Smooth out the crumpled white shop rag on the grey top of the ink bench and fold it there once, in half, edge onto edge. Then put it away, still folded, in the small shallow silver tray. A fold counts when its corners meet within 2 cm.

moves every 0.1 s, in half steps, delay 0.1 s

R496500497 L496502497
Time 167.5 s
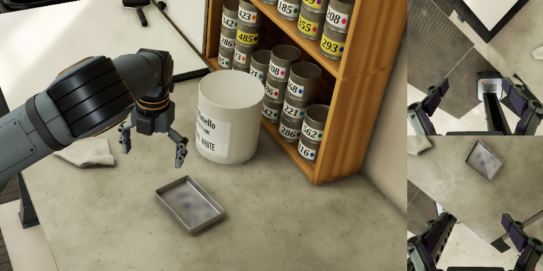C541 R487717479500600500595500468106e470625406 L353746572500600500595500468106e327709497

hold
R500500498502500500500
R507500497504500501500 L498500498
R513498499506500499500
R521496498510502500500
R527496497512502501500
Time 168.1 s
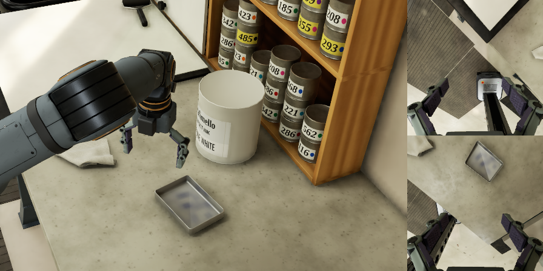C541 R488716479500600502595501468106e472628404 L353746572500600500595500468106e328709497

R533498499514502503500
R539500498516502501500
R543504499520504502500
R545508499522506503500
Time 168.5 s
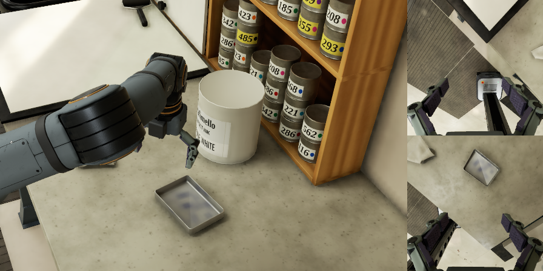C541 R495716479498599512594506466106e476636397 L353746572500600500595500468106e328708497

R547512500524506503500
R547520500524506503500
R545526501523506505500
R542536507525506505500 L496502499
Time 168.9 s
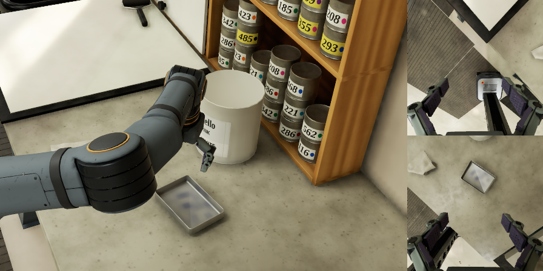C541 R503718480497597524593512465106e481651388 L353745572500600500595500468106e328708497

R536544512525508505500e512622472
R527554518527508508500e504636480
R517564526525508507500
R504570538525506509500
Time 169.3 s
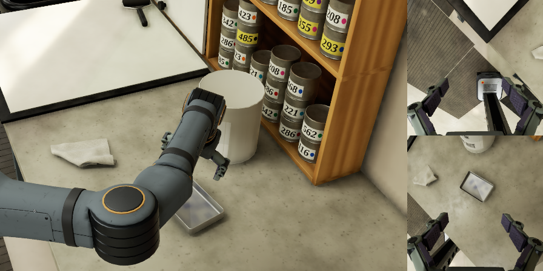C541 R510727483493592540590523464106e482673385 L353746572500600500595500468106e327709497

R487576550524504511500
R472580564522504513500
R453580578522502513500
R440580590518500512500
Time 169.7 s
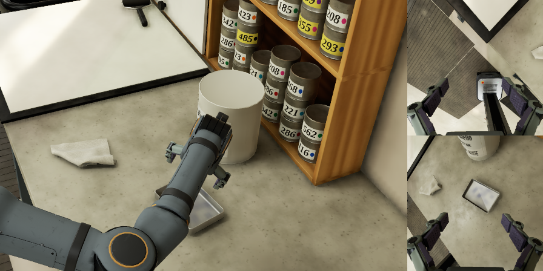C541 R508738491488586550588533465106e478698390 L353745572500600500595500468106e327709497

R433576596513494507500
R428574599506490501500
R417568603499484496500
R402558608495480495500
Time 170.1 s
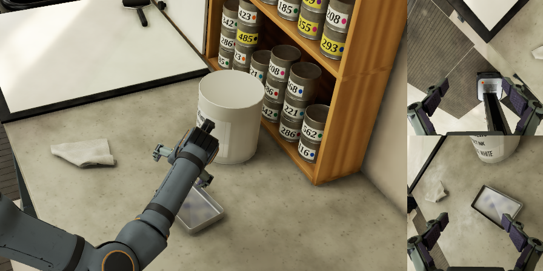C541 R498751506482582555587539470106e467717407 L353746572500600500595500468106e327709497

R384544613493476492500
R370530614491474492500
R361516610490472490500
R356502601488470487500
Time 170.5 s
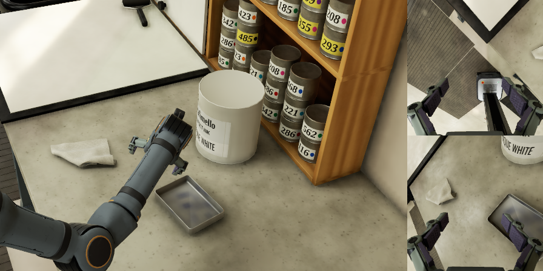C541 R480759525478585549592535481106e452725429 L353746572500600500595500468106e328709497

R363490588485466483500
R377480570483466476500
R397474552481466472500
R415470537480470469500
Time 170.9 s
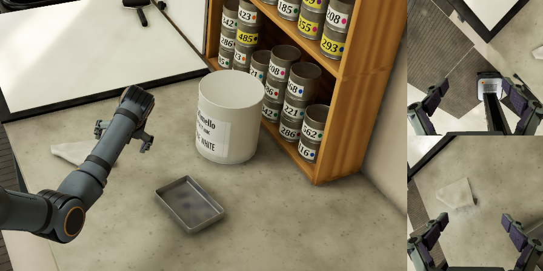C541 R456757541480591535598522499106e436723447 L353746572500600500595500468106e328709497

R429468526481472472500
R439466520483476474500
R446466515484480478500
R453468511486484481500
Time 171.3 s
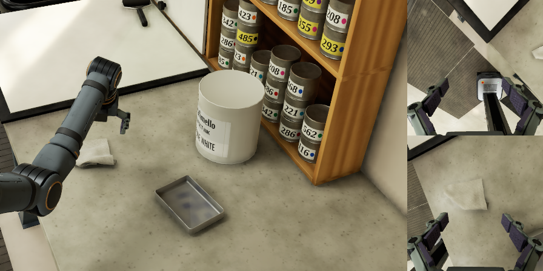C541 R445751545490597523599507512106e426718456 L353746572500600500595500468106e328709497

R462472506489486483500
R473478503492490488500
R484484501495494493500
hold
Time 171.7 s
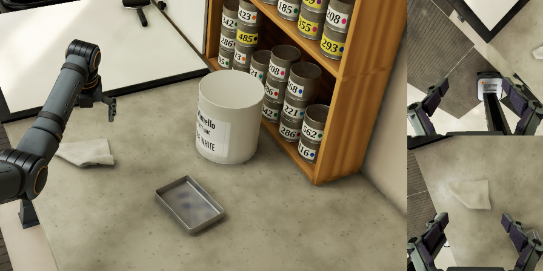C541 R440747546496598518598501518106e421715460 L353746572500600500595500468106e328709497

hold
R498502498
hold
hold
hold
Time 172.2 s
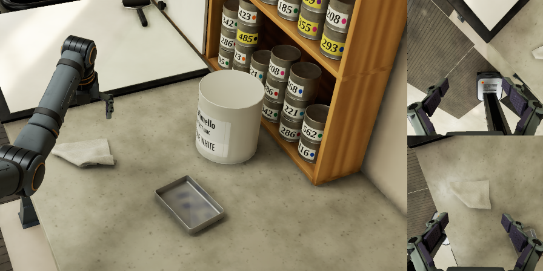C541 R439747546497598517598500519106e420714461 L353746572500600500595500468106e328709497

hold
R499502496
hold
hold
R499500496
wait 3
R500504498 L500504498
R500514498e503502505 L500514498e501502504
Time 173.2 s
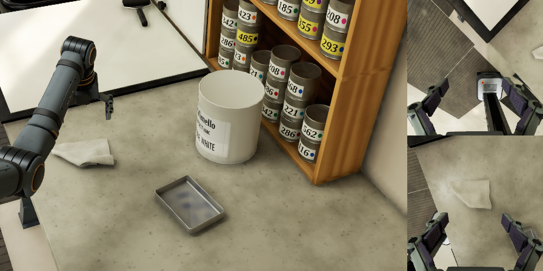C541 R439747546496598517598500519106e420714460 L353746572500600500595500468106e328709497

R500532498e503522505 L501532496e501520504
R498552498e501540504 L499552496e502540502
R498566498e502552502 L499566496e500552502
R498568498e502554502 L498568498e500552502
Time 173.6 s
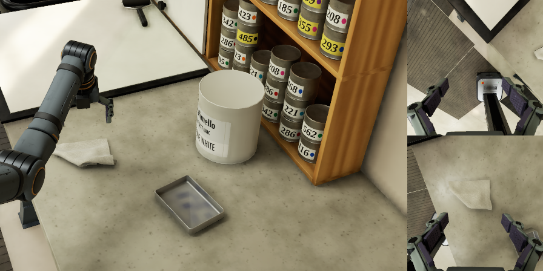C541 R439754546497598517598500519106e420720460 L353753572500600500595500468106e327715497

R501564496e502552502 L498564498e501550504
R501554496e503548505 L498554498e501546504
R501540496e503542507 L500538498e503540507
L500520498
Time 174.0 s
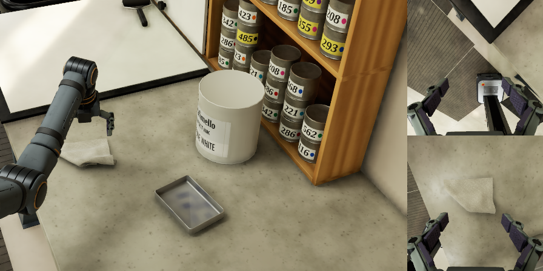C541 R439763546496598517598500519106e420730460 L353762572500600500595500468106e327724497

hold
hold
R498500498 L499502496
hold
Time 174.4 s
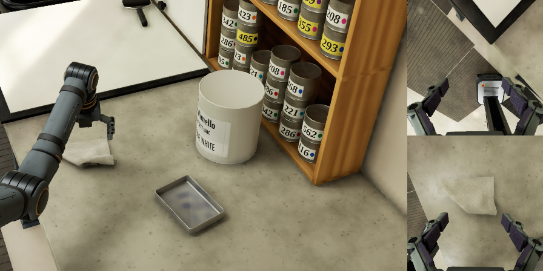C541 R439764546497598517598500519106e420732460 L353763572500600500595500468106e328726497

hold
R507510516504502501485
R515518534508506500460
R527530557514512501460
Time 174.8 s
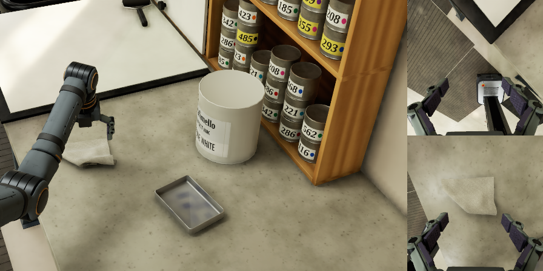C541 R440765548496598518598500518104e421730461 L353763572500600500595500468106e328726497

R534538572518514502460
R537544579520518502460
R535548577522516503460
R527552557518514500470
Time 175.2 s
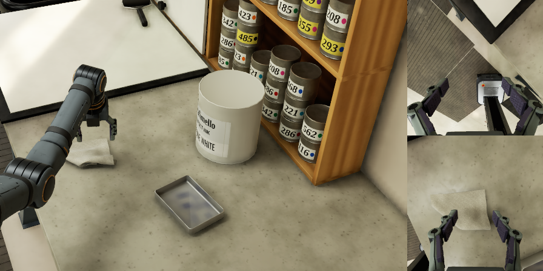C541 R445772561497596527600500509053e425721466 L353763572500600500595500468106e328726497

R517556534
R509552516506504499500
R504542503e511418525
R501526496e507436516
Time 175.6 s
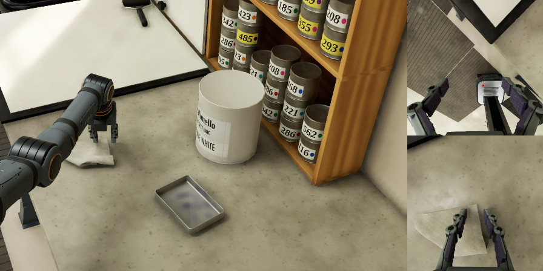C541 R448780566498595532600500506038e428709471 L353763572500600500595500468106e328726497

hold
hold
hold
hold
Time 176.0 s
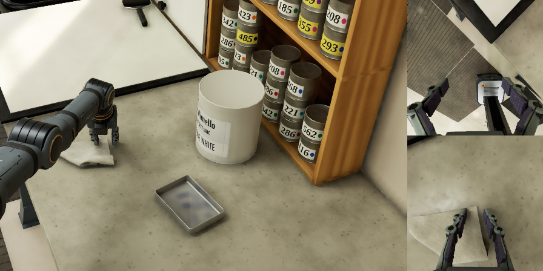C541 R448781566498594533600500506038e428705472 L353763572500600500595500468106e328726497

hold
R495510493498500498490e493520492
R491510492498500498481e492536490
R488510491
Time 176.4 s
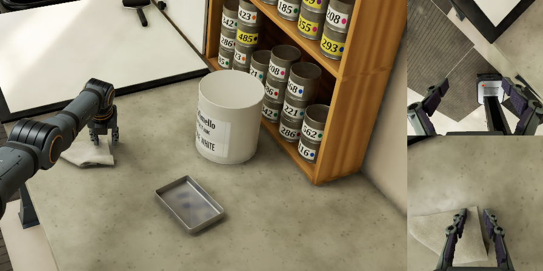C541 R447781566498594533600500506035e428707471 L353763572500600500595500468106e328726497

R486510491500500500474
R488510491
R488510491500500500494
R488510491
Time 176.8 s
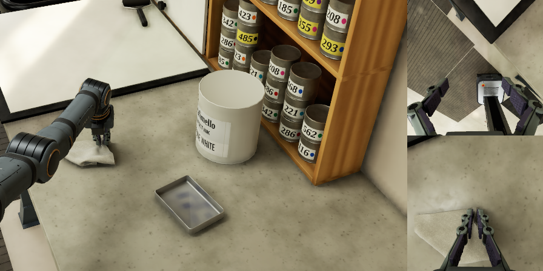C541 R445781566498594533600500506005e426714469 L353763572500600500595500468106e328726497

R486510491
hold
hold
hold
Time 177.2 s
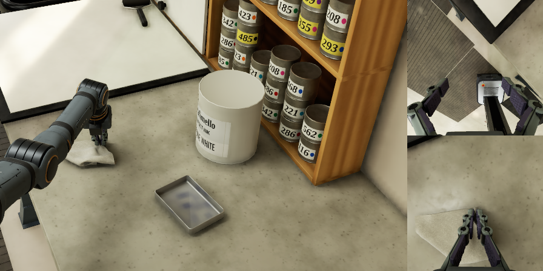C541 R444781566498594533600500506005e425716468 L353763572500600500595500468106e328726497

hold
R490490478492492498500
R488472461486484499500
R485452444482474496500
R484440437480468496500
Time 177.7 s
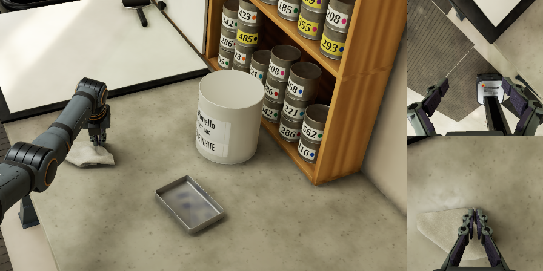C541 R443779563497596529599500511004e424721466 L353763572500600500595500468106e327726497

R483442435480462496500
R483450437482456496500
R484460439484454497500
R486466442487452495500
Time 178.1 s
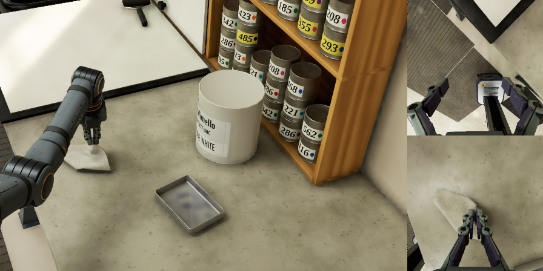C541 R440769552495598518594499535004e422726463 L353763572500600500595500468106e327726497

R486474442494454491500
R486480442501454486500
R486488442508456483500
R488492442510456484500
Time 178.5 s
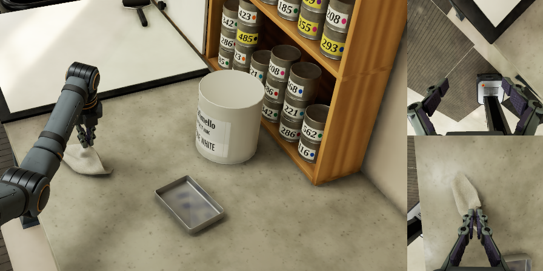C541 R438765544496599516583494555004e419734459 L353763572500600500595500468106e328726497

R488496442512456484500
R490500441511456486500
R491506437511456488500
R491514435510454490500
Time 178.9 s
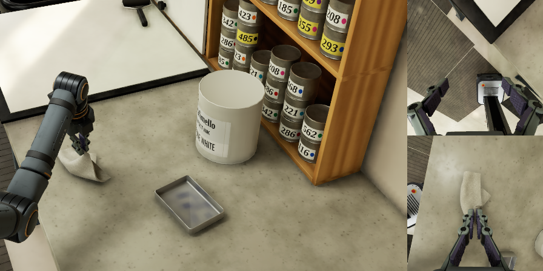C541 R436764535500597522567483573004e414743450 L353763572500600500595500468106e328726497

R492520431512454492500
R494524431511452494500
R497528428509452498500
R501532427504452499500
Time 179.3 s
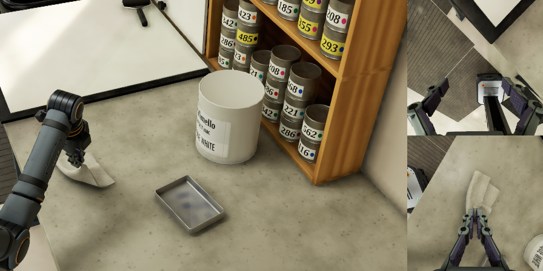C541 R435767525498596529545475586004e412751438 L353763572500600500595500468106e328726497

R504536423500452500500
R508538422498452500500
R513536417498454498500
R520532414499458494500
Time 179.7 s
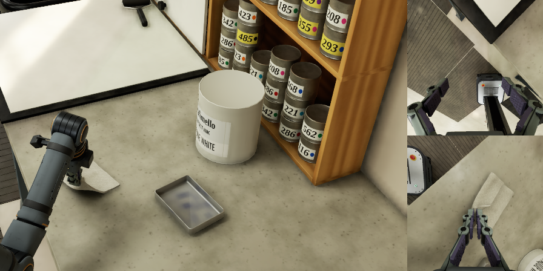C541 R436772513491595529520474594004e419756426 L353763572500600500595500468106e328726497

R524528415498466491500
R527524420498472489500
R527518428498480489500
R525514440498484491500
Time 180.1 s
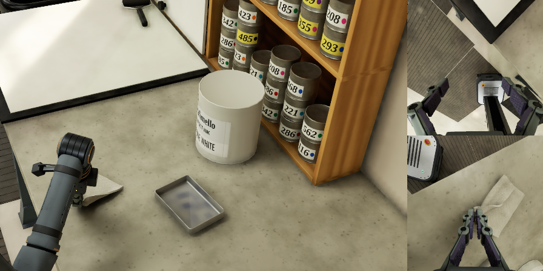C541 R441777498490596526499474596004e427758412 L353763572500600500595500468106e328726497

R516510461
R508506479
hold
hold
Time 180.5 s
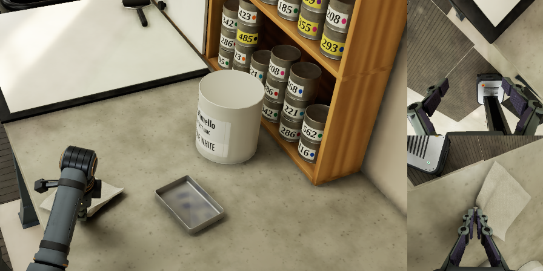C541 R443778493492596525494474596004e431758406 L353763572500600500595500468106e328726497

hold
hold
R498500498500500498507
hold
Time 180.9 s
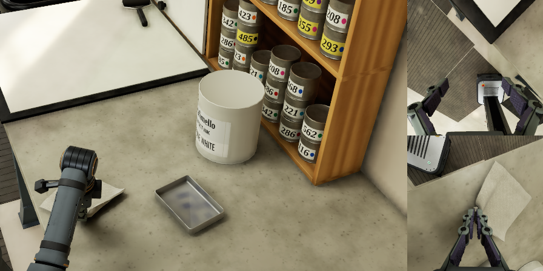C541 R443778493492596525494475597007e431758406 L353763572500600500595500468106e328726497

hold
hold
R500500500500500500509
R500498498
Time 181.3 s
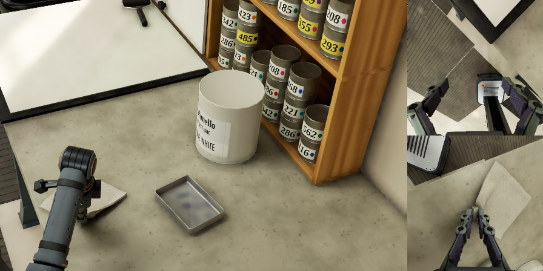C541 R443778493492597525494475597017e430758406 L353763572500600500595500468106e328726497

R500486498502500500506
R500464498
R502446498502500502504
R506436499505502505500
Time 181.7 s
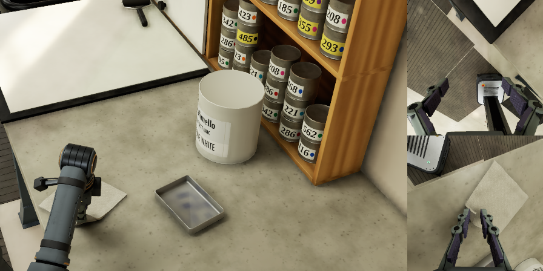C541 R443773493492596526494474596027e433757407 L353763572500600500595500468106e328726497

R513440499512506511507
R523448499521512517500
R531456496528516524509
R536460495533516529500
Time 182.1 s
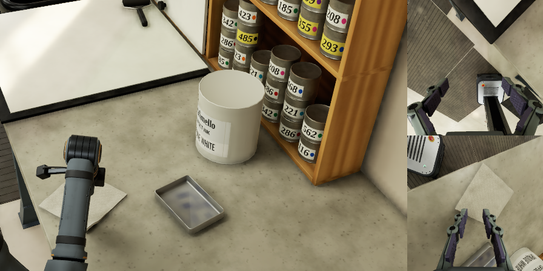C541 R446764493487593535502465594039e449749401 L353763572500600500595500468106e328726497

R534462495533516529505
R527468497527514526500
R516476499520510521500
R508486502512506513500
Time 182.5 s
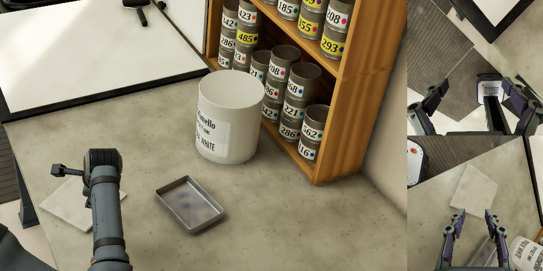C541 R452758493477583551516451586044e473722384 L353763572500600500595500468106e328726497

R502494500
hold
hold
hold
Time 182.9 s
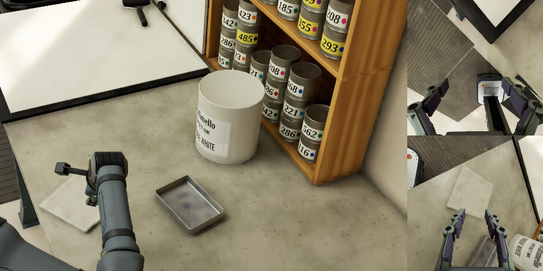C541 R452757493476582553517450585044e476715382 L353763572500600500595500468106e328726497

hold
R498502498 L498498498
Re493508503 L498492498e502486502
Re487512501 L498484498e502478502
Re480514500 L496476497e500468502
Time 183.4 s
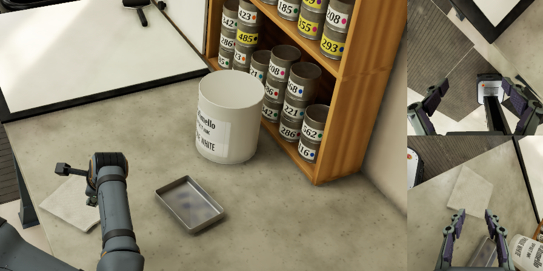C541 R452757493476581553517450585044e475715382 L353762572500600500595500468106e328725497

Re473514501 L496468497e500460502
Re469514500 L496462499e499452504
Re465512501 L498456500e501446504
R498502498e461508502 L498452500e501444504
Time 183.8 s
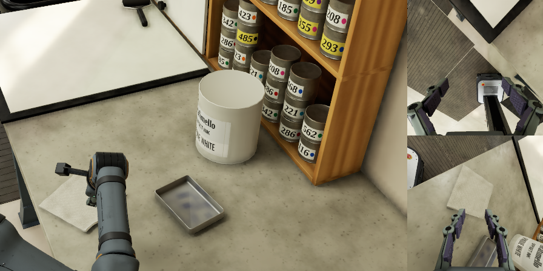C541 R452757493476581553517450585044e470717382 L353757572500600500595500468106e328719497

Re459504502 L498448498e501442504
Re459500502 L498446498e502440502
Re458496504 L496448497e502440502
Re462494504 L496452497e501444504
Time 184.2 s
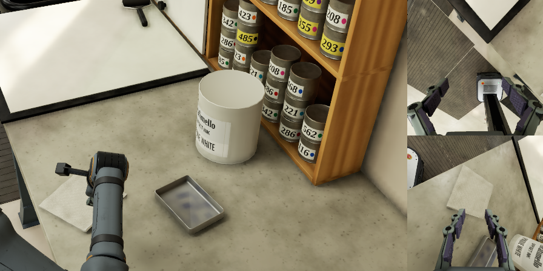C541 R452757493476581553517450585044e464717381 L353747572500600500595500468106e328710497

Re466492505 L496456497e501448504
Re473490504 L498462498e501454504
R498498498e478490506 L498468500e501460504
Re485492505 L498478500e501468504
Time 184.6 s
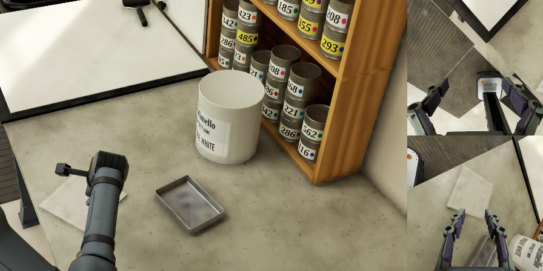C541 R452758493476581553517450585044e458716382 L353740572500600500595500468106e328703497

L498486498e501478504
hold
hold
hold
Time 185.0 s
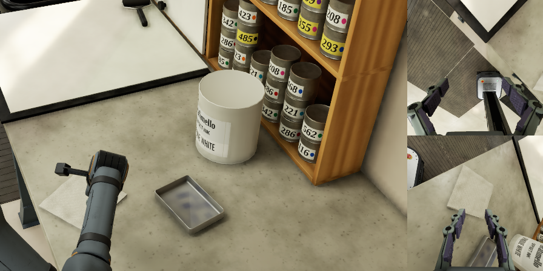C541 R452757493476582553517450585044e457715382 L353738572500600500595500468106e328701497

R489506502494506499503
R479514502486512497496
R466524505477518495500
R460530508469522493491 L496502499
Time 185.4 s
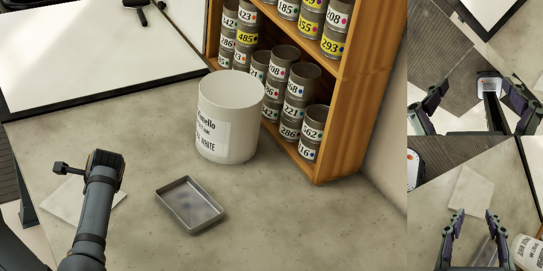C541 R449760493481586547522457587046e451721385 L354738572500600500595500468106e328701497

R453534509465526493500
R451534508461528492493
R449536508461530492500
R447534507461528492500
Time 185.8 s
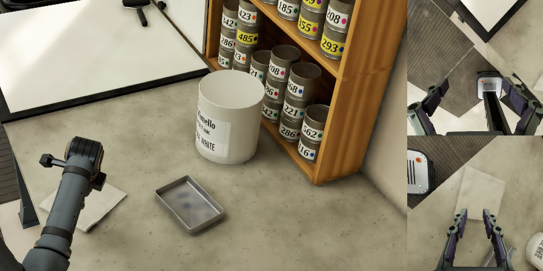C541 R443765495489594533533472590035e429733399 L353738572500600500595500468106e328701497

R447534507461528492500
R448536505461528492495
R450538506461528492500
R454540505463526492500
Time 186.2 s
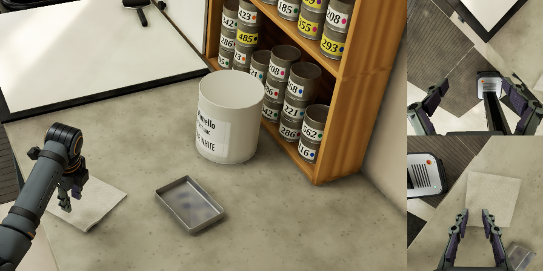C541 R433772497497599510548492587030e410735414 L353738572500600500595500468106e328701497

R464546505473518494500
R477552501482512496500
R488552499
R496546497
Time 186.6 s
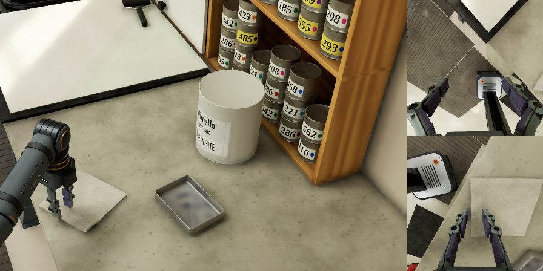C541 R430780497500600500554500584030e403733421 L353738572500600500595500468106e328701497

R498530498
hold
hold
hold
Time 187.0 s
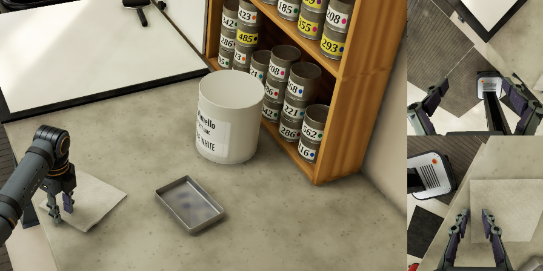C541 R430781497500600500554499584030e403733420 L353738572500600500595500468106e328701497

hold
R502508500500500500492
R504508503500500500485
R503508505
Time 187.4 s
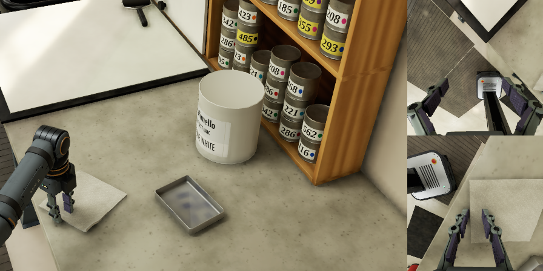C541 R430781498501600501554499584025e403733420 L353738572500600500595500468106e328701497

R503508505498500502490
R504508503498500502492
R505508505498500502493
R505508505500500502493
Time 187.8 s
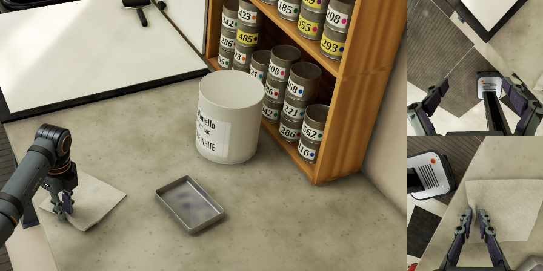C541 R431782499501600500555499584006e404733422 L353738572500600500595500468106e328701497

R505508505500500502495
hold
hold
R502506500
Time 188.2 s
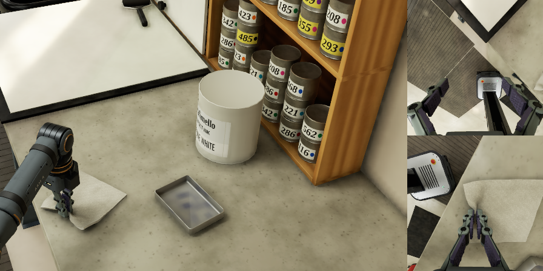C541 R431782500500600500555500584004e406733423 L353738572500600500595500468106e328701497

hold
R502506498500500500490
hold
hold
R505488503
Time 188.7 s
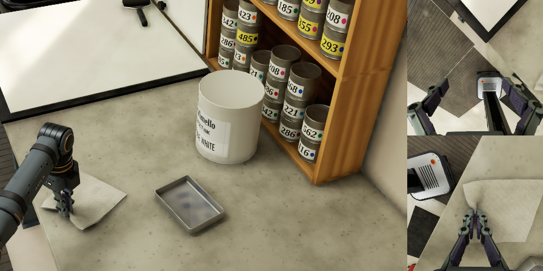C541 R431782500500600500555500584004e406733423 L353738572500600500595500468106e328701497

R508468510
R516448522
R521438529
R528440541
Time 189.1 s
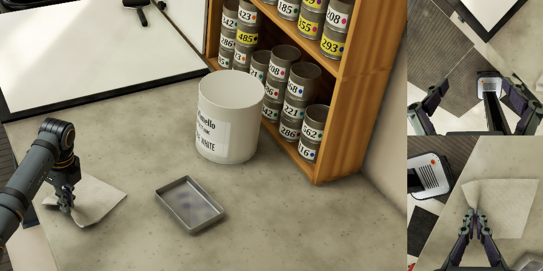C541 R433776502500600501555499584004e407732426 L353738572500600500595500468106e328701497

R533450550
R539468559
R542486564
R542508564
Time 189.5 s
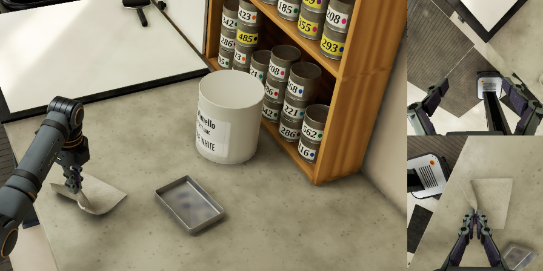C541 R438769511500600500555500584004e414727436 L353738572500600500595500468106e328701497

R539522559
R533532548
R525534536
R516526522
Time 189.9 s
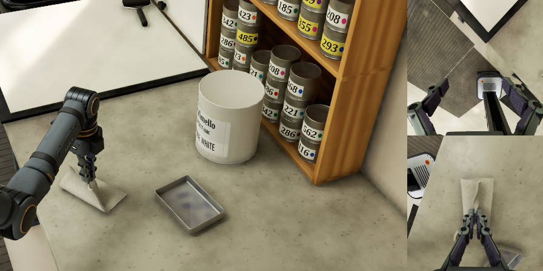C541 R445772521500600499555501584004e420722444 L353738572500600500595500468106e328701497

hold
hold
hold
hold
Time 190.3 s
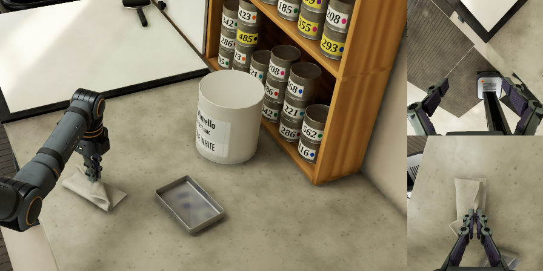C541 R446774523500600500555500584004e421721445 L353738572500600500595500468106e328701497

R503510505
R508520512
R511526515
R508526510
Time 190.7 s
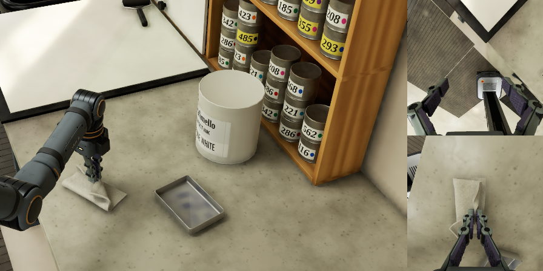C541 R447776524500600500555500584004e422720446 L353738572500600500595500468106e328701497

R505518505
R502510500
hold
hold
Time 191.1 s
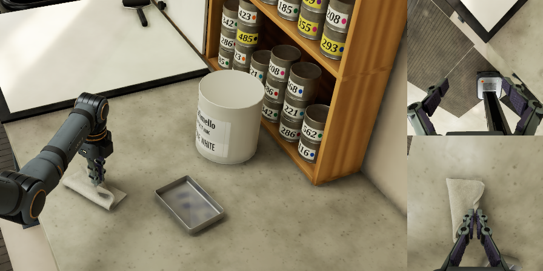C541 R448779525500600500555500584004e423719447 L353738572500600500595500468106e328701497

hold
R498502498500498500515
R498502498500498500507
hold
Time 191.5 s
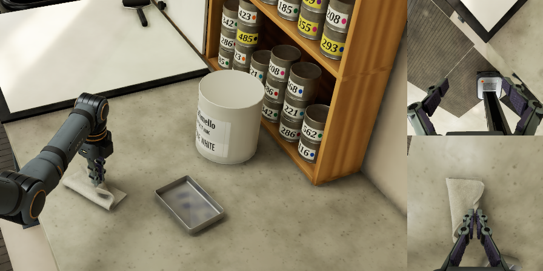C541 R448779525500600500554500584011e423719447 L353738572500600500595500468106e328701497

R498500498500500500500
R498500498500500500509
R500498498
R500492498500500500512
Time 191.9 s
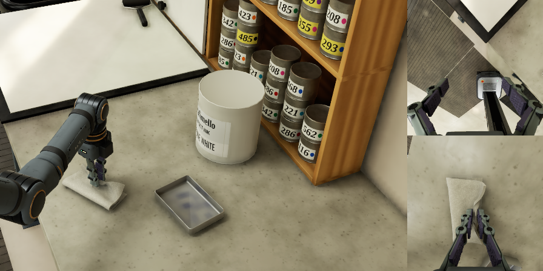C541 R448779525500600500554500584011e423719447 L353738572500600500595500468106e328701497

R500476498
R498454498500500500504
R496438491504500499500
R492428482509500498508
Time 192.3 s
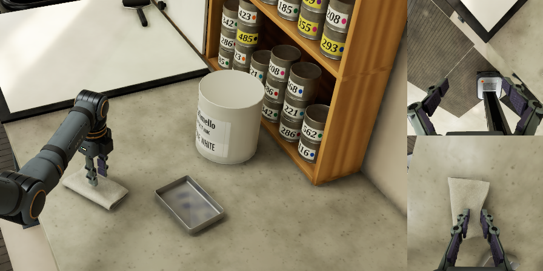C541 R448774525500600500554500584026e422719447 L353738572500600500595500468106e328701497

R483426462521498498500
R475424444531498496509
R468424426542496496500
R466426419544496495505
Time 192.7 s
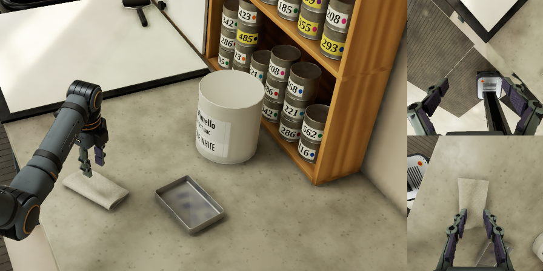C541 R445761520502599513553488584040e418728434 L353738572500600499595500468106e328701497

R468434428540496496500
R475448444531498498500
R483468464520498500500
hold
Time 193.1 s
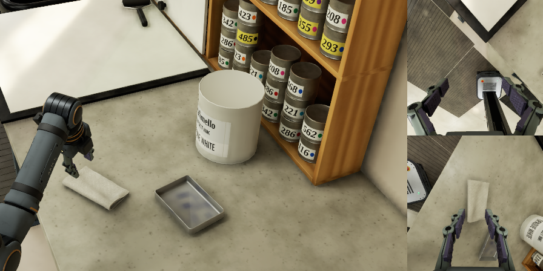C541 R440750509504593535551468580044e414734418 L353738572500600500595500468106e328701497

hold
R499500496500500500500
hold
hold
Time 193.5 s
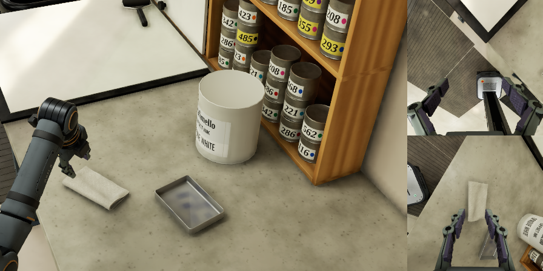C541 R440749507504592538551466579044e414734417 L353738572500600500595500468106e328701497

R494520507492502500500
R490540518481502502503
R481566533469502504503
R475580540460504504503
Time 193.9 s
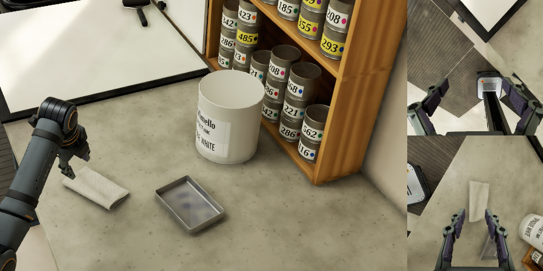C541 R439753509503595532552471580044e412733422 L353738572500600500595500468106e328701497

R470590545454504505496
R471590543454504505500
R475584532465502503500
R484576519477502501500
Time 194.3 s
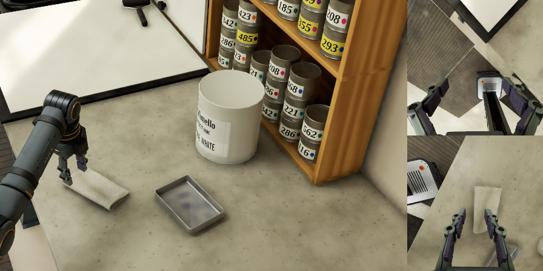C541 R434769517500600504554496584042e410727437 L353738572500600500595500468106e328701497

R492564507
R498554500
R497540493502498500500
R496528491502494500500
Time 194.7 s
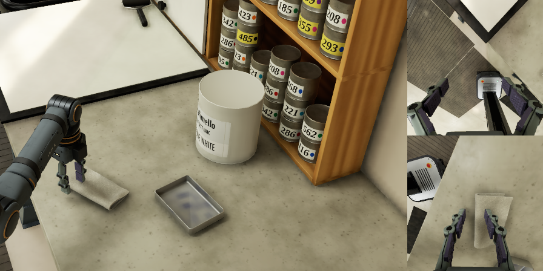C541 R433779518500600500554500584042e411726440 L353738572500600500595500468106e328701497

R493516486502492500500
R491506484500490500500
R493504486500492500500
hold
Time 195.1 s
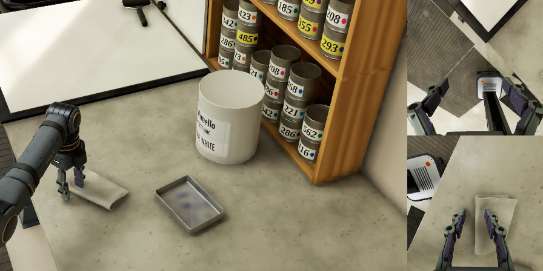C541 R432780516500600500551500586042e409727437 L353738572500600500595500468106e328701497

hold
hold
R504484501500500500503
R511468506500500500494
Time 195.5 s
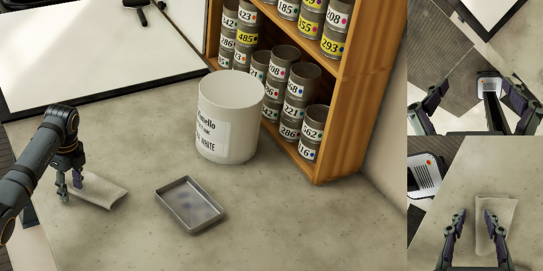C541 R432780516500600500550500587042e409727437 L353738572500600500595500468106e328701497

R533462519
R555470532500502500487
R579484543
R587496551500504500495
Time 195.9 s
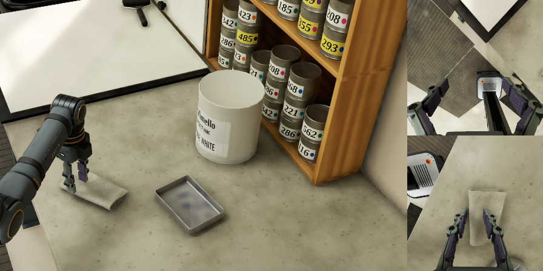C541 R439775520500600500550500587031e416724442 L353738572500600500595500468106e328701497

R579510543
R561522533
R535532518502502500500
R515534507
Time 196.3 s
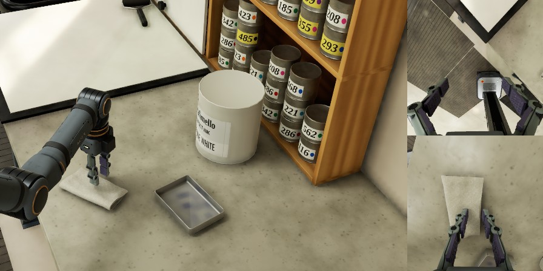C541 R450777527500600499551501586030e425716450 L353738572500600500595500468106e328701497

R504528499
hold
R498506498
hold
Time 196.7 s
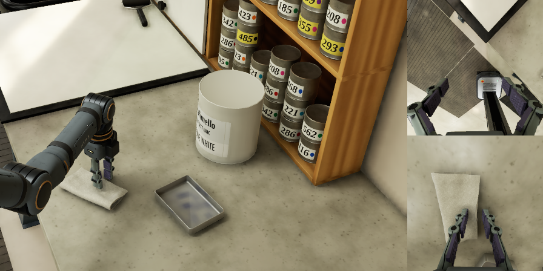C541 R451780527500600500552500586030e425716450 L353738572500600500595500468106e328701497

hold
R497504495500500498492
R495504493500500498485
R494504491
R494504489500500500483
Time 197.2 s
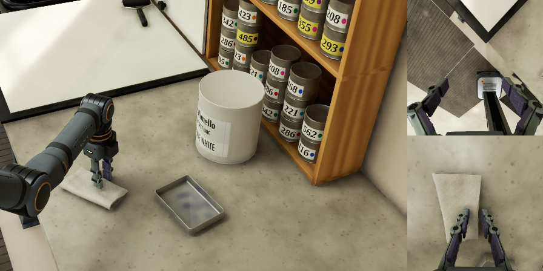C541 R450780527500600500552500586013e425717449 L353738572500600500595500468106e328701497

R494504489
R494504489500500500495
R493504486
R493504486
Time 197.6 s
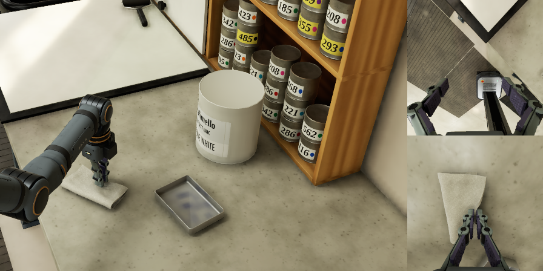C541 R450780525500600500552499586003e424718448 L353738572500600500595500468106e328701497

hold
hold
R497506495500500502490
hold
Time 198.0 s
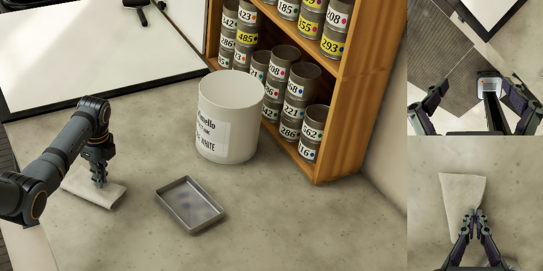C541 R449780525500600500552499586003e423719447 L353738572500600500595500468106e328701497

hold
hold
R496494491
R493482486
R488474479
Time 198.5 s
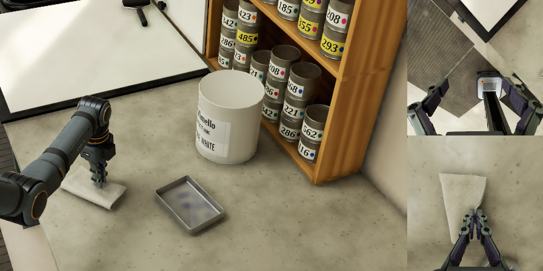C541 R449780524500600501552500586003e423720446 L353738572500600500595500468106e328701497

R483474474
R481476472
R479482471
R486490481498500500500
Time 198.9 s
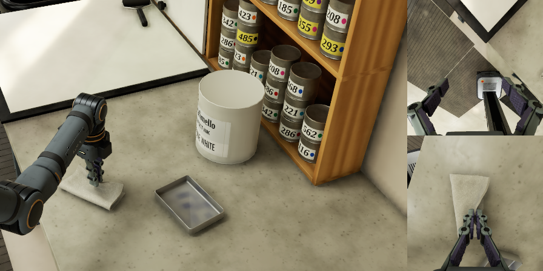C541 R446775520500600501552499586003e421723442 L353738572500600500595500468106e328701497

hold
R497500495
hold
hold
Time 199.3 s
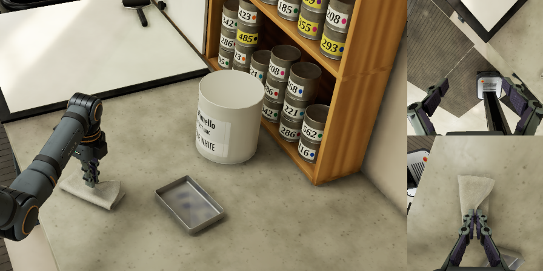C541 R445774519500600500552500586003e420724441 L353738572500600500595500468106e328701497

hold
hold
R504512509500490500500
R510520520500482500500
R513528525500482500500
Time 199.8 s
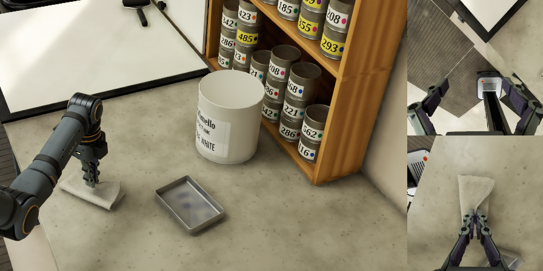C541 R446776520500600499548501588003e421723443 L353738572500600500595500468106e328701497

R510528520
R504522511
R502512502
hold
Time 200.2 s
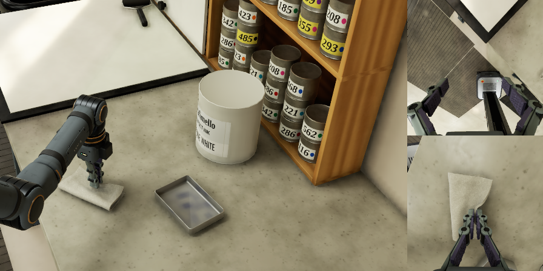C541 R447779523500600500544500590003e422721445 L353738572500600500595500468106e328701497

hold
hold
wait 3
R500500500
hold
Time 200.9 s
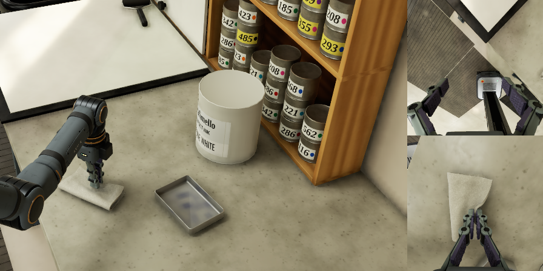C541 R447779523500600500544500590003e422721445 L353738572500600500595500468106e328701497

hold
hold
R498502498500500500515
R498502498500500500508
hold
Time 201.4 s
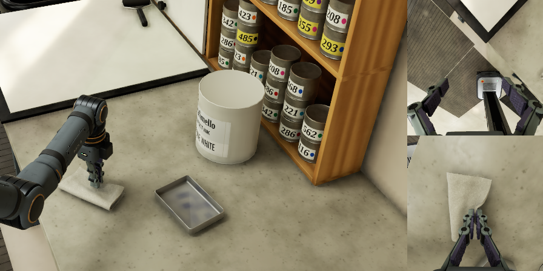C541 R447779523500600500544500590006e422720446 L353738572500600500595500468106e328701497

hold
R500500500502500500507
R500496500
R500488498500500500512
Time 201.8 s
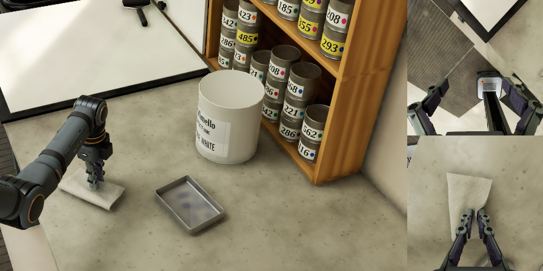C541 R447779524500600500544500590012e422720445 L353738572500600500595500468106e328701497

R499470496
R497448495500500498506
R490430490505500497500
R483420484509500496510
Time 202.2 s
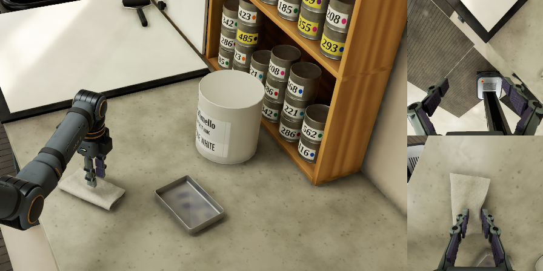C541 R447770523501600502544498590029e421721445 L353738572500600500595500468106e328701497

R468414469514500493500
R458410458520500490510
R454420456520502490500
R461436461516502491500
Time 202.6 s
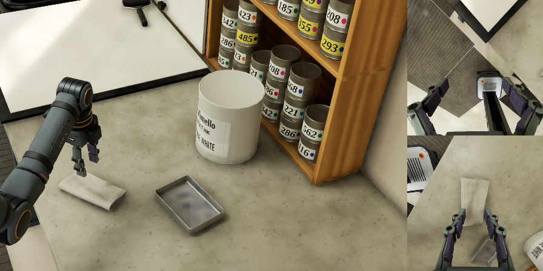C541 R440756517506599513544486589042e413727437 L353738572500600500595500468106e328701497

R475462474509502496500
hold
hold
hold
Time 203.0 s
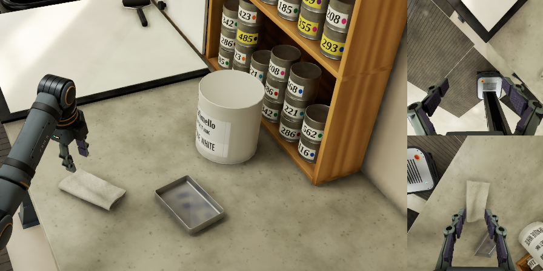C541 R438753515508598516545483588042e408728435 L353738572500600500595500468106e328701497

hold
hold
hold
R505528497495502503500
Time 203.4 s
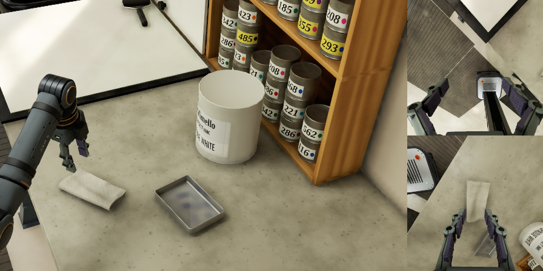C541 R438752515508599515545483588042e409728435 L353738572500600500595500468106e328701497

R509558496489504506500
R515598495480506510500
R518618493477506512500
R515620495480506510500
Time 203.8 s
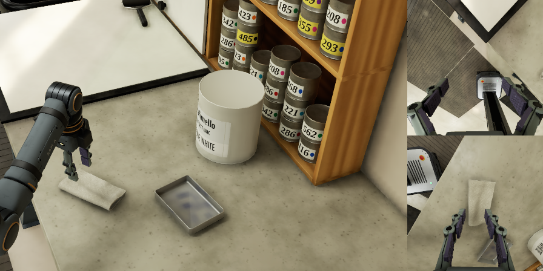C541 R440768515502600504548495588042e413728436 L353738572500600500595500468106e328701497

R511608494488504508500
R505584495
R501562494500502502500
R498536498
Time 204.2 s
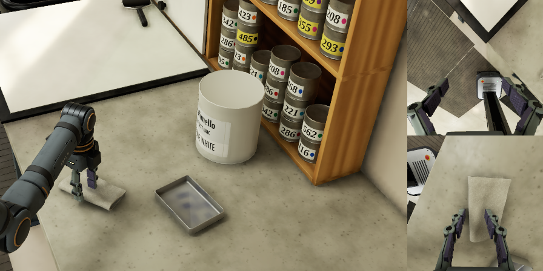C541 R442781514500600500549500587042e417727436 L353738572500600500595500468106e328701497

hold
hold
R499512496
hold
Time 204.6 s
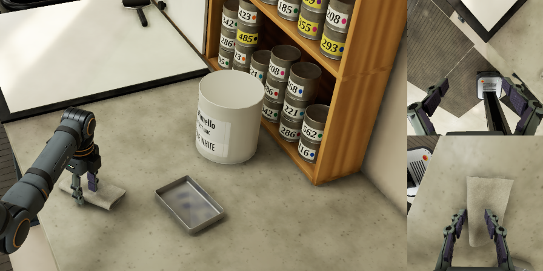C541 R442781515500600501550499587042e417727436 L353738572500600500595500468106e328701497

hold
R500512498498500502488
R502512502498500502478
R505510505
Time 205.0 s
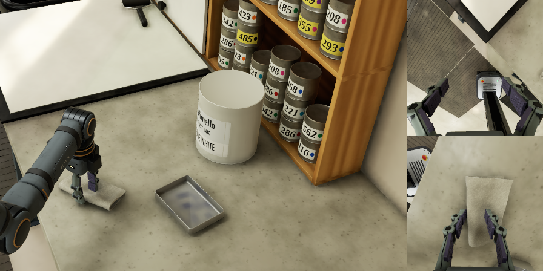C541 R442781515500600502550498587040e417727436 L353738572500600500595500468106e328701497

R505510507496500501469
R505512507
R505512505496500501490
R507514508498500500494
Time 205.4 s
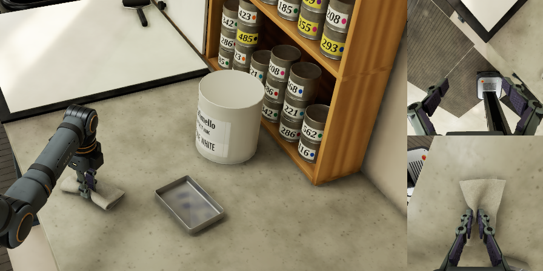C541 R443781517500600500550500587009e418725439 L353738572500600500595500468106e328701497

R508514510500500500495
hold
hold
R504514501
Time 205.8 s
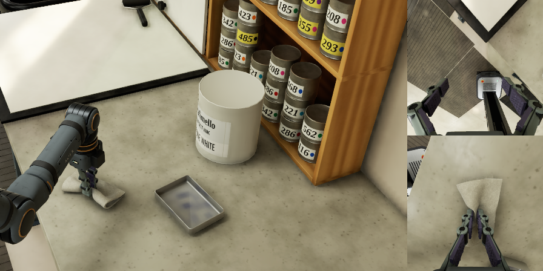C541 R443781518500600500550500587008e419724440 L353738572500600500595500468106e328701497

hold
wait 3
R504492501
R505470503
R507448508
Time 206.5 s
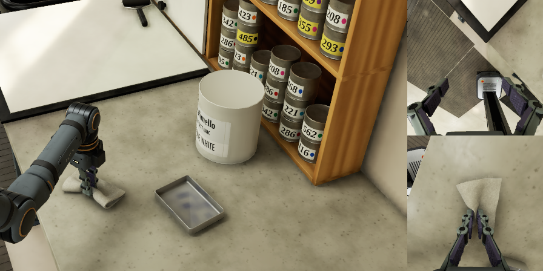C541 R444780519500600500550500587007e419724441 L353738572500600500595500468106e328701497

R507428508
R505412505
R507404504
R528412504502502498500
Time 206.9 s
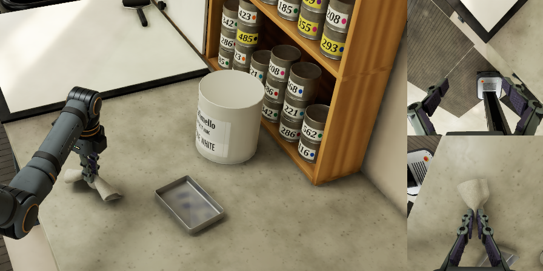C541 R445766520500600501550499587007e420723443 L353738572500600500595500468106e328701497

R554430503505506495500
R589458502508512491500
R616478502513518488500
R633492501515520487500
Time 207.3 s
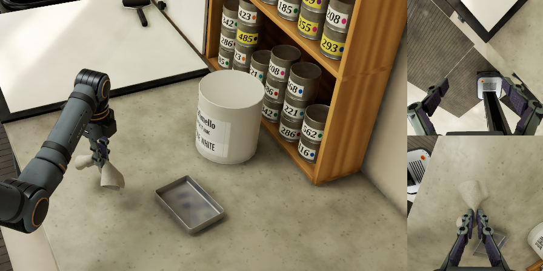C541 R457757521504600504554494584007e428720443 L353738572500600500595500468106e328701497

R639494500517520485500
R641496501518520483500
R639498500518520483500
R639502500518520483500
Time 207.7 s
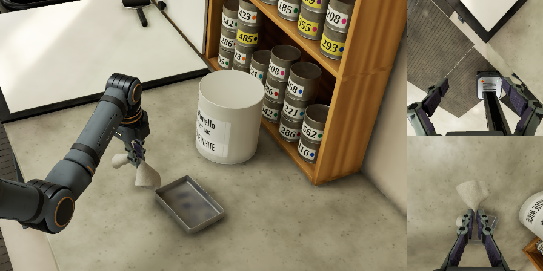C541 R483756522514598513563481575007e440717441 L353738572500600500595500468106e328701497

R639506500520522484500
R639510498520522484500
R639512500520520484500
R635512500518520483500
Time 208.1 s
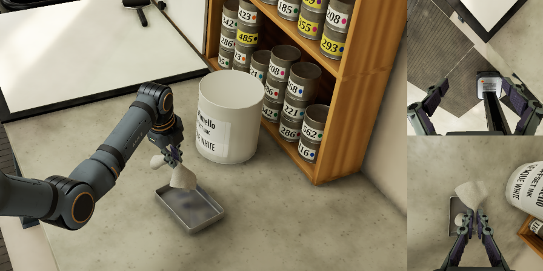C541 R506758522524595521569468565007e449712440 L353738572500600500595500468106e327701497

R629512500518518483500
R609510498515516487500
R582508499511512488500
R547502498508508491500
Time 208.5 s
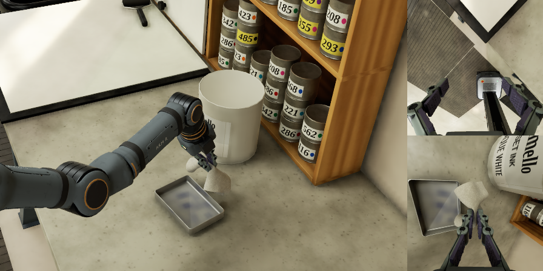C541 R523760522531592525572460557007e455704442 L353738572500600500595500468106e327701497

hold
hold
hold
hold
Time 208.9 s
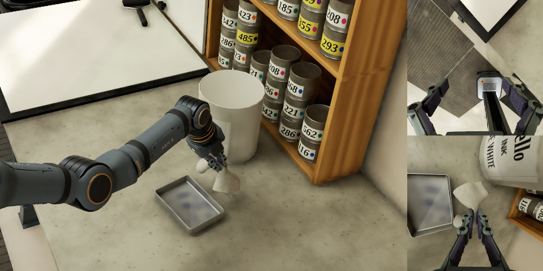C541 R526760522534591526572458555007e456703443 L353738572500600500595500468106e328701497

hold
hold
hold
R496500499
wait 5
R480512488
R464524476
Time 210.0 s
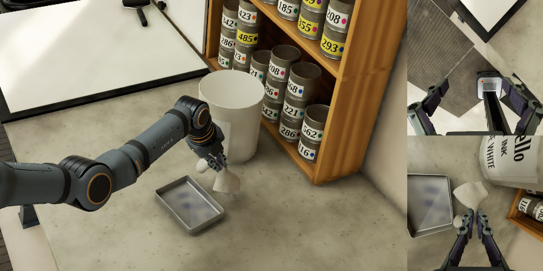C541 R525760522534591526572458555007e456704442 L353738572500600500595500468106e328701497

R449534463
R442534455
R442540455
R444546456
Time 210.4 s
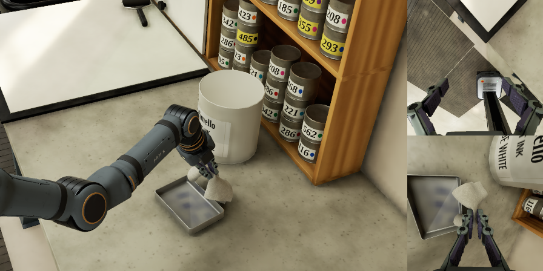C541 R518765517534590526572457555007e453714432 L353738572500600500595500468106e328701497

R449550461
R452548463
R458544469
R463538472
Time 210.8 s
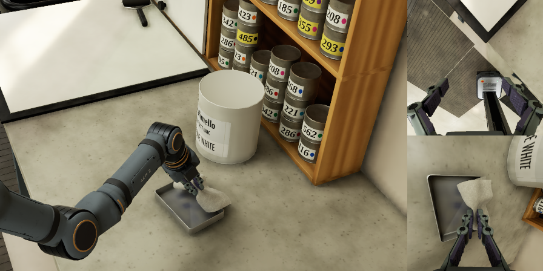C541 R510772511534590526572457555007e449721424 L353738572500600500595500468106e328701497

R466532475
R470528477
R479520485
hold
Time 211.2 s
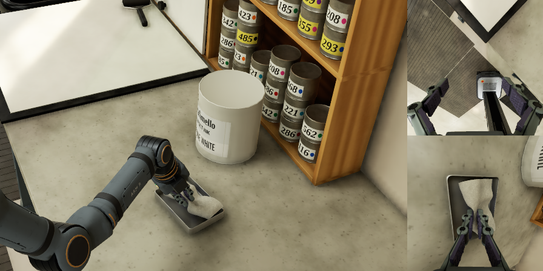C541 R504778506534590526572457555007e447724419 L353738572500600500595500468106e328701497

hold
hold
hold
hold
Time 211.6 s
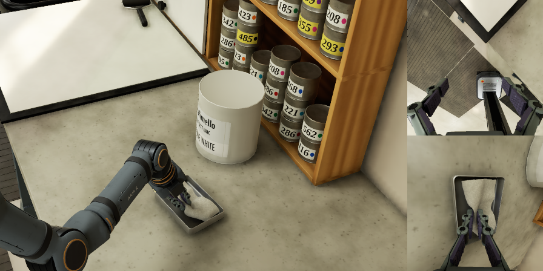C541 R504779506534591526572457555007e446724419 L353738572500600500595500468106e328701497

R500500498500500500503
R502498500500500500511
R504496501
R504490503500500500505
R502472500
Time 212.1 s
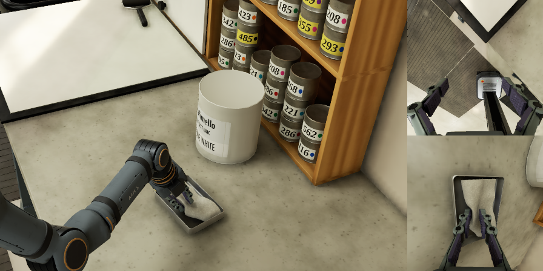C541 R504778506534591526572458555019e447723419 L353738572500600500595500468106e328701497

R500454500500500500505
R500440502500500502500
R499436504497500505513
R502436511489500514500
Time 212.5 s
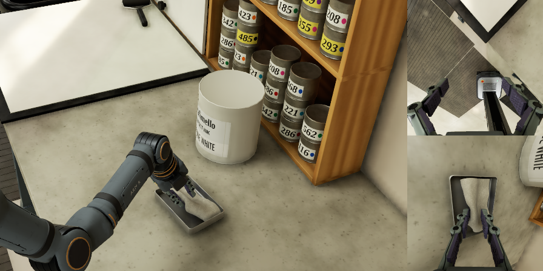C541 R505771507533591525572458555026e449722419 L353738572500600500595500468106e328701497

R505438517481500523521
R508438522475500530500
R507438524475500534521
R507438524475500534500
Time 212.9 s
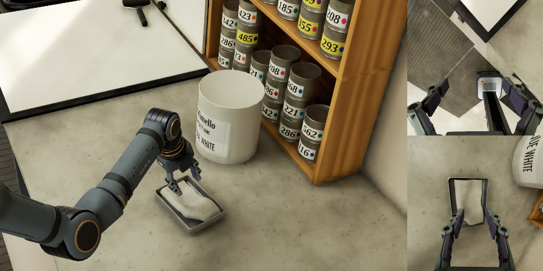C541 R506761510521596516577473559053e453714432 L353738572500600500595500468106e328701497

R504442521475500532513
R503450517480500526500
R499460512483500521500
R499476506
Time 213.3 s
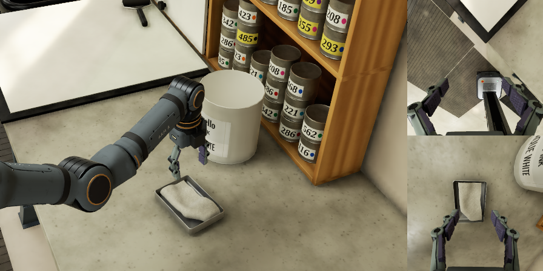C541 R507752513504600503579495561070e456698447 L353738572500600500595500468106e328701497

hold
hold
R496498497
hold
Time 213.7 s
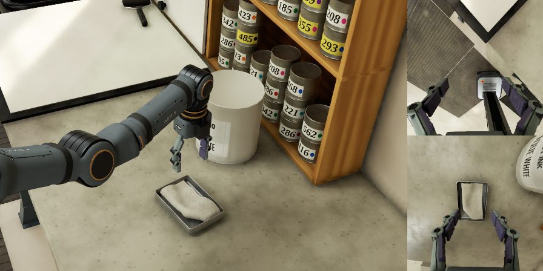C541 R507750514500600500579500561070e457694450 L353738572500600500595500468106e328701497

hold
hold
R496504497 L496506497
R496518497e501506506 L496518497e501508504
R496536497e501522506 L496536497e501526504
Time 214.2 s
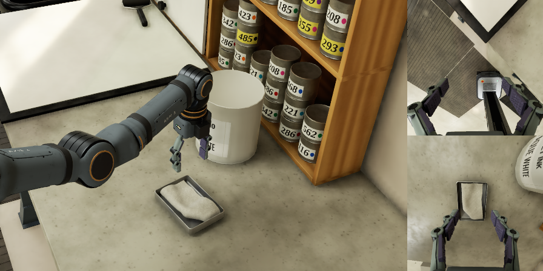C541 R507750514500600500580500561069e457694450 L353738572500600500595500468106e327702497

R496554497e500538508 L498556498e501542504
R498562498e500544508 L498564500e501548504
R498560498e501546506 L498562500e501548504
R496558497e501546506 L498558498e501548504
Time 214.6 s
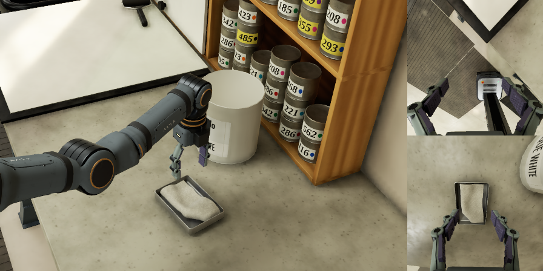C541 R507760514500600500580500561069e457702450 L353748572500600500595500468106e327710497

R496550497e501546504 L498552498e501546504
R497540495e501546504 L499540496e503542507
hold
hold
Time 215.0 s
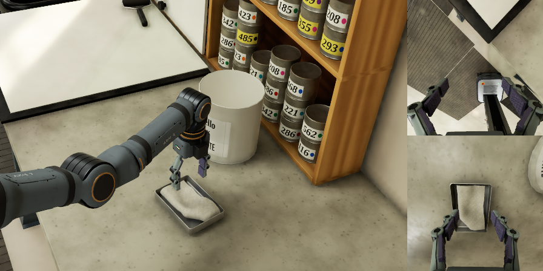C541 R507767514500600500580500561070e457711450 L353755572500600500595500468106e328718497

R496500497 L496502497
L496502497
hold
hold
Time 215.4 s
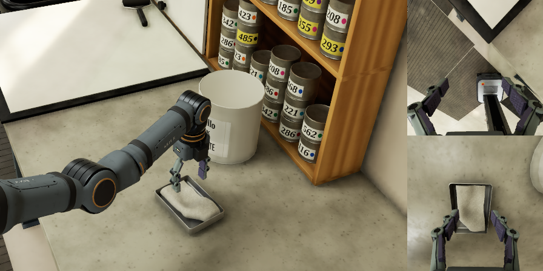C541 R507767514500600500580500561070e457711450 L353755572500600500595500468106e328719497

R495510476500500500480
R493520456500500500460
R492532439
R492538441
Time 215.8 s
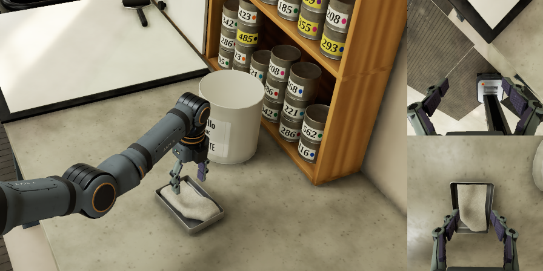C541 R507769509500600500580500561052e457718444 L353756572500600500595500468106e328719497

R493542456
R494544472
R495542485
R495538493
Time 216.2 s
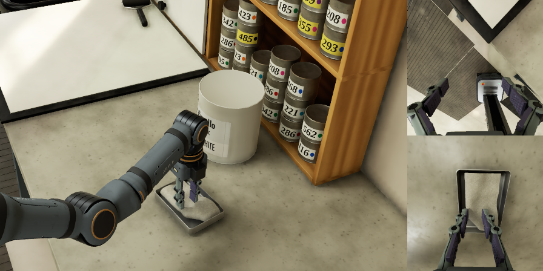C541 R506775504500600500580500561030e457723438 L353755572500600500595500468106e328718497

R497534495
R496530497
R496524497
hold
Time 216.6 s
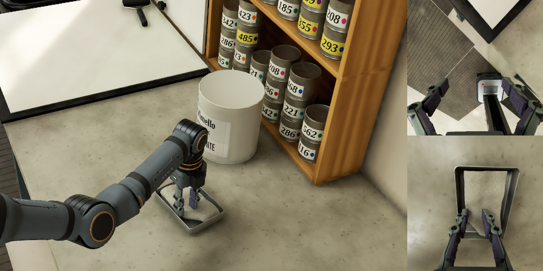C541 R506779504501600501580499561030e457724438 L353755572500600500595500468106e328718497

hold
hold
R498516498499500504490
R500512500499500504490
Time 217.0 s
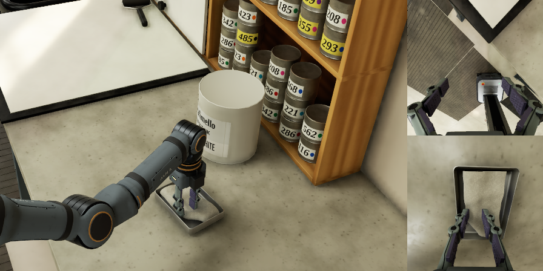C541 R506780504502600501580498561030e457724438 L353756572500600500595500468106e328718497

R504512501499500504490
R504512501497500504490
R506512501497500504490
R506512501498500502490
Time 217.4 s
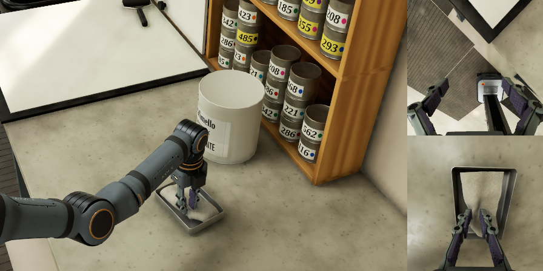C541 R507780505501600500580499561019e457722440 L353755572500600500595500468106e328718497

R505512503500500502490
R505512503500500502493
R504512501500500502494
R502512500500500502494
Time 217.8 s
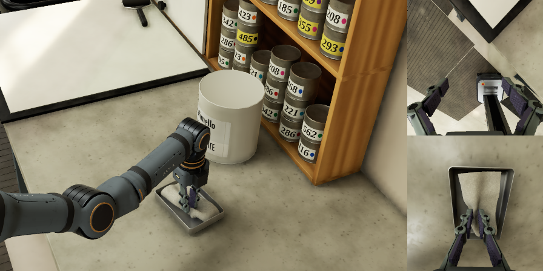C541 R508779505500600500580500561010e457719442 L353755572500600500595500468106e328718497

R500514498
hold
hold
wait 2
R498496500491500494500
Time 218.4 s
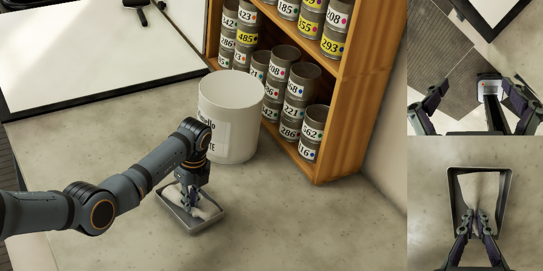C541 R508779506500600500579500561008e457719442 L353755572500600500595500468106e328718497

R496480501482500488500
R493466503475500483500
R491454502474500480500
R491448502474500478500
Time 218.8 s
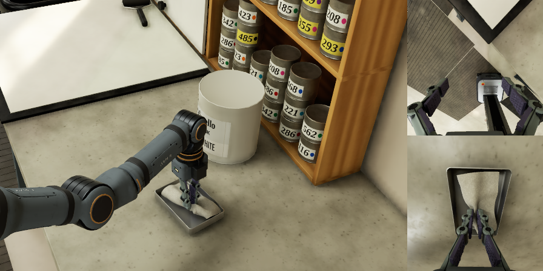C541 R508774506509599487579501561007e455718447 L354756572500600500595500468106e328718497

R491450502475500481500
R493464503482500486500
hold
hold
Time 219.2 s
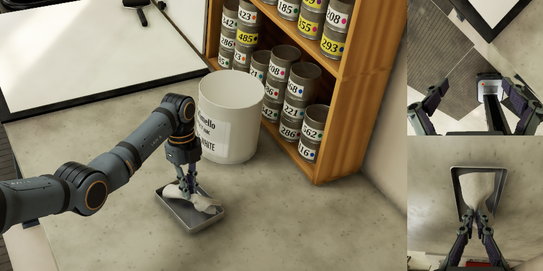C541 R507769507516596478579500561007e452715452 L353756572500600500595500468106e328719497

hold
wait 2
R496500497
hold
R497502495
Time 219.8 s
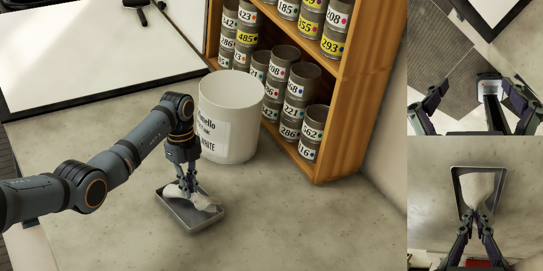C541 R507769507517596478579500561007e452715452 L353756572500600500595500468106e328719497

hold
hold
hold
hold
hold
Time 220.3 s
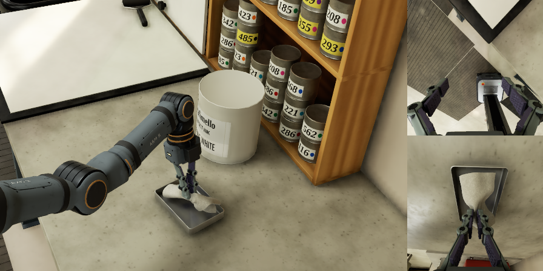C541 R507769507517596478579500561007e452715451 L353756572500600500595500468106e328719497

hold
R508500479
R520502461
R529506447504500501500
R532512445505500503500
R531516447509500508500
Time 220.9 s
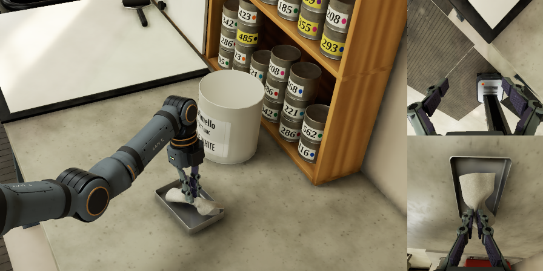C541 R511769502516596479580500561007e455719445 L353756572500600500595500468106e328719497

R528520455512500511500
R518526471518500514500
R507530487523500517500
R495530505523500517500
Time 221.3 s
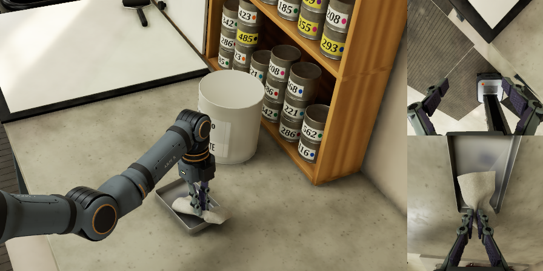C541 R515773495510598486580500561007e459721438 L353756572500600500595500468106e328718497

R485528515519500514500
R478528526516500512500
R479526530512500511500
R479516532
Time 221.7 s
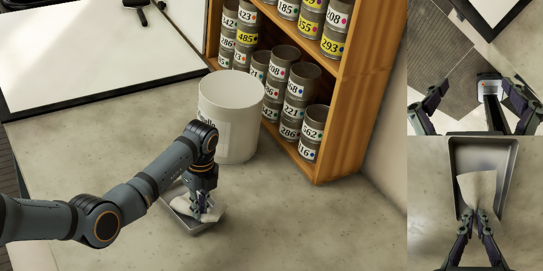C541 R513778499502600498580500561007e460721437 L353756572500600500595500468106e328718497

R477506532
R475502530
R478500528
R484500519502500498500
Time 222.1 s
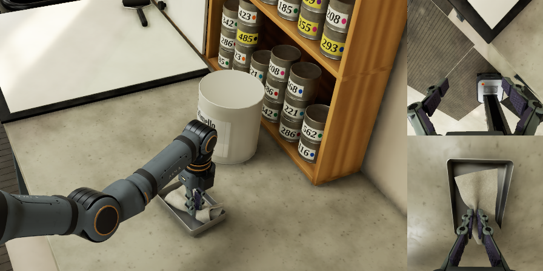C541 R510778504500600499580501561007e458720441 L353755572500600500595500468106e328719497

hold
hold
hold
hold
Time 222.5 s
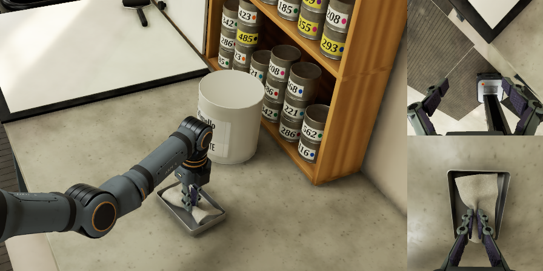C541 R509779505500600500580500561007e458720441 L353755572500600500595500468106e328719497

hold
R498502498500500500504
hold
R498498498500500500512
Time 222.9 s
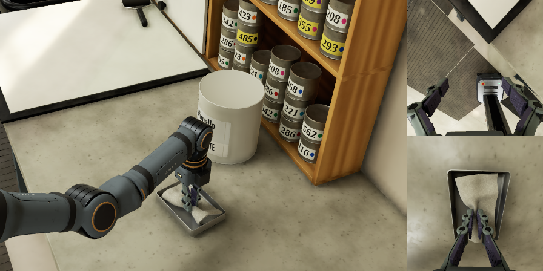C541 R509779505500600500579500561013e458720441 L353756572500600500595500468106e328719497

R496494497
R496480497500500500504
R496460497
R498438502500500500510
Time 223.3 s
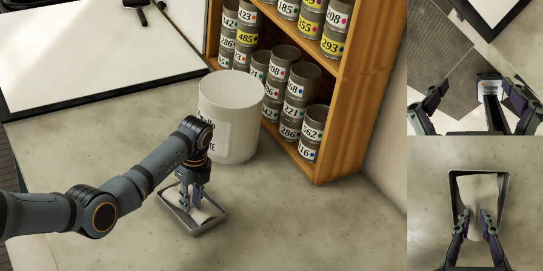C541 R509775505500600500580500561023e458720441 L353756572500600500595500468106e328719497

R495422505
R489410514500500500531
R485398523
R482400527500500500534
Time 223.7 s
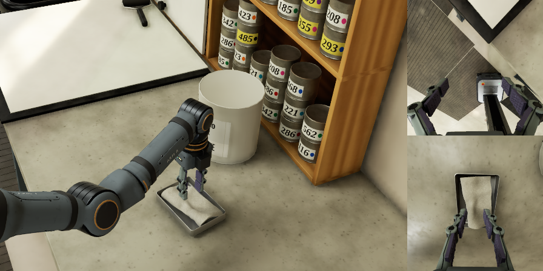C541 R508760508500600500580499561054e459717442 L353755572500600500595500468106e328719497

R482412527
R486440518
R492468509
R496488501
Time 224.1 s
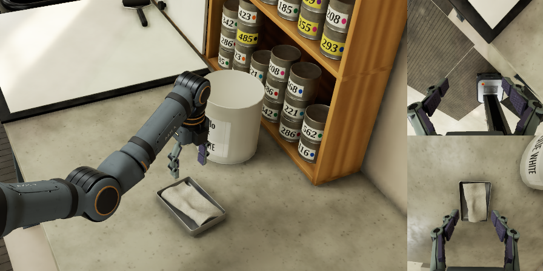C541 R506750511500600500580500561070e459713446 L353756572500600500595500468106e328719497

hold
hold
hold
R505520485500500500482
R515542468500500500460
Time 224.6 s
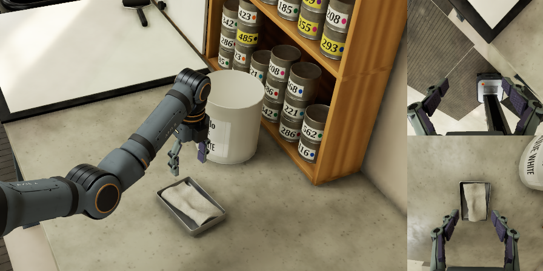C541 R506750511500600500579500561070e459712447 L353756572500600500595500468106e328719497

R527570448500500500460
R535586438500500500460
R535588440500500500460
R529582447500500500470
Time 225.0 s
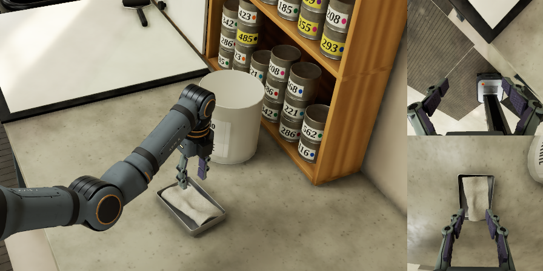C541 R511761504500600500580500561032e461718439 L353756572500600500595500468106e327719497

R516572464
R504566480
R498554491
R495546495
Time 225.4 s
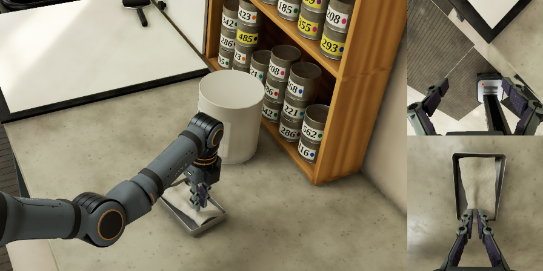C541 R514773498499600500579501561009e461720436 L353755572500600500595500468106e328719497

R495538497
R495534497500500498506
R493522494
R489512494500500500513
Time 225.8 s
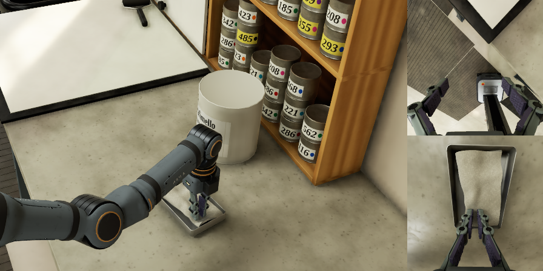C541 R514780498500600500579500561013e460722436 L353755572500600500595500468106e328718497

R486506491
R486506489
hold
hold
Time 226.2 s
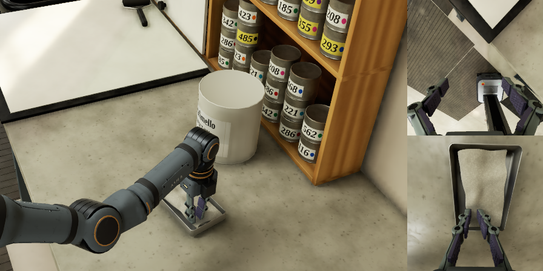C541 R512780497500600500579500561020e460723433 L353756572500600500595500468106e328718497

hold
hold
R496486497
R496464497500500500505
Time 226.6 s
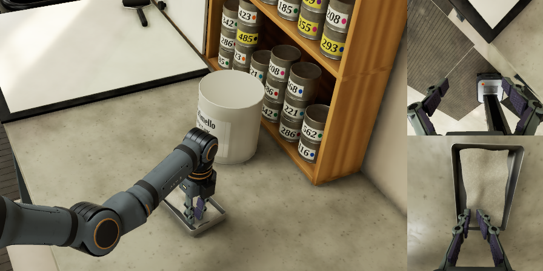C541 R512780497500600500579500561020e460724433 L353756572500600500595500468106e328718497

R496444501
R492432509500500500521
R487422524
R481414541500500500529
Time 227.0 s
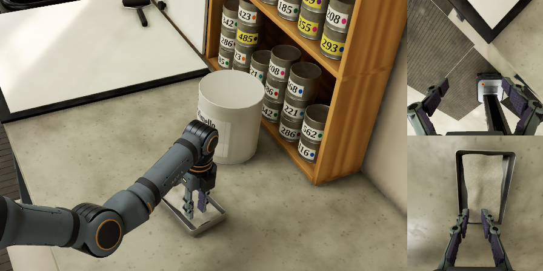C541 R511769498500600500579500561043e461722434 L353755572500600500595500468106e328718497

R476408554
R473408560500500500521
R475420552
R479436541
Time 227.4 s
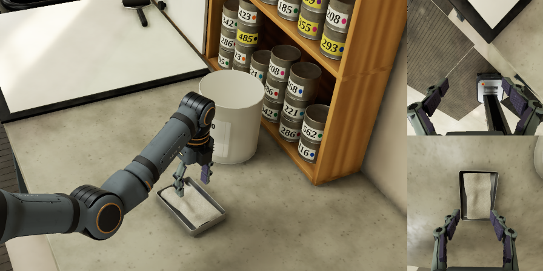C541 R508756506500600500579500561070e460715443 L353756572500600500595500468106e328718497

R487462522
hold
hold
hold
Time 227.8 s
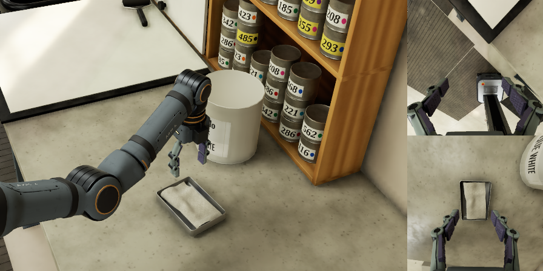C541 R506750511500600500579500561070e459713446 L353756572500600500595500468106e328719497

hold
hold
R499504504500490498500
R502510509501480494500
R505516517504466493500
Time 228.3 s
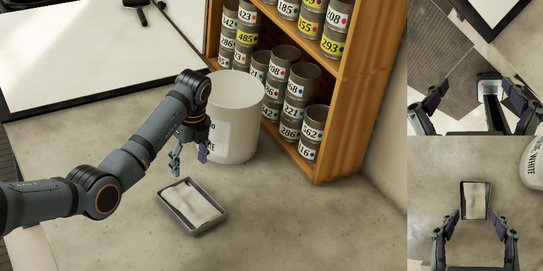C541 R507751512501600501575499566070e459712447 L353755572500600500595500468106e328719497

R506520522504458489500
R507522524504454489500
R507522526505452487500
R509522524505452487500
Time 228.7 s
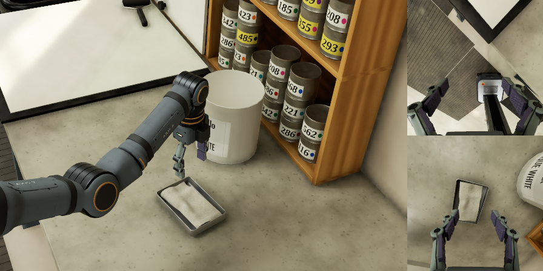C541 R508754515506600503558494581070e457712448 L353756572500600500595500468106e328719497

R507524526505452487500
R507524524505452487500
R507522526505452487500
R507522526505452487500
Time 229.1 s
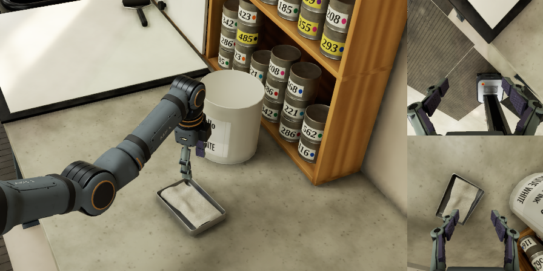C541 R510758521512599509530488595070e456713449 L353756572500600500595500468106e328719497

R507522526505452487500
R507522524505452487500
R507522524505452487500
R507522526505452487500
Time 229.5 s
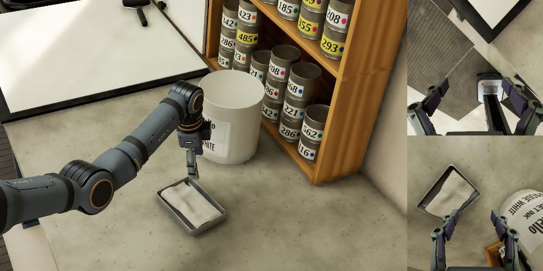C541 R512761525515598514505485599070e455713450 L353756572500600500595500468106e328719497

R507522526507452487500
R507522526507452487500
R507522524507454487500
R506518520504460489500
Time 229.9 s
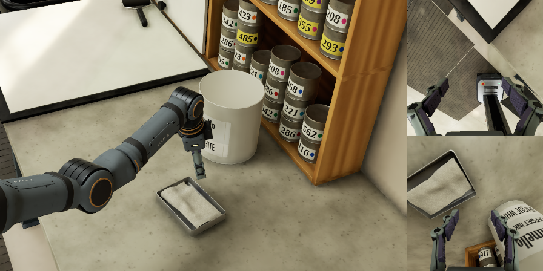C541 R513766530517596522474483595070e455712451 L353756572500600500595500468106e328719497

R503512515504470493500
R500506508501482494500
hold
R498502500
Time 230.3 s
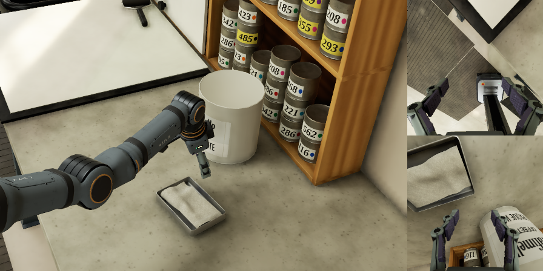C541 R514767532518595525463483591070e455711452 L353756572500600500595500468106e328719497

hold
R498500498502500500500
hold
hold
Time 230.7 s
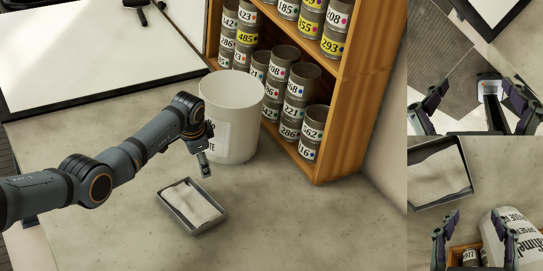C541 R514767532518595526463482591070e455711452 L353756572500600500595500468106e328719497

R497500495500500500500
hold
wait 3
R485484483500500500506
R474466470500500500516
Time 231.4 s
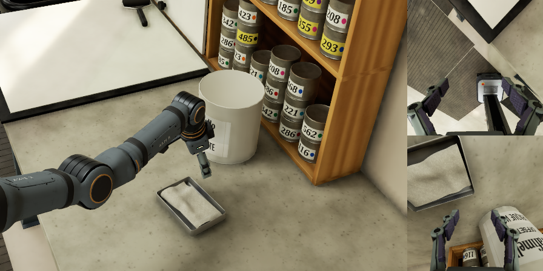C541 R514767531517595525463483591070e455712451 L353756572500600500595500468106e328719497

R459446453
R447434442500500500521
R442426435
R442428437500500502506
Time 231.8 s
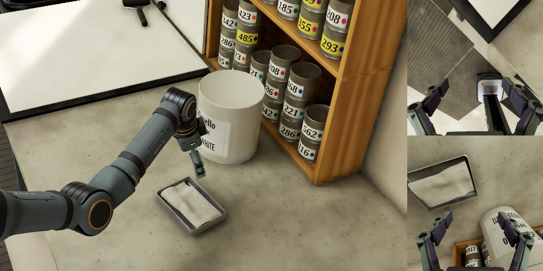C541 R507757523518595526463482591096e455723440 L353755572500600500595500468106e328719497

R450438447
R460452459
R475472472
hold
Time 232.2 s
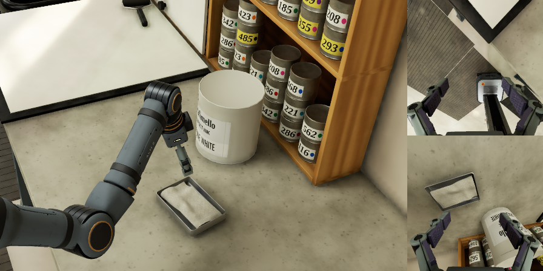C541 R500748516518595526463482591100e457727433 L353756572500600500595500468106e328718497

hold
hold
hold
hold
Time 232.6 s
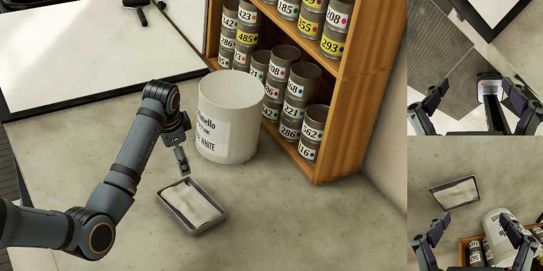C541 R500747515517595525463482591100e457727433 L353756572500600500595500468106e328718497

R498498500
R500498500
hold
R500500500
hold
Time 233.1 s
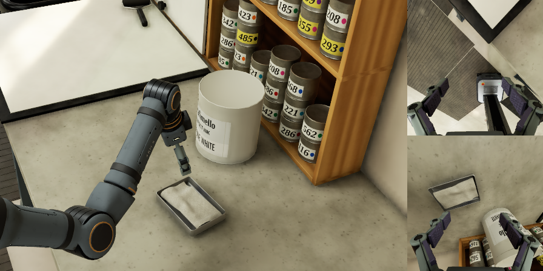C541 R500747515517595525463482591100e457727434 L353756572500600500595500468106e328719497

hold
hold
hold
hold
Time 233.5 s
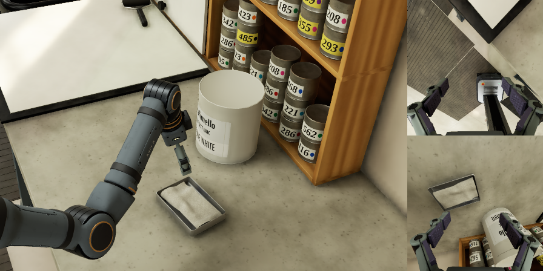C541 R500747516517595525463482591100e457727434 L353756572500600500595500468106e328719497

hold
hold
hold
hold
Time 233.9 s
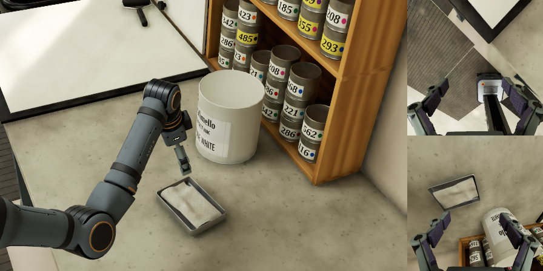C541 R500747516517595525463482591100e457727434 L353756572500600500595500468106e328719497

done
